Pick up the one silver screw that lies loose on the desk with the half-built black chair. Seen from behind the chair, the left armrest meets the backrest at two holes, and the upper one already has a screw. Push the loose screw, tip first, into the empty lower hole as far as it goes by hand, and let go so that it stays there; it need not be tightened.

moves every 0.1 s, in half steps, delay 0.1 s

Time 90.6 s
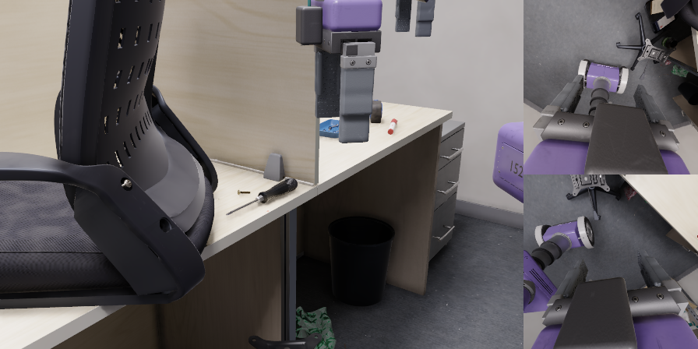C521 R571532526500600500486500599094e609439471 L519543391500600500486500599094e577449360

hold
R500504500 L500504500
R500516500e500516500 L500516500e500516500
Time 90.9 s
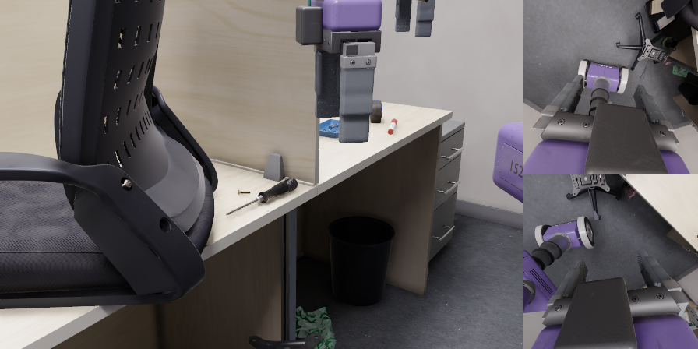C521 R571532526500600500486500599094e609439471 L519543391500600500486500599094e577449360

R500532500e500534500 L500532500e500534500
R500546500e500544500 L500546500e500544500
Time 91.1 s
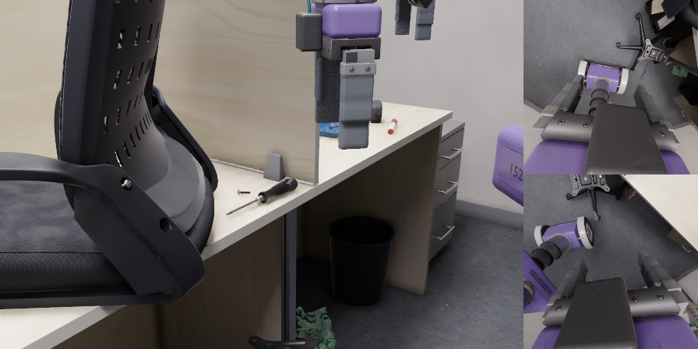C521 R571536526500600500486500599094e609443471 L519547391500600500486500599094e577453360

R500552500e498544504 L500552500e496546502
R500548500e498542502 L500548500e498542500
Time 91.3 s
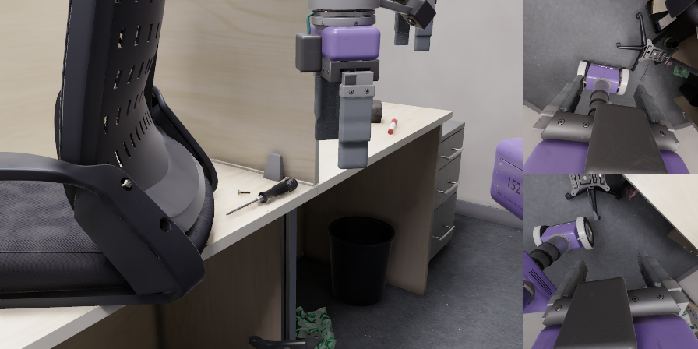C521 R571542526500600500486500599094e609448472 L519553391500600500486500599094e577458361

R500542500e498540500 L500542500e500540500
R500540500e500540500 L500540500e500540500
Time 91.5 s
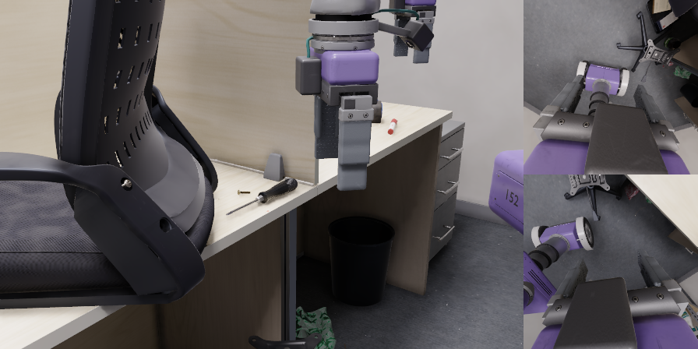C521 R571548526500600500486500599094e609453472 L519559391500600500486500599094e577462361

R500540500e502540500 L500538500e500540500
R500538500e502540498 L500538500e500540500
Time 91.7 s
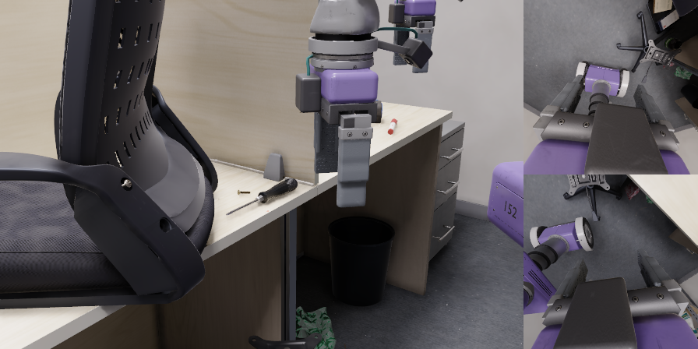C521 R571551526500600500486500599094e609457472 L519562391500600500486500599094e577467361

R500536500e502540498 L500536500e502540500
R500528500e504540496 L500528500e504538498
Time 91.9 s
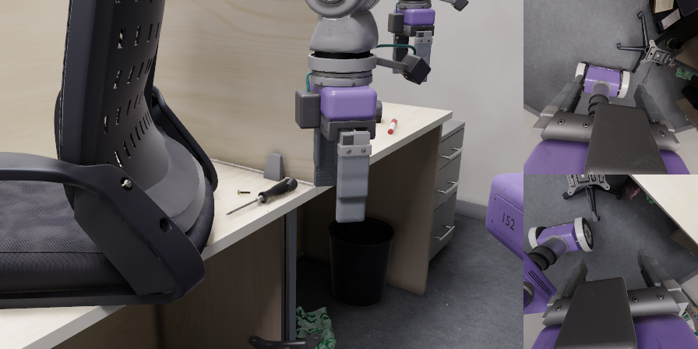C521 R571556526500600500486500599094e609462472 L519567391500600500486500599094e577471361

Re502524496 L500514500e504522498
R500502500 L500502500
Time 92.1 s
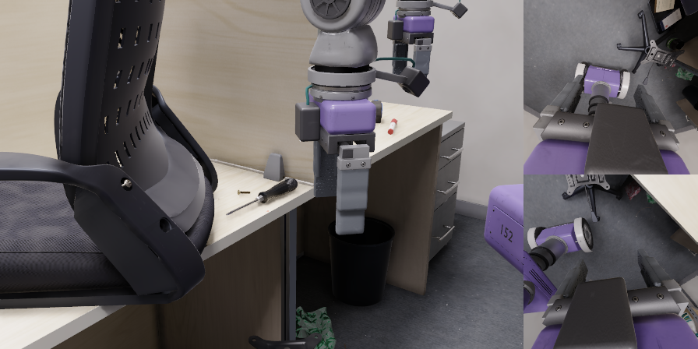C521 R571557526500600500486500599094e610465471 L519568391500600500486500599094e578474360

hold
hold
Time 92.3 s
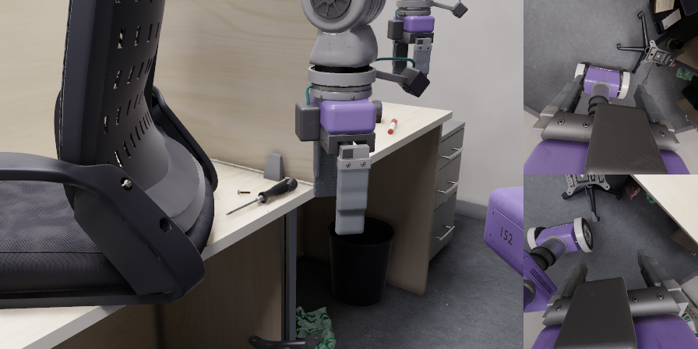C521 R571557526500600500486500599094e609464471 L519568391500600500486500599094e578474360

hold
R492504496500500500460
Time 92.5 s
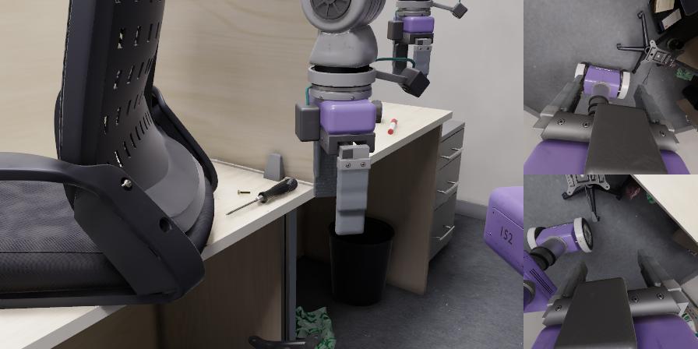C521 R571557526500600500486500599094e609464471 L519568391500600500486500599094e578474360

R482508494500500500460
R466514489500498500460
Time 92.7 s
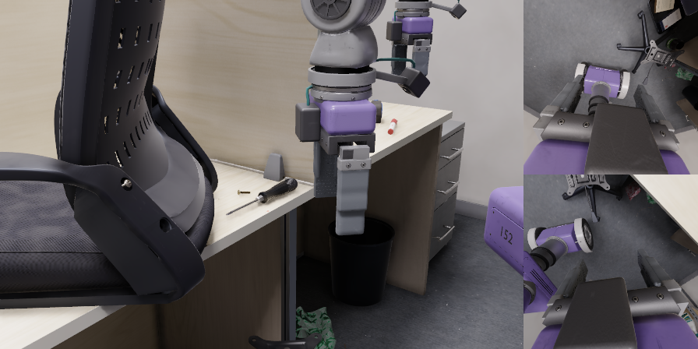C521 R569558525500600500486500599087e609465472 L519568391500600500486500599094e578474360

R452518485502498500460
R436524479502500500467
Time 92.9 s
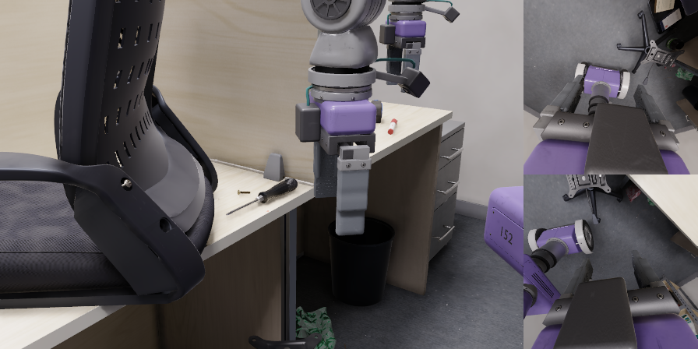C521 R564560524500600501485499599059e607465473 L519568391500600500486500599094e578474360

R422528475
R414532475502498500500
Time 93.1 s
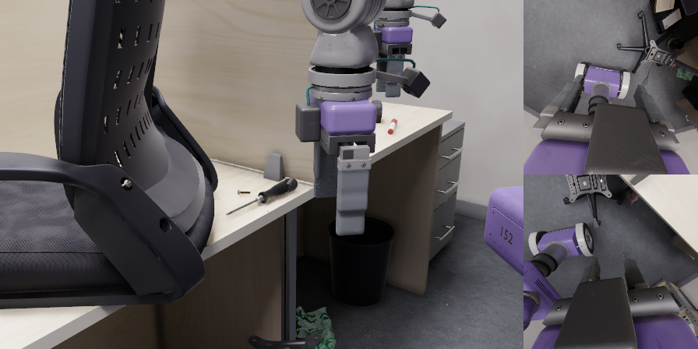C521 R553564520500600501485499599040e603467476 L519568391500600500486500599094e578474360

R410534473
R410534473502498502500
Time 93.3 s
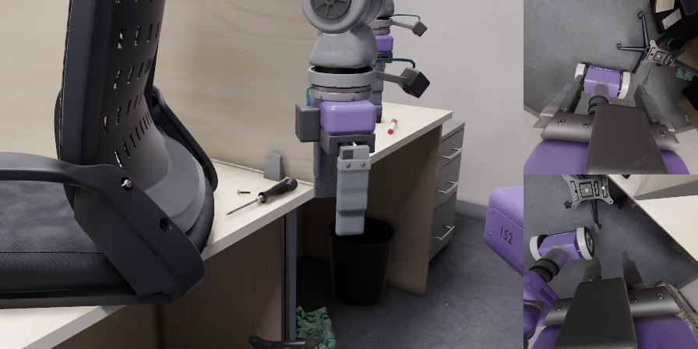C521 R545567518500600502485499599040e597469479 L519568391500600500486500599094e578474360

R412534475
R414536483500498500500
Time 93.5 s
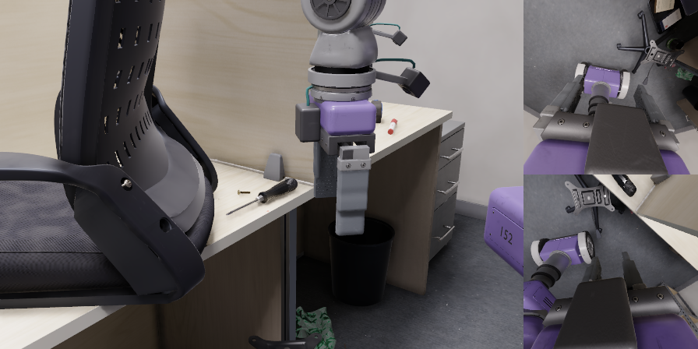C521 R536570515500600502484498599040e591472481 L519568391500600500486500599094e578474360

R414540491502496500500
R418548501
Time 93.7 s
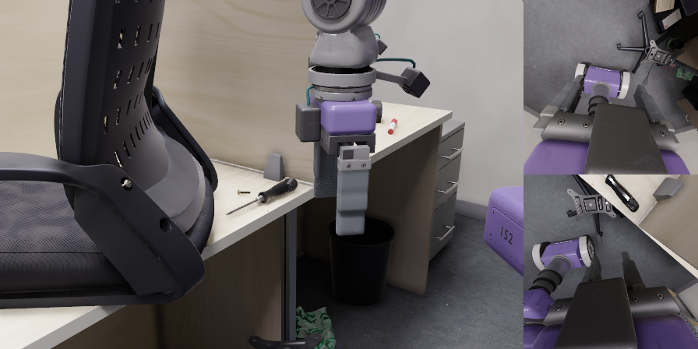C521 R526575514500600502483498598040e583477484 L519568391500600500486500599094e578474360

R422552513502498502500
R424554523
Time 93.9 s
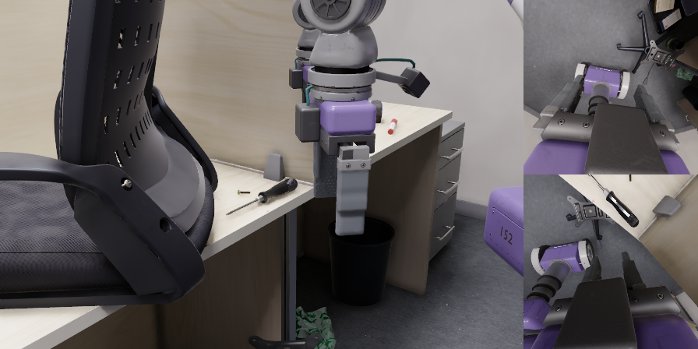C521 R515582516500600503482497598040e575483486 L519568391500600500486500599094e578474360

R426558529502498502500
R426560531
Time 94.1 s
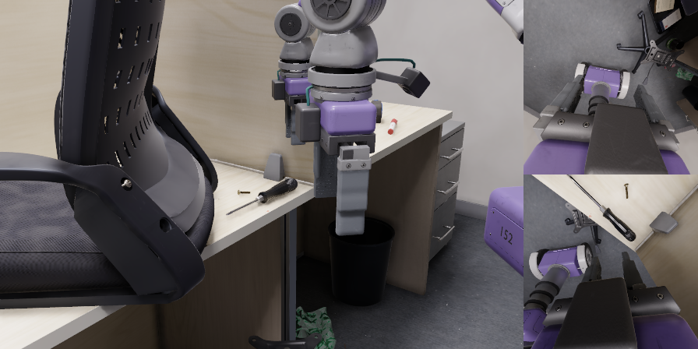C521 R509587518500600503482497598040e568491489 L519568391500600500486500599094e578474360

R425558533502498502500
R427556533
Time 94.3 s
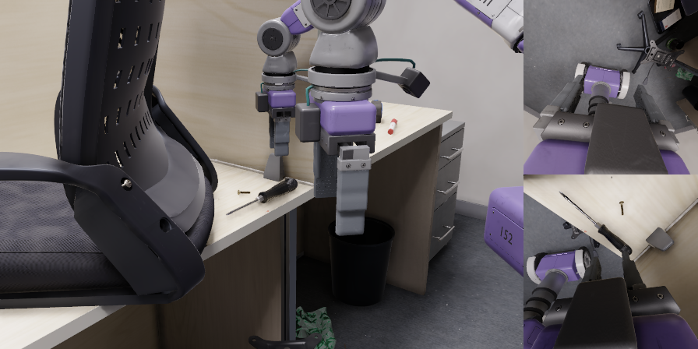C521 R501593522499600504481496598040e561500490 L519568391500600500486500599094e578474360

R434554531502498500500
R444548527
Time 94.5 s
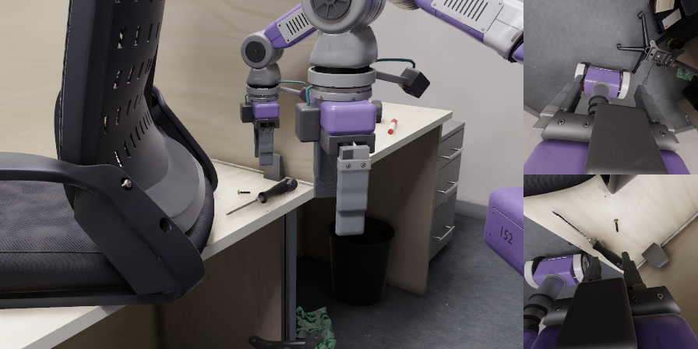C521 R492601525500600504480496598040e554511491 L519568391500600500486500599094e578474360

R454538521502498502500
R468524515
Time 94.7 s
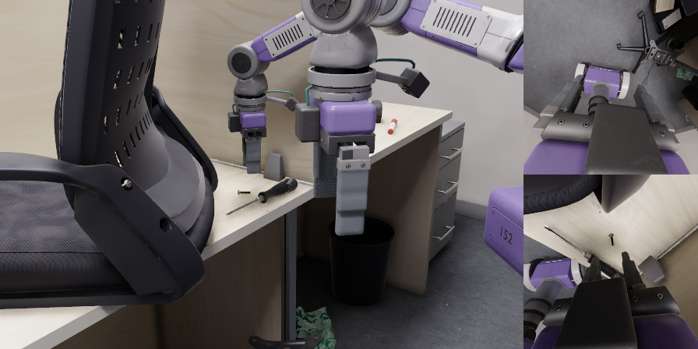C521 R488604527499600504480496598040e550520491 L519568391500600500486500599094e578474360

R480514510
hold
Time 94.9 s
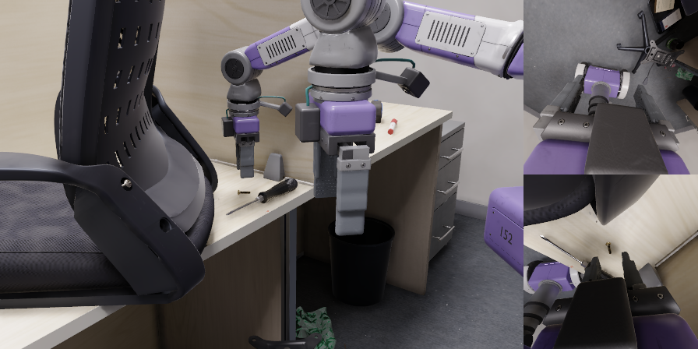C521 R485605528499600505479495598040e549525491 L519568391500600500486500599094e578474360

R498502502
hold
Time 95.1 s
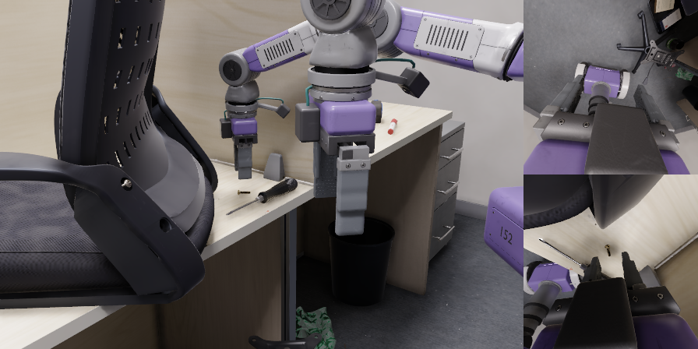C521 R485606528499600505479495598040e548526491 L519568391500600500486500599094e578474360

hold
R504508500500500500482
R510518500498500500500
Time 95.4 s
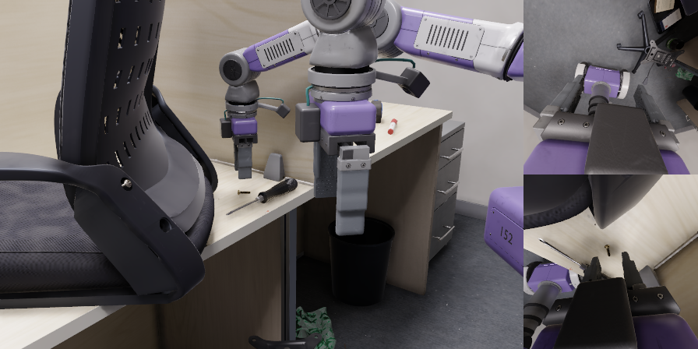C521 R485606528499600505479495598040e549526491 L519568391500600500486500599094e578474360

R514528500494500498500
R514536500494500498500
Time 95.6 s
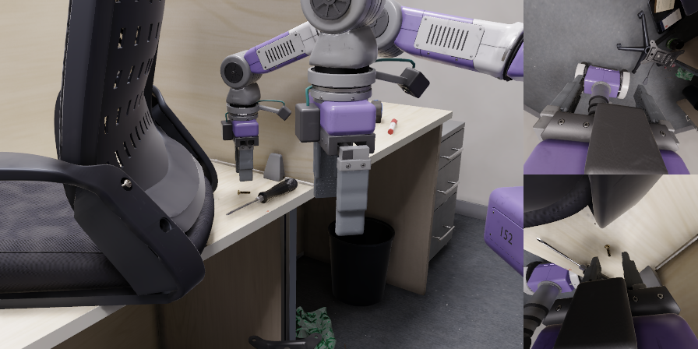C521 R487608528499600503479496598040e549527492 L519568391500600500486500599094e578474360

R510538500496498498500
R506532500
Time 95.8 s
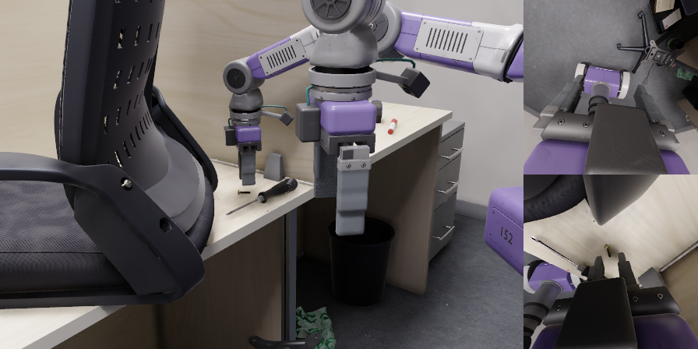C521 R488613528500600501479499598022e549530492 L519568391500600500486500599094e578474360

R502522500
R500514500
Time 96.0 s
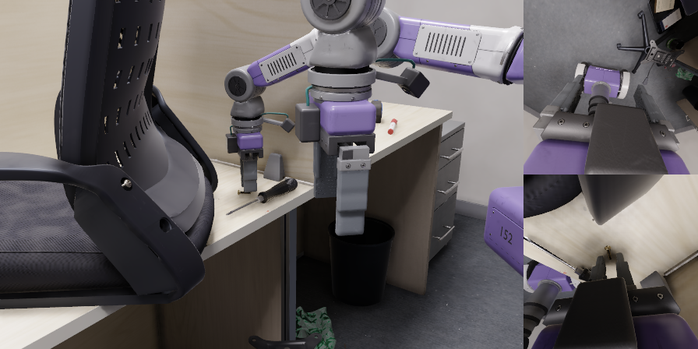C521 R488616528500600501479499598022e549531492 L519568391500600500486500599094e578474360

R500506500
hold
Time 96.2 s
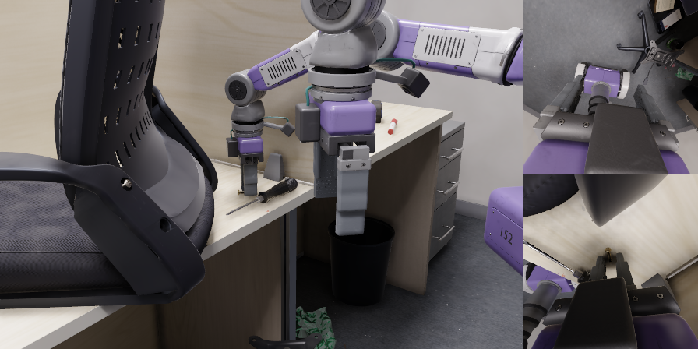C521 R488617528500600501479499598022e549532492 L519568391500600500486500599094e578474360

hold
R500500500500500500478
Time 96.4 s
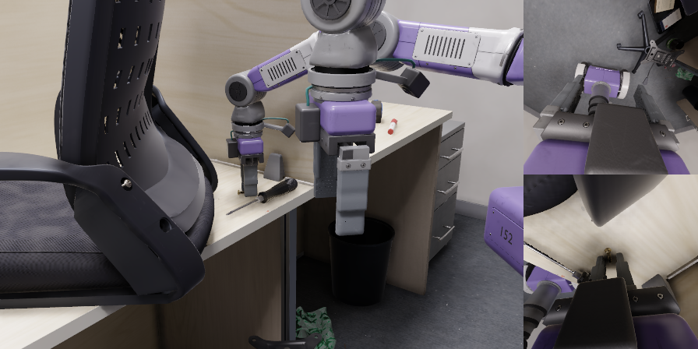C521 R488617528500600501479499598022e549532492 L519568391500600500486500599094e578474360

hold
hold
hold
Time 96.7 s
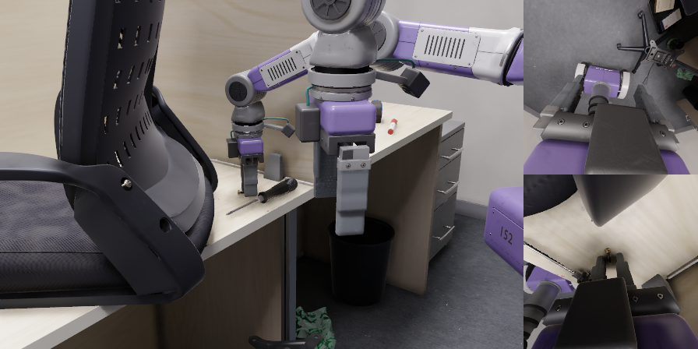C521 R488617528500600501479499598013e549532492 L519568391500600500486500599094e578474360

hold
hold
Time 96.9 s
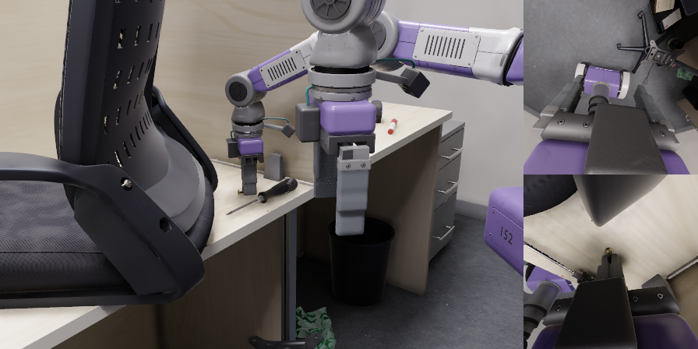C521 R488617528500600501479499598005e549532492 L519568391500600500486500599094e578474360

R500498500
R500488500
R500476500
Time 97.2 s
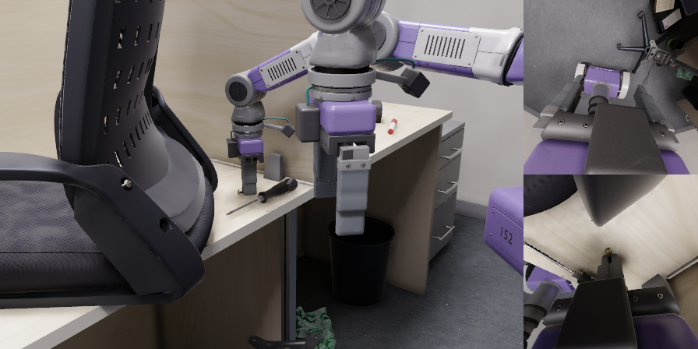C521 R488617528500600501479499598005e549531492 L519568391500600500486500599094e578474360

R500460500
R500450500
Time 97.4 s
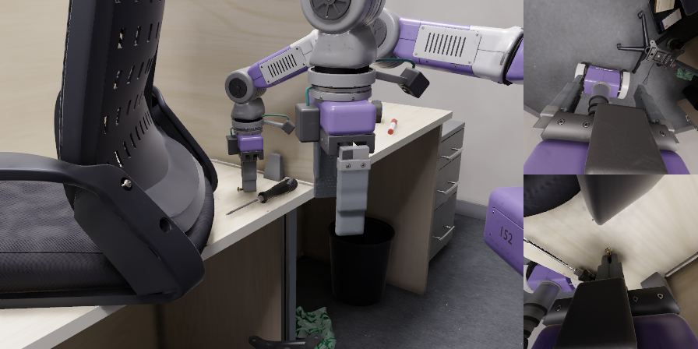C521 R488613528500600501479499598005e549528492 L519568391500600500486500599094e578474360

R500454500
R502468500
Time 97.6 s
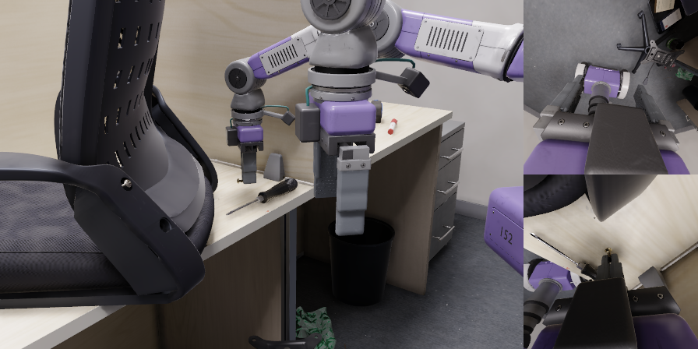C521 R488607528500600501479499598005e550525492 L519568391500600500486500599094e578474360

R500486500
R500496500
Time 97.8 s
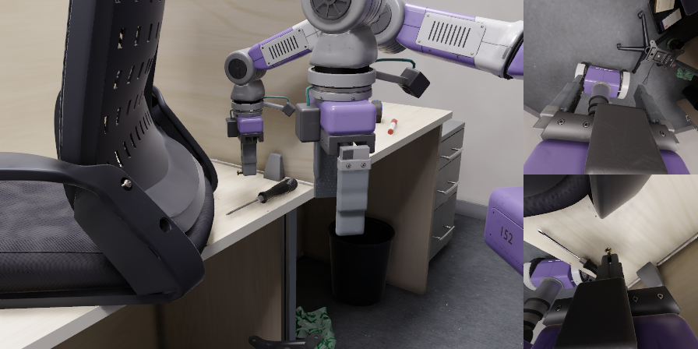C521 R489605528500600501479499598005e550523492 L519568391500600500486500599094e578474360

hold
hold
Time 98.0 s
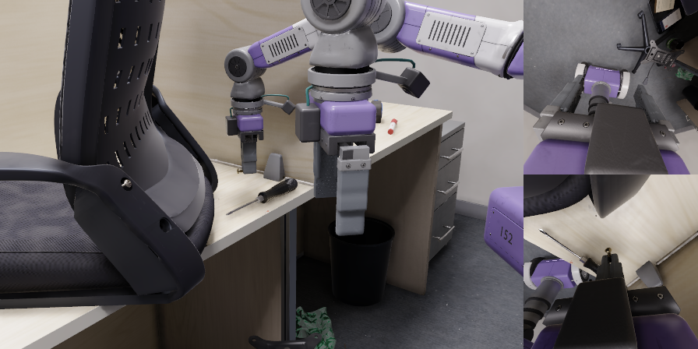C521 R489605528500600501479499598005e550523492 L519568391500600500486500599094e578474360

R500494490498498504500 L498500502498504502460
R502488480498494508500 L498500504496508504460
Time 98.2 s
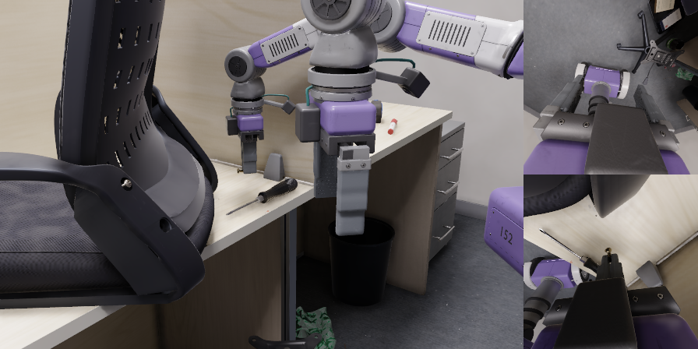C521 R489604528499600500478500598005e551522492 L518568391499600499487501599094e578474361

R509476464498488512500 L496498506494514508460
R513466446496484518500 L494496508492522510500
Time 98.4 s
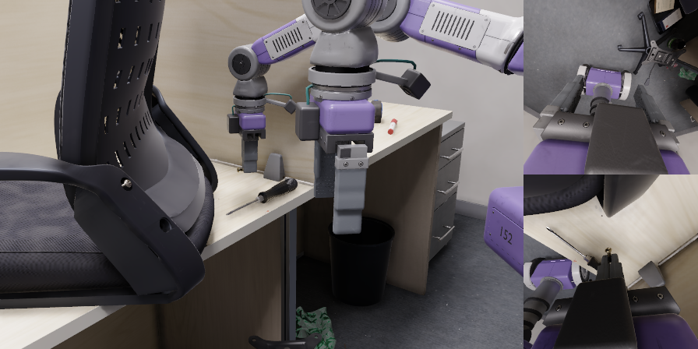C521 R490601522493600499472499596005e554514493 L518568392496600497494503600077e578474362

R515458432494480522500 L492494512490528512460
R515458428492476524500 L492496514488530514460
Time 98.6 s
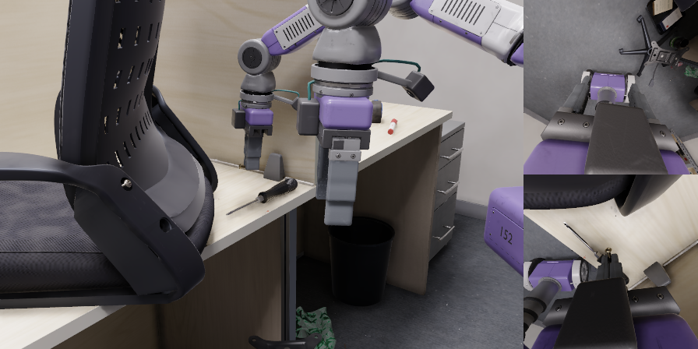C521 R491597517486599497467498594005e560504492 L517567393492599494503506600056e579473363

R511464428492476526500 L490496516488530516472
R505472432492476526500 L490494514488530514500
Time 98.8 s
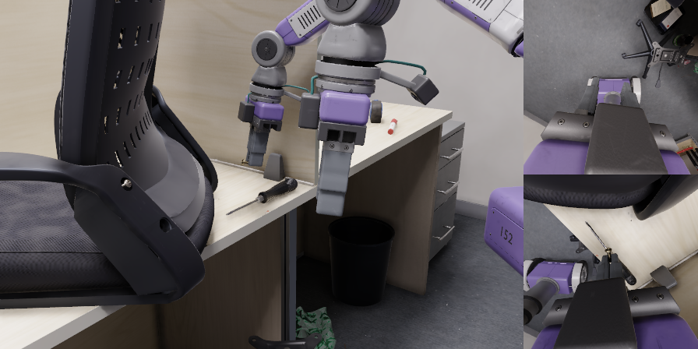C521 R492592507474596492457496590005e566496492 L516567395484598490516513598028e580473365

R501478438494474526500 L490494514486532514500
R497482444494474528500 L490496514486532516500
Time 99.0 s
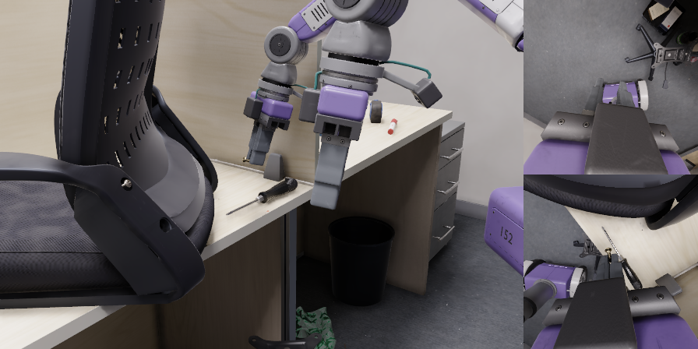C521 R492590500466593487448493585005e570493493 L515566396477596487528519594028e581472367

R495484446492476528500 L490494516488530516500
R495486444492476526500 L490492516488530514500
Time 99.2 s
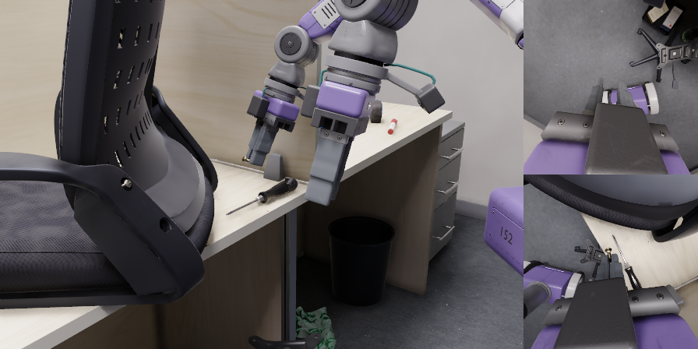C521 R491589496460590482443491582005e574491495 L514566398471595486535524591028e583472368

R495486442492474526500 L490494516488530514500
R495486444492474528500 L490496516488532516500
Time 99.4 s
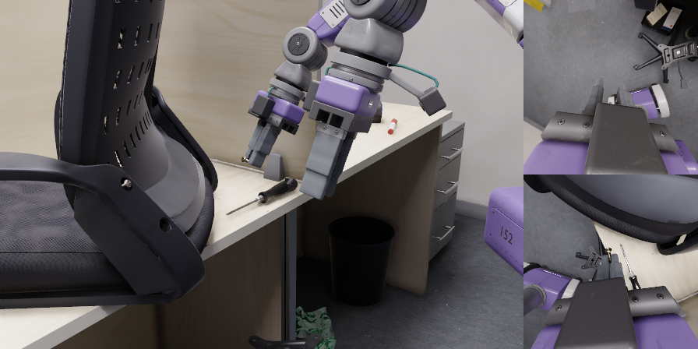C521 R491587489453585475436487576005e578492498 L513565399465592485544530585028e584471370

R497484444492476528500 L490494516488532516500
R497484444494476528500 L490492518488530514500
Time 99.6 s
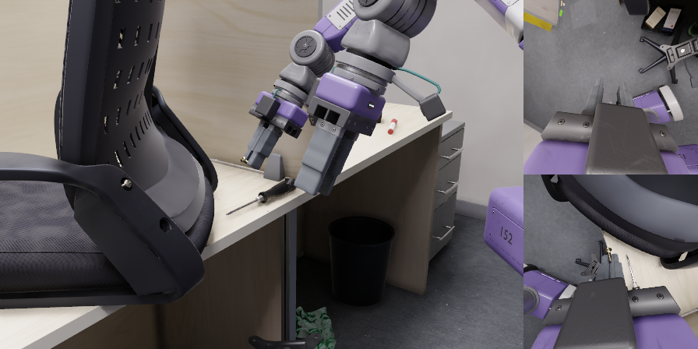C521 R490585481446577467430480569005e582494502 L511564402456589486553538575028e586470371

R497484442494474528500 L490494518488530514500
R497484442492474528500 L490494518486530514500
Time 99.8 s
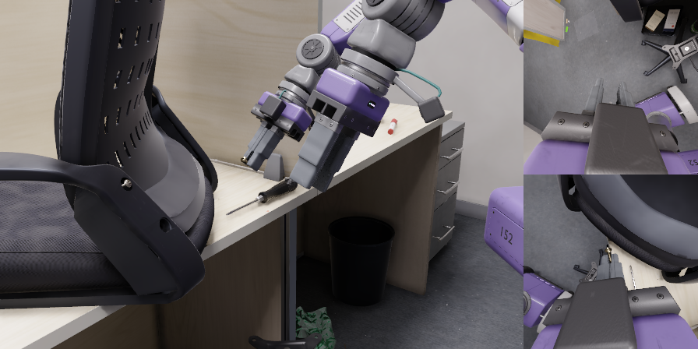C521 R490583475442570460426474562005e585498506 L510564404450586487560545567028e587470373

R499482444492476526500 L492494518486530514500
R499482444494476526500 L492494518488532516500
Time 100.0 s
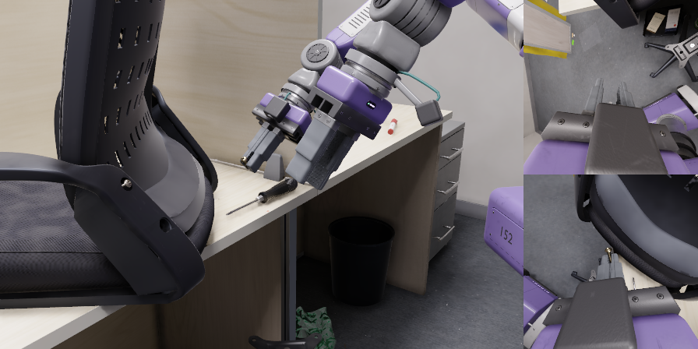C521 R490582470440565454424470558005e587503510 L510563405445583488563550559028e589470374

R499484442494474528500 L490494516488532516500
R499482444492476528500 L490492518488530514500
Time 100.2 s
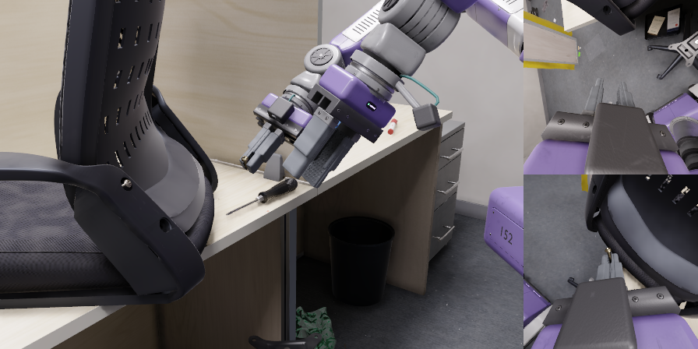C521 R490579462438555445422461549005e589510514 L508562407438578493567558546028e590469376

R499482446492476528500 L492492520488530514500
R501484444494474528500 L492494520488530514500
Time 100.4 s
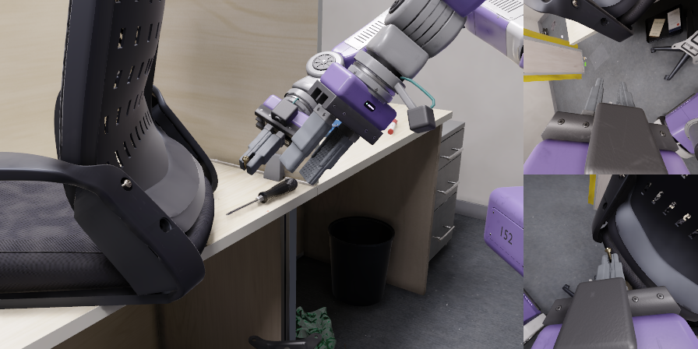C521 R489577456438547437422454543005e590518517 L507561410433574497569563535028e592469377

R503484442494474528500 L492494520488530516500
R503482444492476526500 L492494520488532516500
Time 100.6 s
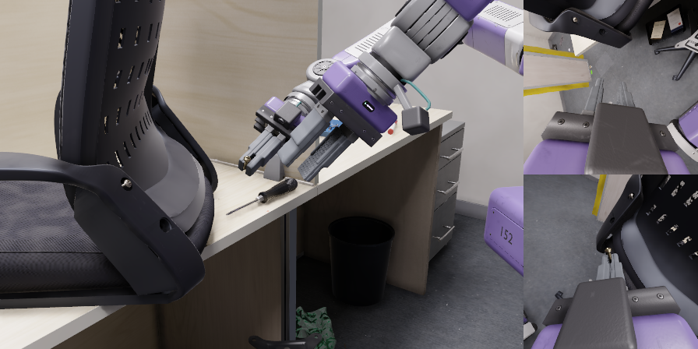C521 R490576451439541432423448538005e590526519 L506561411430571500569568527028e593469380

R503482444492476526500 L492492520488532514500
R501484442494476528500 L492492520488530514500
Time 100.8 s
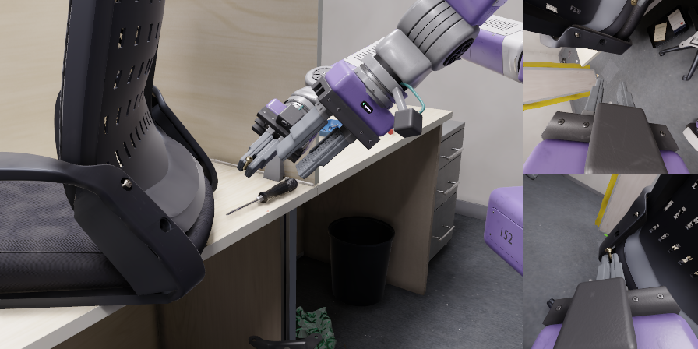C521 R490574445442533426425442533005e589534520 L506560414426568505568572515028e594469381

R501484444494476528500 L492492520488530516500
R503484444494474526500 L494494520488532514500
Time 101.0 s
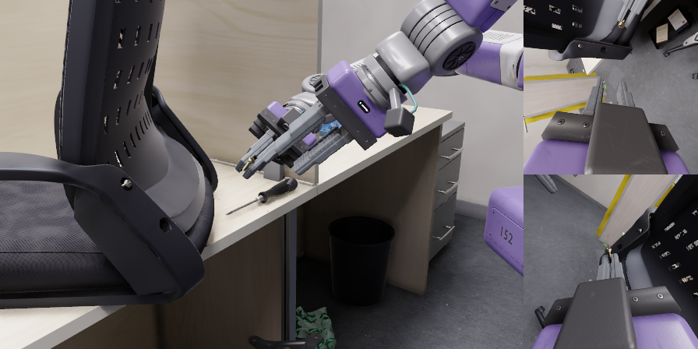C521 R490571438447523418430433526005e587542520 L505559416423563513563577501028e594469380

R505482444494474526500 L494494518488528514500
R505484446494476528500 L494494516490524512500
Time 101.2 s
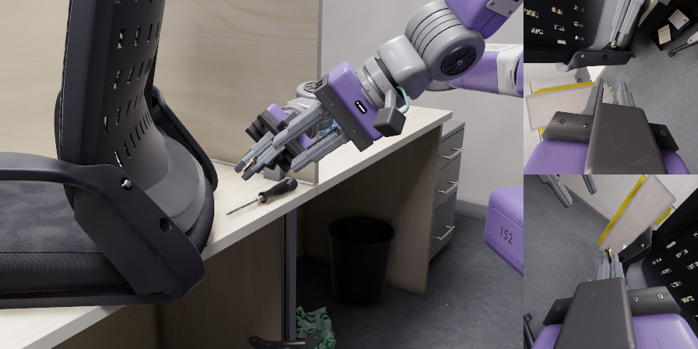C521 R490570433452518414434428522005e584549518 L504559418422560516560580493028e592469377

R505486450494478524500 L496494514494518508500
R505488456494480520500 L498496508496512506500
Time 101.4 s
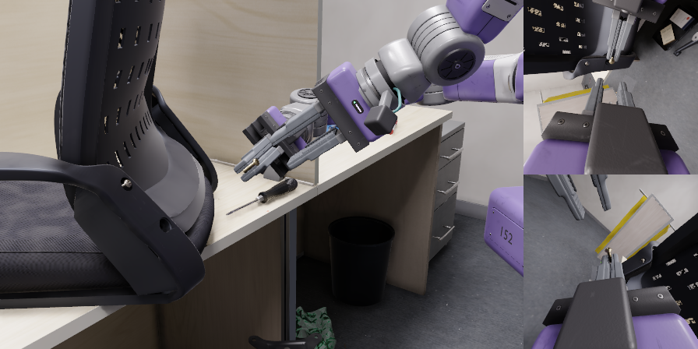C521 R491568427458512410439423518005e581556516 L504558419421558521557581487028e590469376

R504490470496486516500
R502494482498492510500
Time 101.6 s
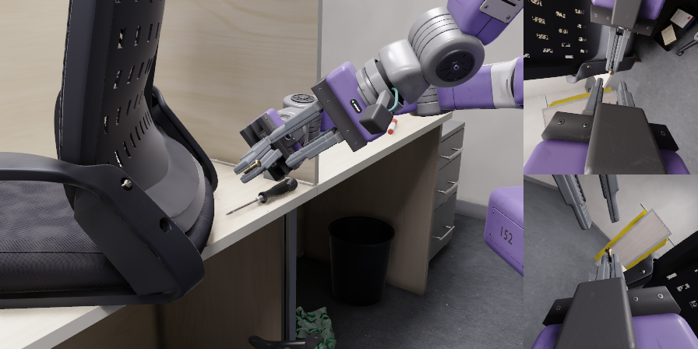C521 R491567424463508407443419516005e579560514 L504558420421557522555582485028e590469375

R500496492
L500500500
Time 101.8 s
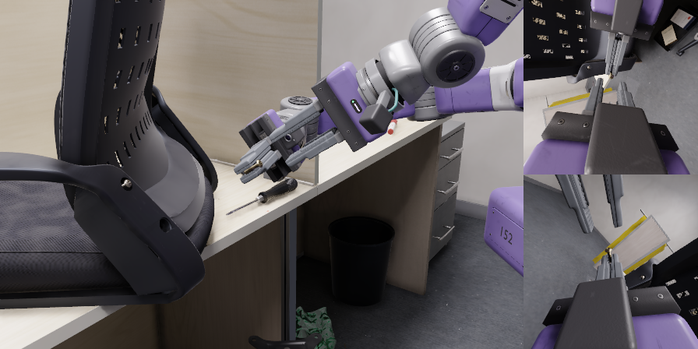C521 R492567422464507407445418515005e578560513 L504558420421557522555582485028e590469375

hold
hold
L494504502500500500494
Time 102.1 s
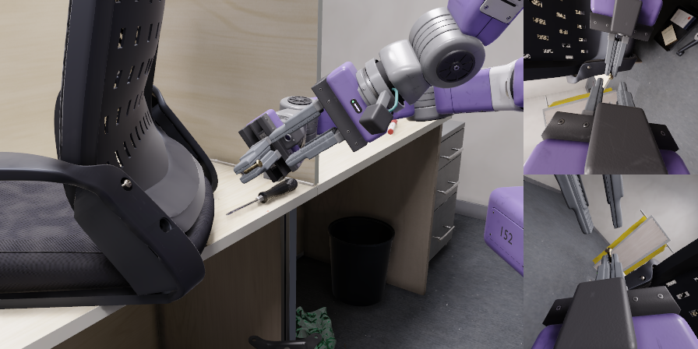C521 R491567422464507407445418515005e578560513 L504558420421557522555582485028e590469375

L488510502
L480516504
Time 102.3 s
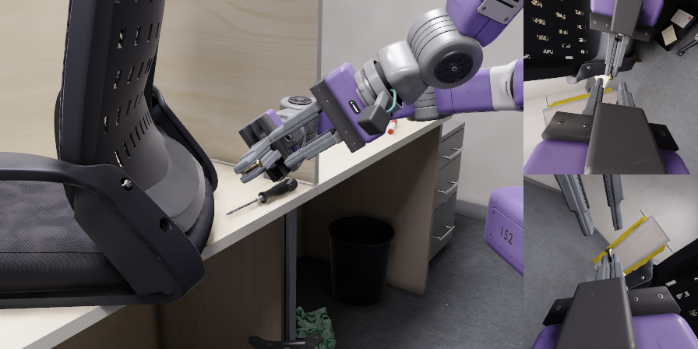C521 R491567422464507407444418515005e578560513 L502559420421557522555582485021e588470376

L474520506
L474520508
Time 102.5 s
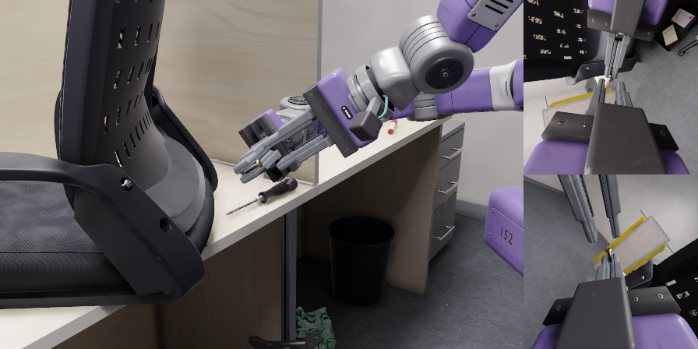C521 R491567422464507407444418515005e578560513 L500561421421557522555582485022e585472377

L478516506
L486510504
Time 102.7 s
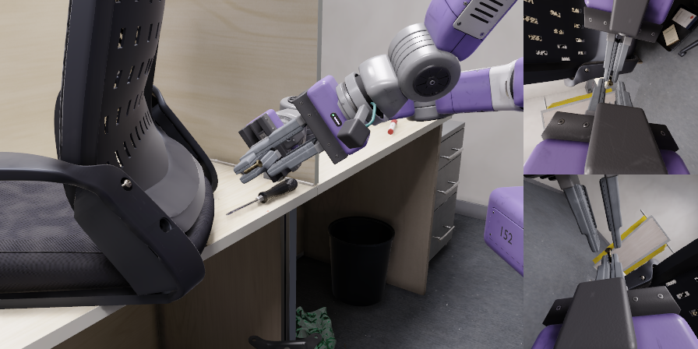C521 R491567423464507407444418515005e578560513 L497563421421557522555582485022e583474378

L492506502
hold
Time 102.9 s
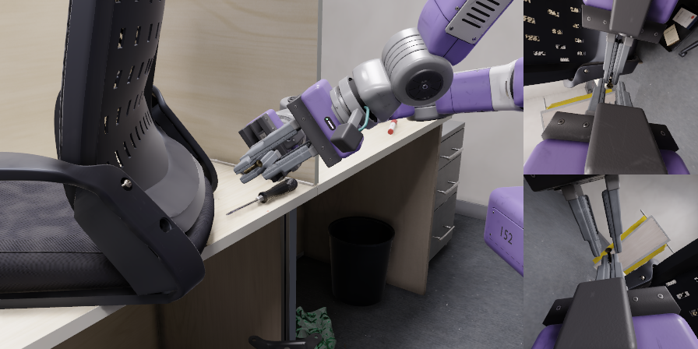C521 R491567422464507407444418515005e578560513 L496564421421557522555582485022e582474378

hold
L500500500500500500478
hold
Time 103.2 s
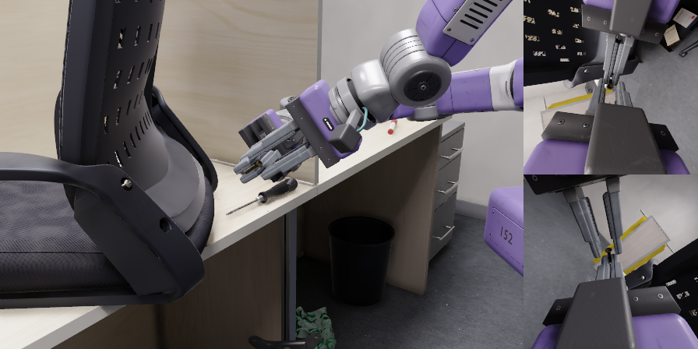C521 R491567423464507407444418515005e578560513 L496564422421557522555582485022e582474378

hold
hold
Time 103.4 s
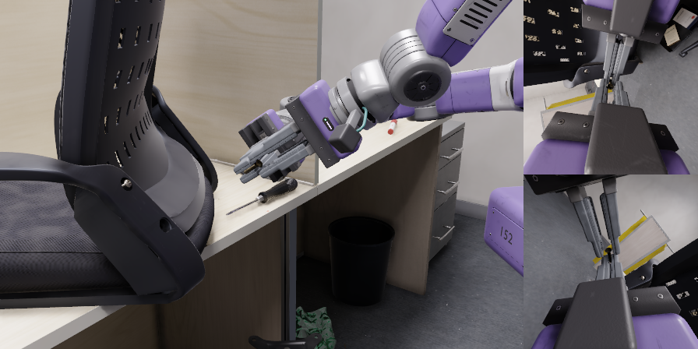C521 R491567423464507407444418515005e578560513 L496564422421557522555582485011e582475378

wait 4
R500500500500500500515
hold
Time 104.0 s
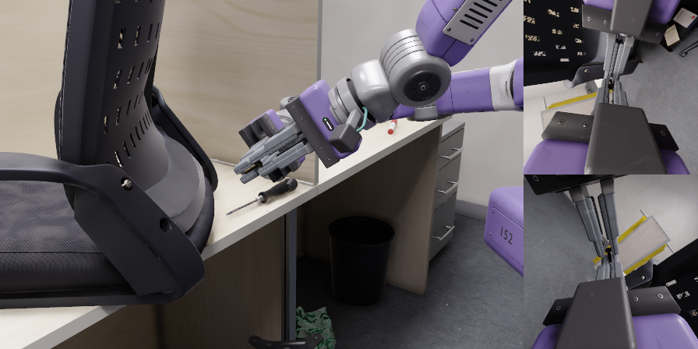C521 R491567422464507407444418515005e578560513 L496564422421557522555582485011e582475378

hold
hold
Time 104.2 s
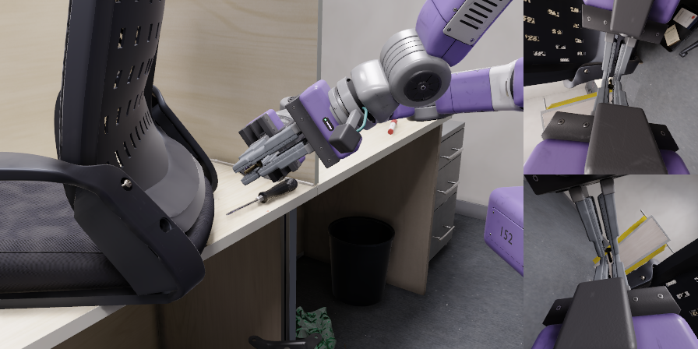C521 R491567422464507407444418515020e578560513 L496564422421557522555582485011e582475378

hold
hold
R502500510
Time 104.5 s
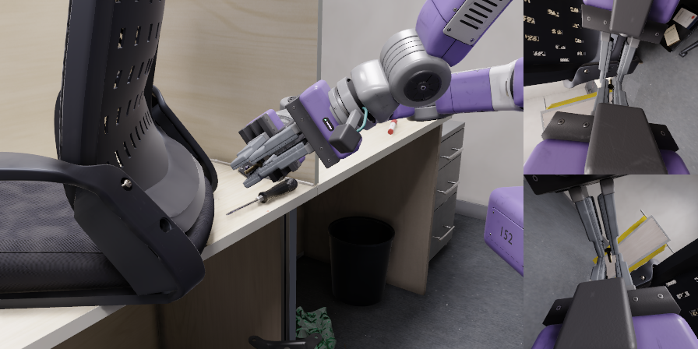C521 R491567422464507407444418515020e578560513 L496564422421557522555582485011e582475378

R508500526
R513500550 L498500500
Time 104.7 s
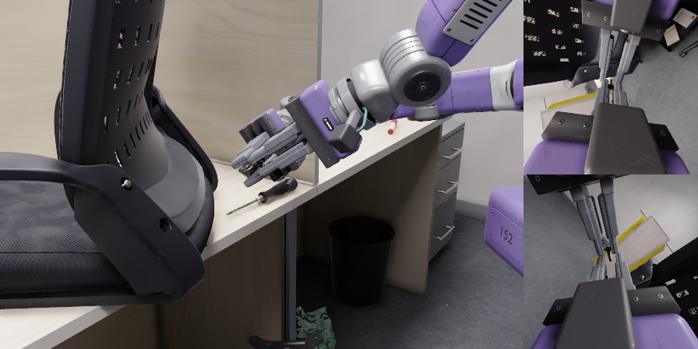C521 R492567425464507407444418515020e580560514 L496564422421557522555582485011e582475378

R519500572 L496502500
R521500576 L486510500
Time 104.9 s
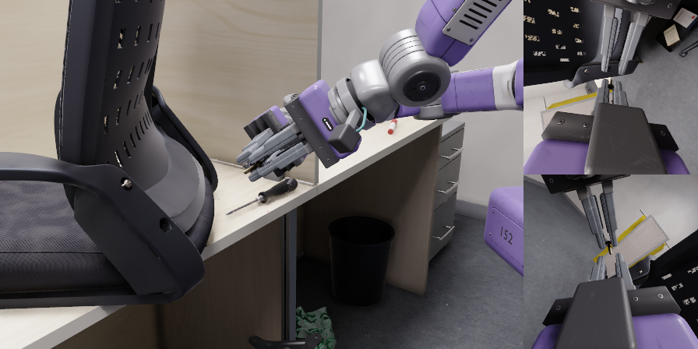C521 R494567433464507407444418515020e585560516 L495564421421557522555582485011e582475378

R517500558 L468522497
R509500534 L448534495
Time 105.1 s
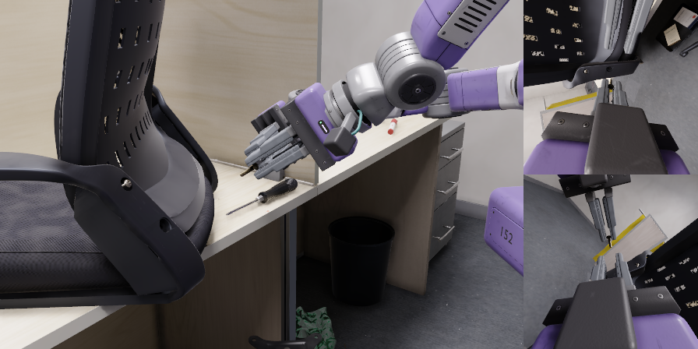C521 R496567440464507407444418515020e589560518 L492566421421557522555582485011e579477378

R502500514 L434544495e448546509
L428548495e446552509
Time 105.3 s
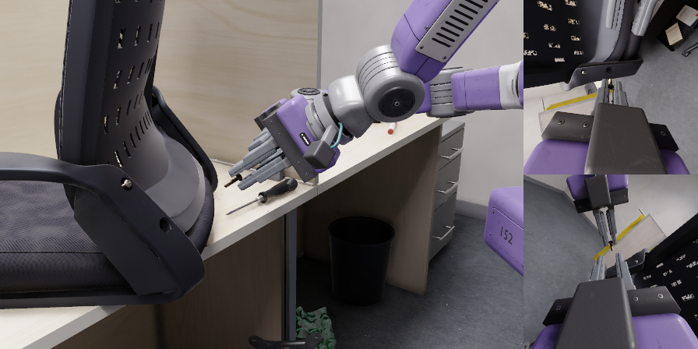C521 R497567442464507407444418515020e590560518 L483573421421558522556582485011e573482380

L430546495500502500500e446554503
L442538495
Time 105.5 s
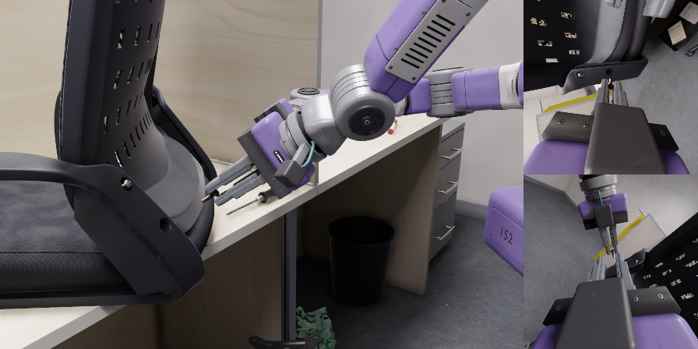C521 R497567442464507407444418515020e590560518 L477576420421558522556582484011e567488380

L460526497
L478514500
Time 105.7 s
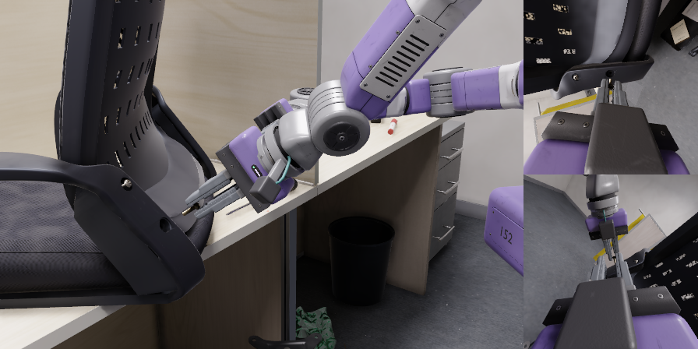C521 R497567442464507407444418515020e589560518 L472580420421558522555582484011e563492380

hold
hold
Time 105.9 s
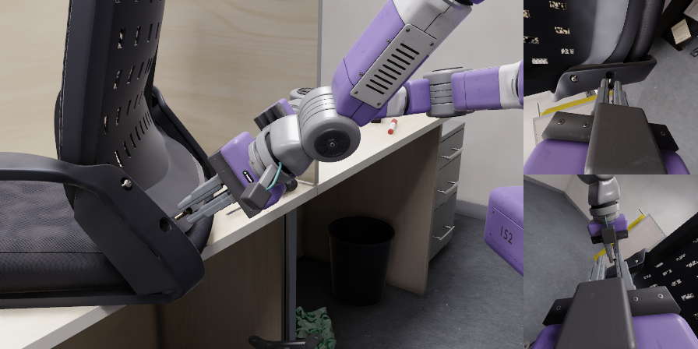C521 R497567442464507407444418515020e589560518 L471580420421558522555582484011e563493380

hold
hold
L494504500
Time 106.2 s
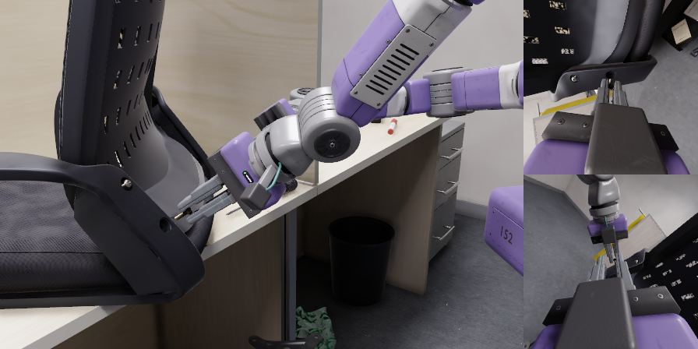C521 R497567442464507407444418515020e589560518 L471580420421558522555582484011e563493380

L486508502
L482514504500502500500
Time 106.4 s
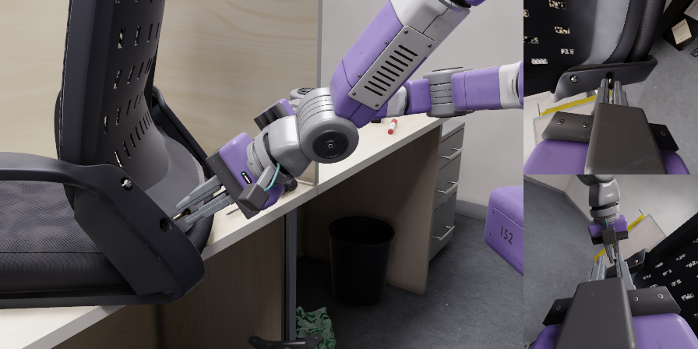C521 R497567442464507407444418515020e589560518 L470581420421558522555582484011e562494380

L480516506500504500500
L482512506e484520492
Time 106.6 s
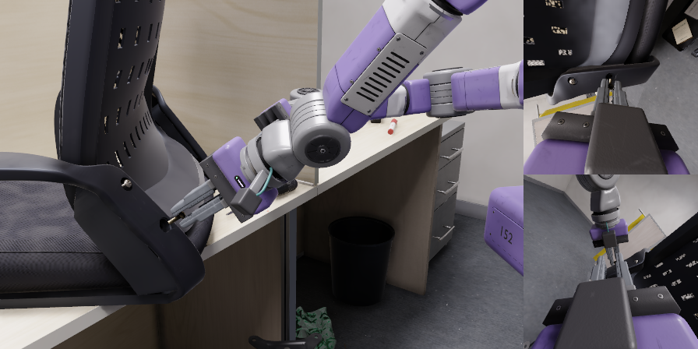C521 R497567442464507407444418515020e589560518 L468583421422558523555582483011e560497380

L488508504e488514492
L492506502
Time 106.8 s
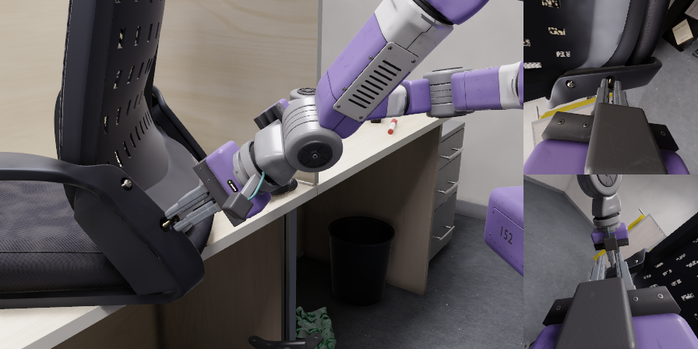C521 R497567442464507407444418515020e589560518 L466584421422558524555582483011e559498379

L494504502
L496504502
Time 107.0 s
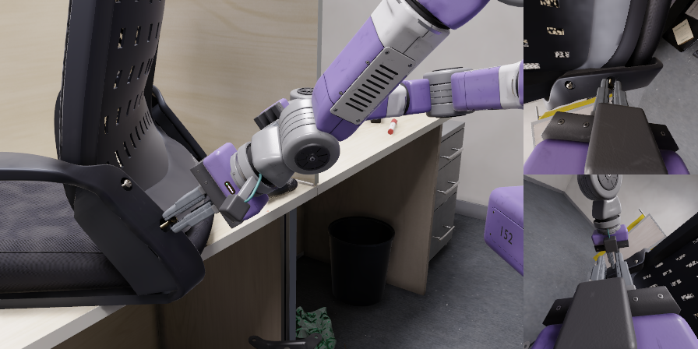C521 R497567442464507407444418515020e589560518 L465584422422558524555582483011e558499379

L496502502
L498502500
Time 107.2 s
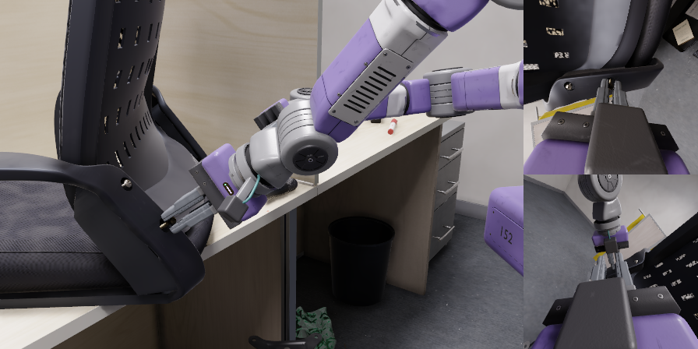C521 R497567442464507407444418515020e589560518 L465585422422558524555582483011e558500380

hold
hold
L498502500
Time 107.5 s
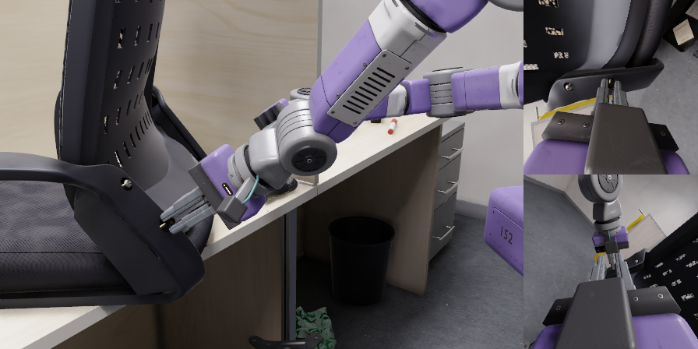C521 R497567442464507407444418515020e589560518 L465585422422558524555582483011e558500380

hold
L496504500
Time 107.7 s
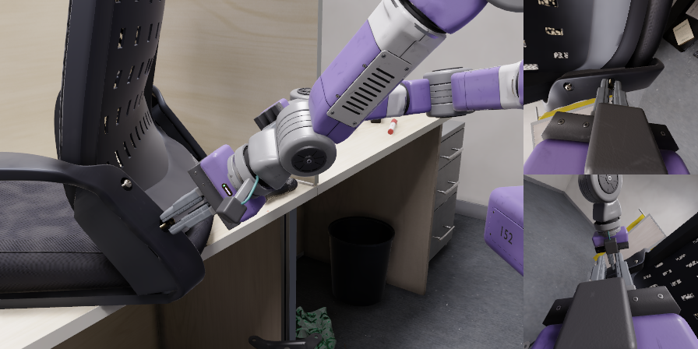C521 R497567442464507407444418515020e589560518 L465585422422558524555582483011e558500380

L494504500
L494504502
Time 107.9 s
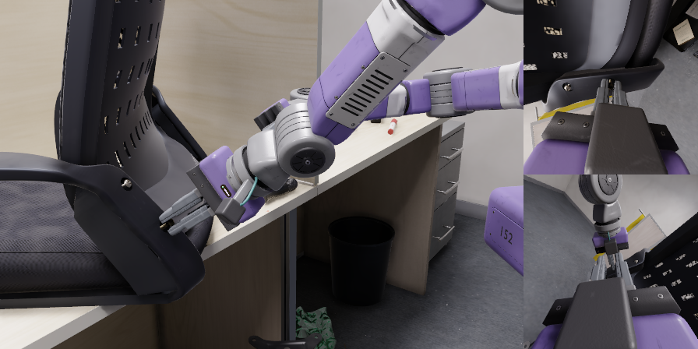C521 R497567442464507407444418515020e589560518 L464586422422558524555582483011e557501380

L496504500
hold
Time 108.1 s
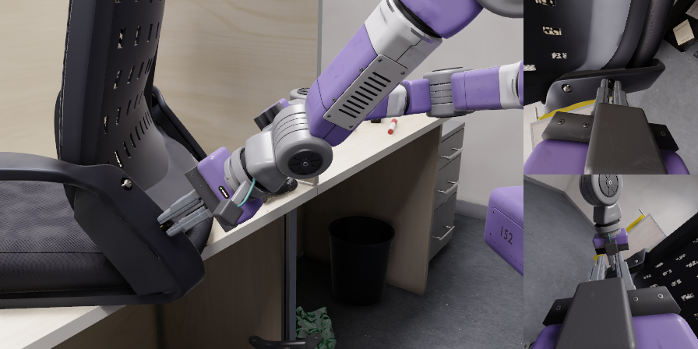C521 R497567442464507407444418515020e589560518 L464586422422558524555582483011e557501380

hold
L500500500500500500514
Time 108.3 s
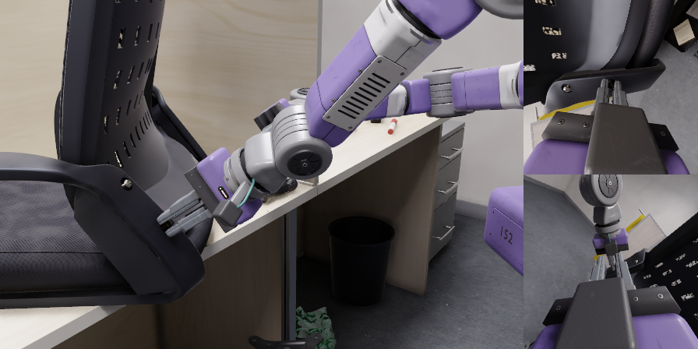C521 R497567442464507407444418515020e589560518 L464586422422557524555582483011e557501380

L500500500500500500508
hold
hold
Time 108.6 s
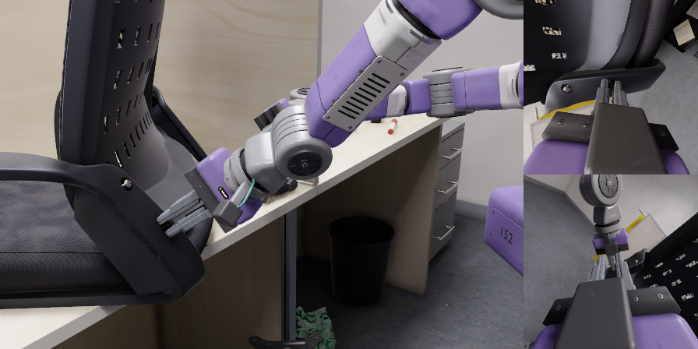C521 R497567442464507407444418515020e589560518 L464586422422557524555582483023e557501380

hold
hold
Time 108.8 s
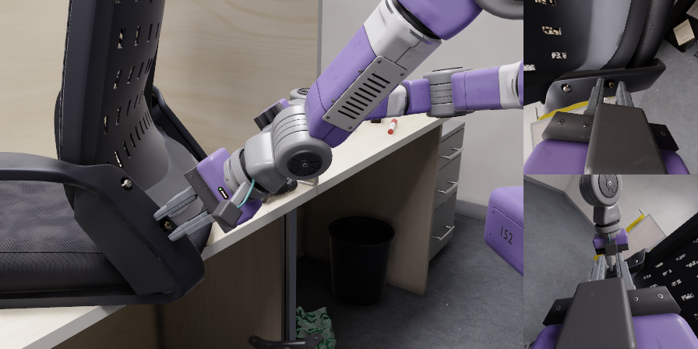C521 R497567442464507407444418515020e589560518 L464586422422557524555582483019e557501380

hold
L504498498
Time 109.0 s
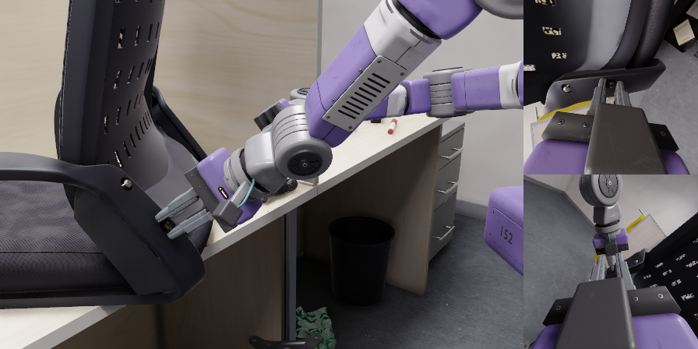C521 R497567442464507407444418515020e589560518 L464586422422557524555582483019e557501380

L508496498
L508494498
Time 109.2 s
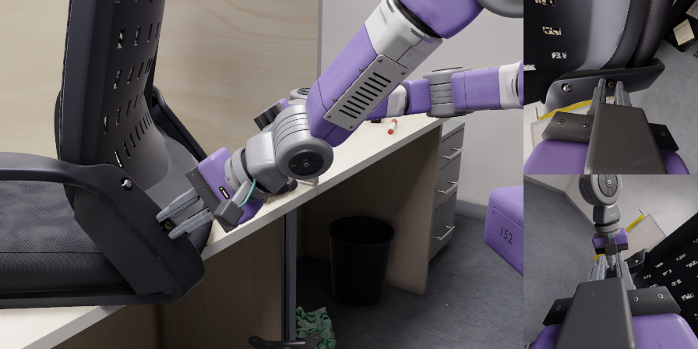C521 R497567442464507407444418515020e589560518 L464585422422557524555582483019e557500379

L506492498
L504496498
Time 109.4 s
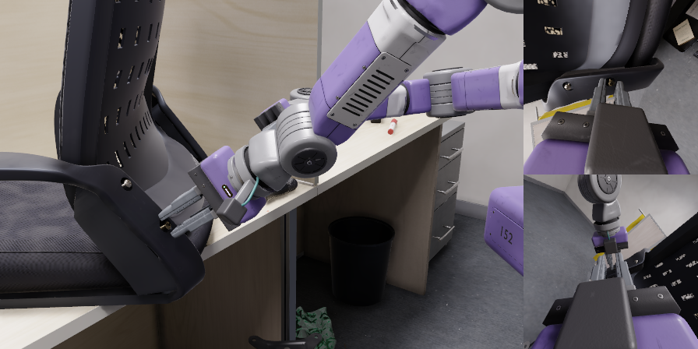C521 R497567442464507407444418515020e589560518 L465585421422557524555582483019e558499379

L502500500
hold
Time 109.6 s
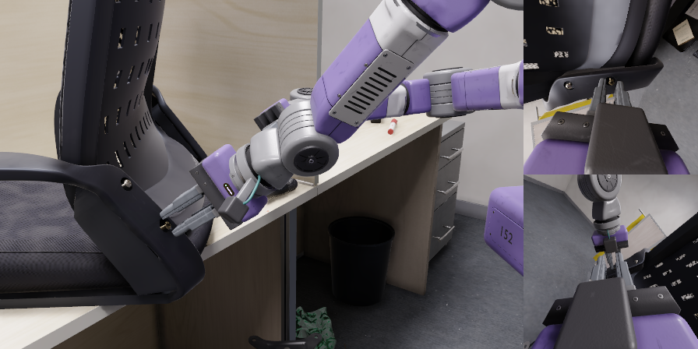C521 R497567442464507407444418515020e589560518 L465585421422557524555582483019e558499379

L500500500500500500481
hold
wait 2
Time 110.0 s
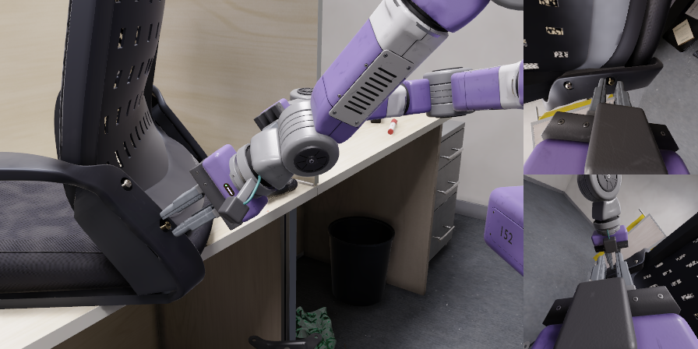C521 R497567442464507407444418515020e589560518 L465585421422557524555582483015e558499379

hold
hold
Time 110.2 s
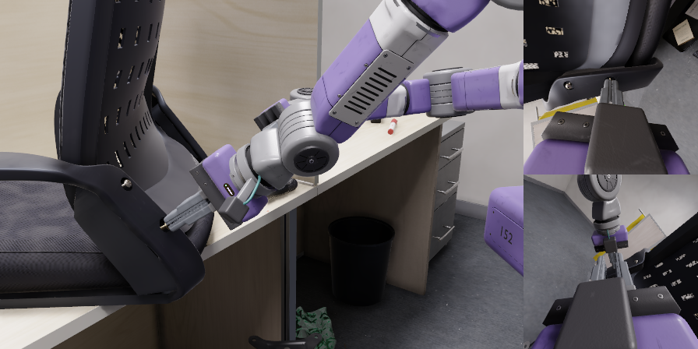C521 R497567442464507407444418515020e589560518 L465585421422557524555582483000e558499379

hold
L498502500
L496502502
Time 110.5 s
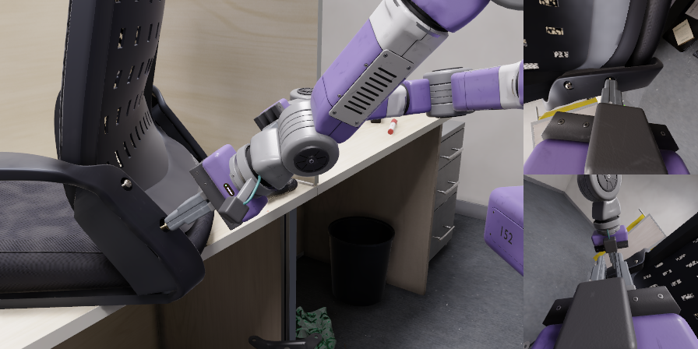C521 R497567442464507407444418515020e589560518 L465585421422557524555582483000e558499379

L494504502
L494506502
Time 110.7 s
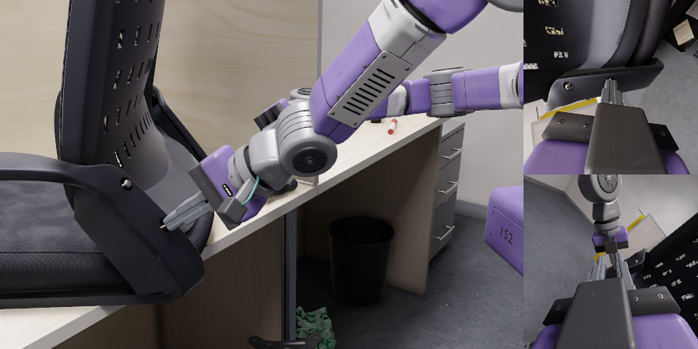C521 R497567442464507407444418515020e589560518 L464585422422557524555582483000e557500379

L494506502
L494504502
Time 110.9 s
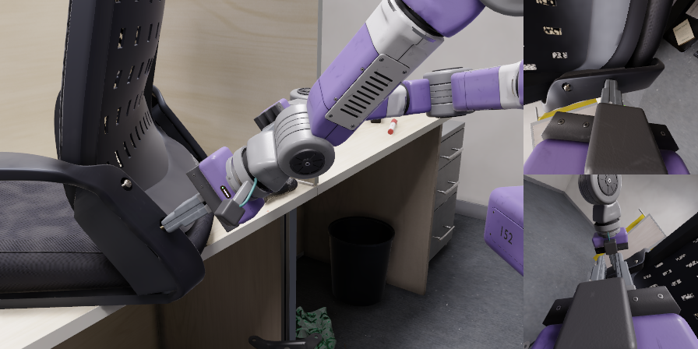C521 R497567442464507407444418515020e589560518 L464586422422557524555582483000e557501379

hold
hold
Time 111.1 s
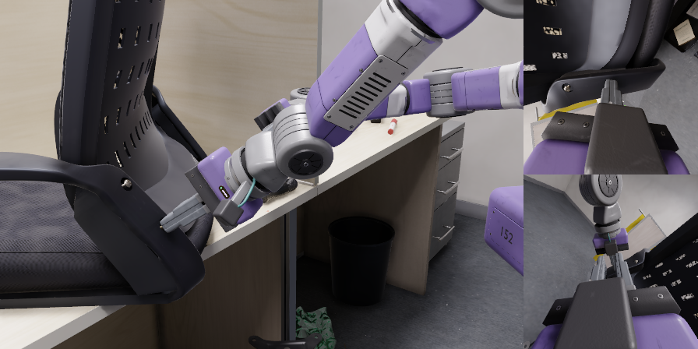C521 R497567442464507407444418515020e589560518 L464586422422557524555582483000e557501379

hold
L502500500
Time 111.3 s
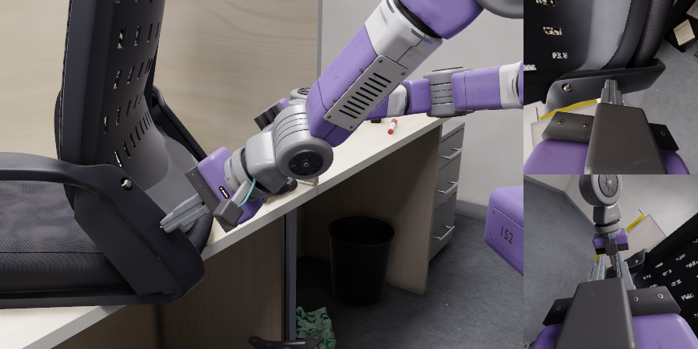C521 R497567442464507407444418515020e589560518 L464586422422557524555582483000e557501379

R500500500 L508494498
L520484494
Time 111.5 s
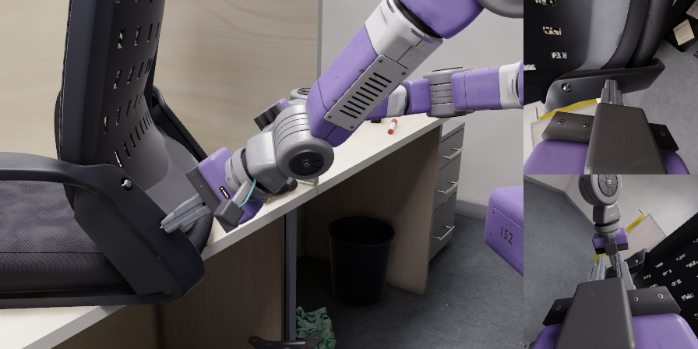C521 R497567442464507407444418515020e589560518 L465585422422557524555582483000e557500379

L532476491500500500540
L542470487500500500540
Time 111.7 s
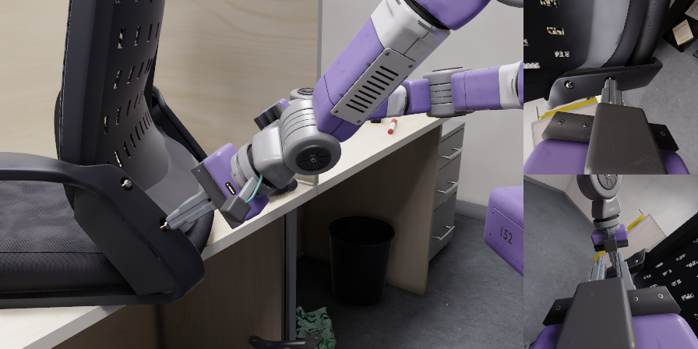C521 R497567442464507407444418515020e589560518 L468583420422557524555582483000e559497377

L548464487500500500540
L550462487500500500540
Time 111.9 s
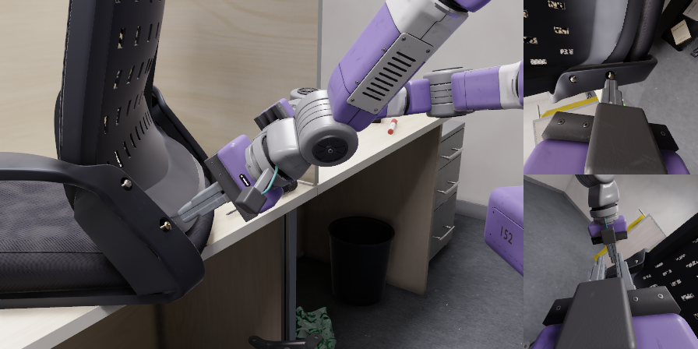C521 R497567442464507407444418515020e590560518 L473579419422557524555582484001e562491375

L548464485498500498540e538454489
L536474487498500498534e532466495
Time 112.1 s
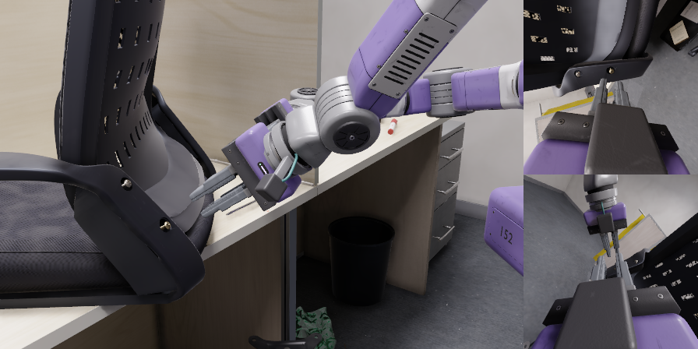C521 R497567442464507407444418515020e589560518 L480574417422558524555582483037e566486373

L524484494500500500500e518478496
L510494496e508490498
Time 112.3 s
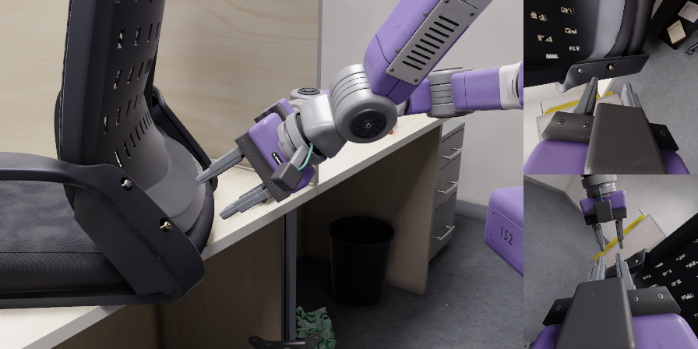C521 R497567442464507407444418515020e590560518 L482573416422558524555582483050e568484372

Le502498500
hold
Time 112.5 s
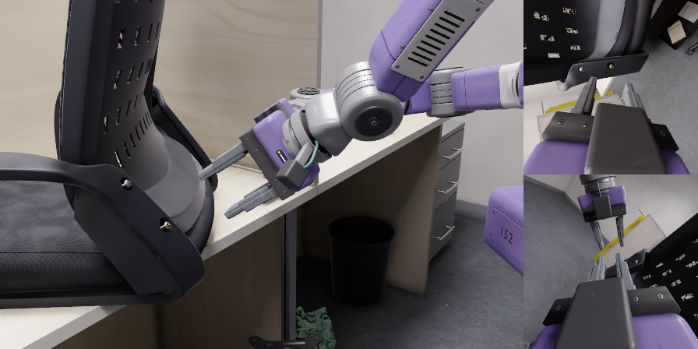C521 R497567442464507407444418515020e589560518 L482572416422558524555582483050e569483372

hold
L500500500
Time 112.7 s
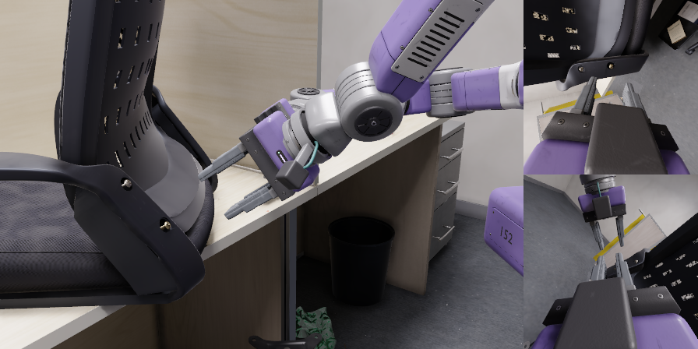C521 R497567442464507407444418515020e590560518 L482572416422558524555582483050e569483372

hold
hold
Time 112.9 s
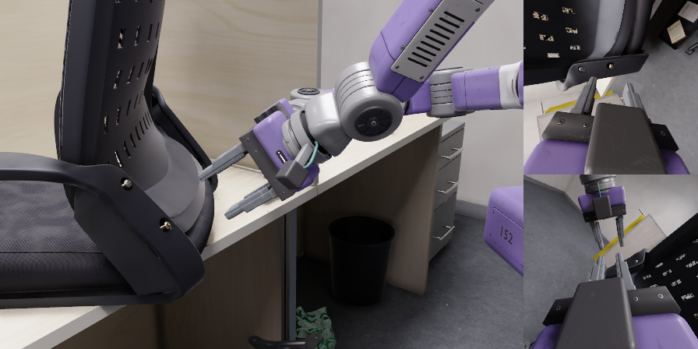C521 R497567442464507407444418515020e590560518 L482572416422558524555582483050e569483372

hold
hold
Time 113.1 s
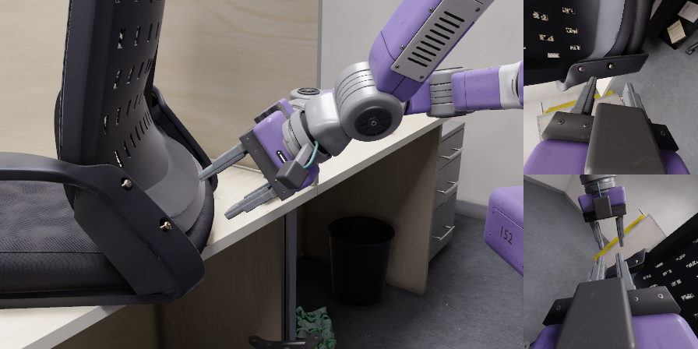C521 R497567442464507407444418515020e590560518 L482572416422558524555582483050e569483372

hold
hold
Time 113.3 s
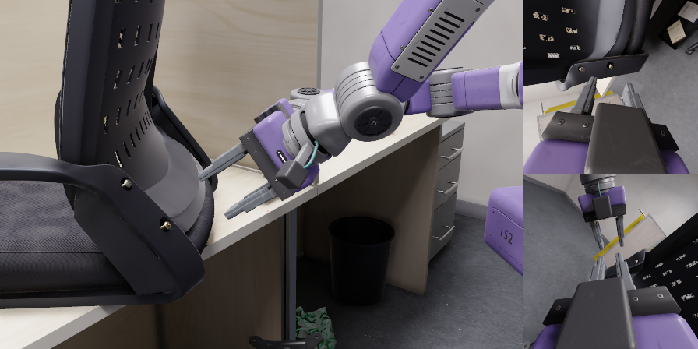C521 R497567442464507407444418515020e590560518 L482572416422558524555582483050e569483372

done
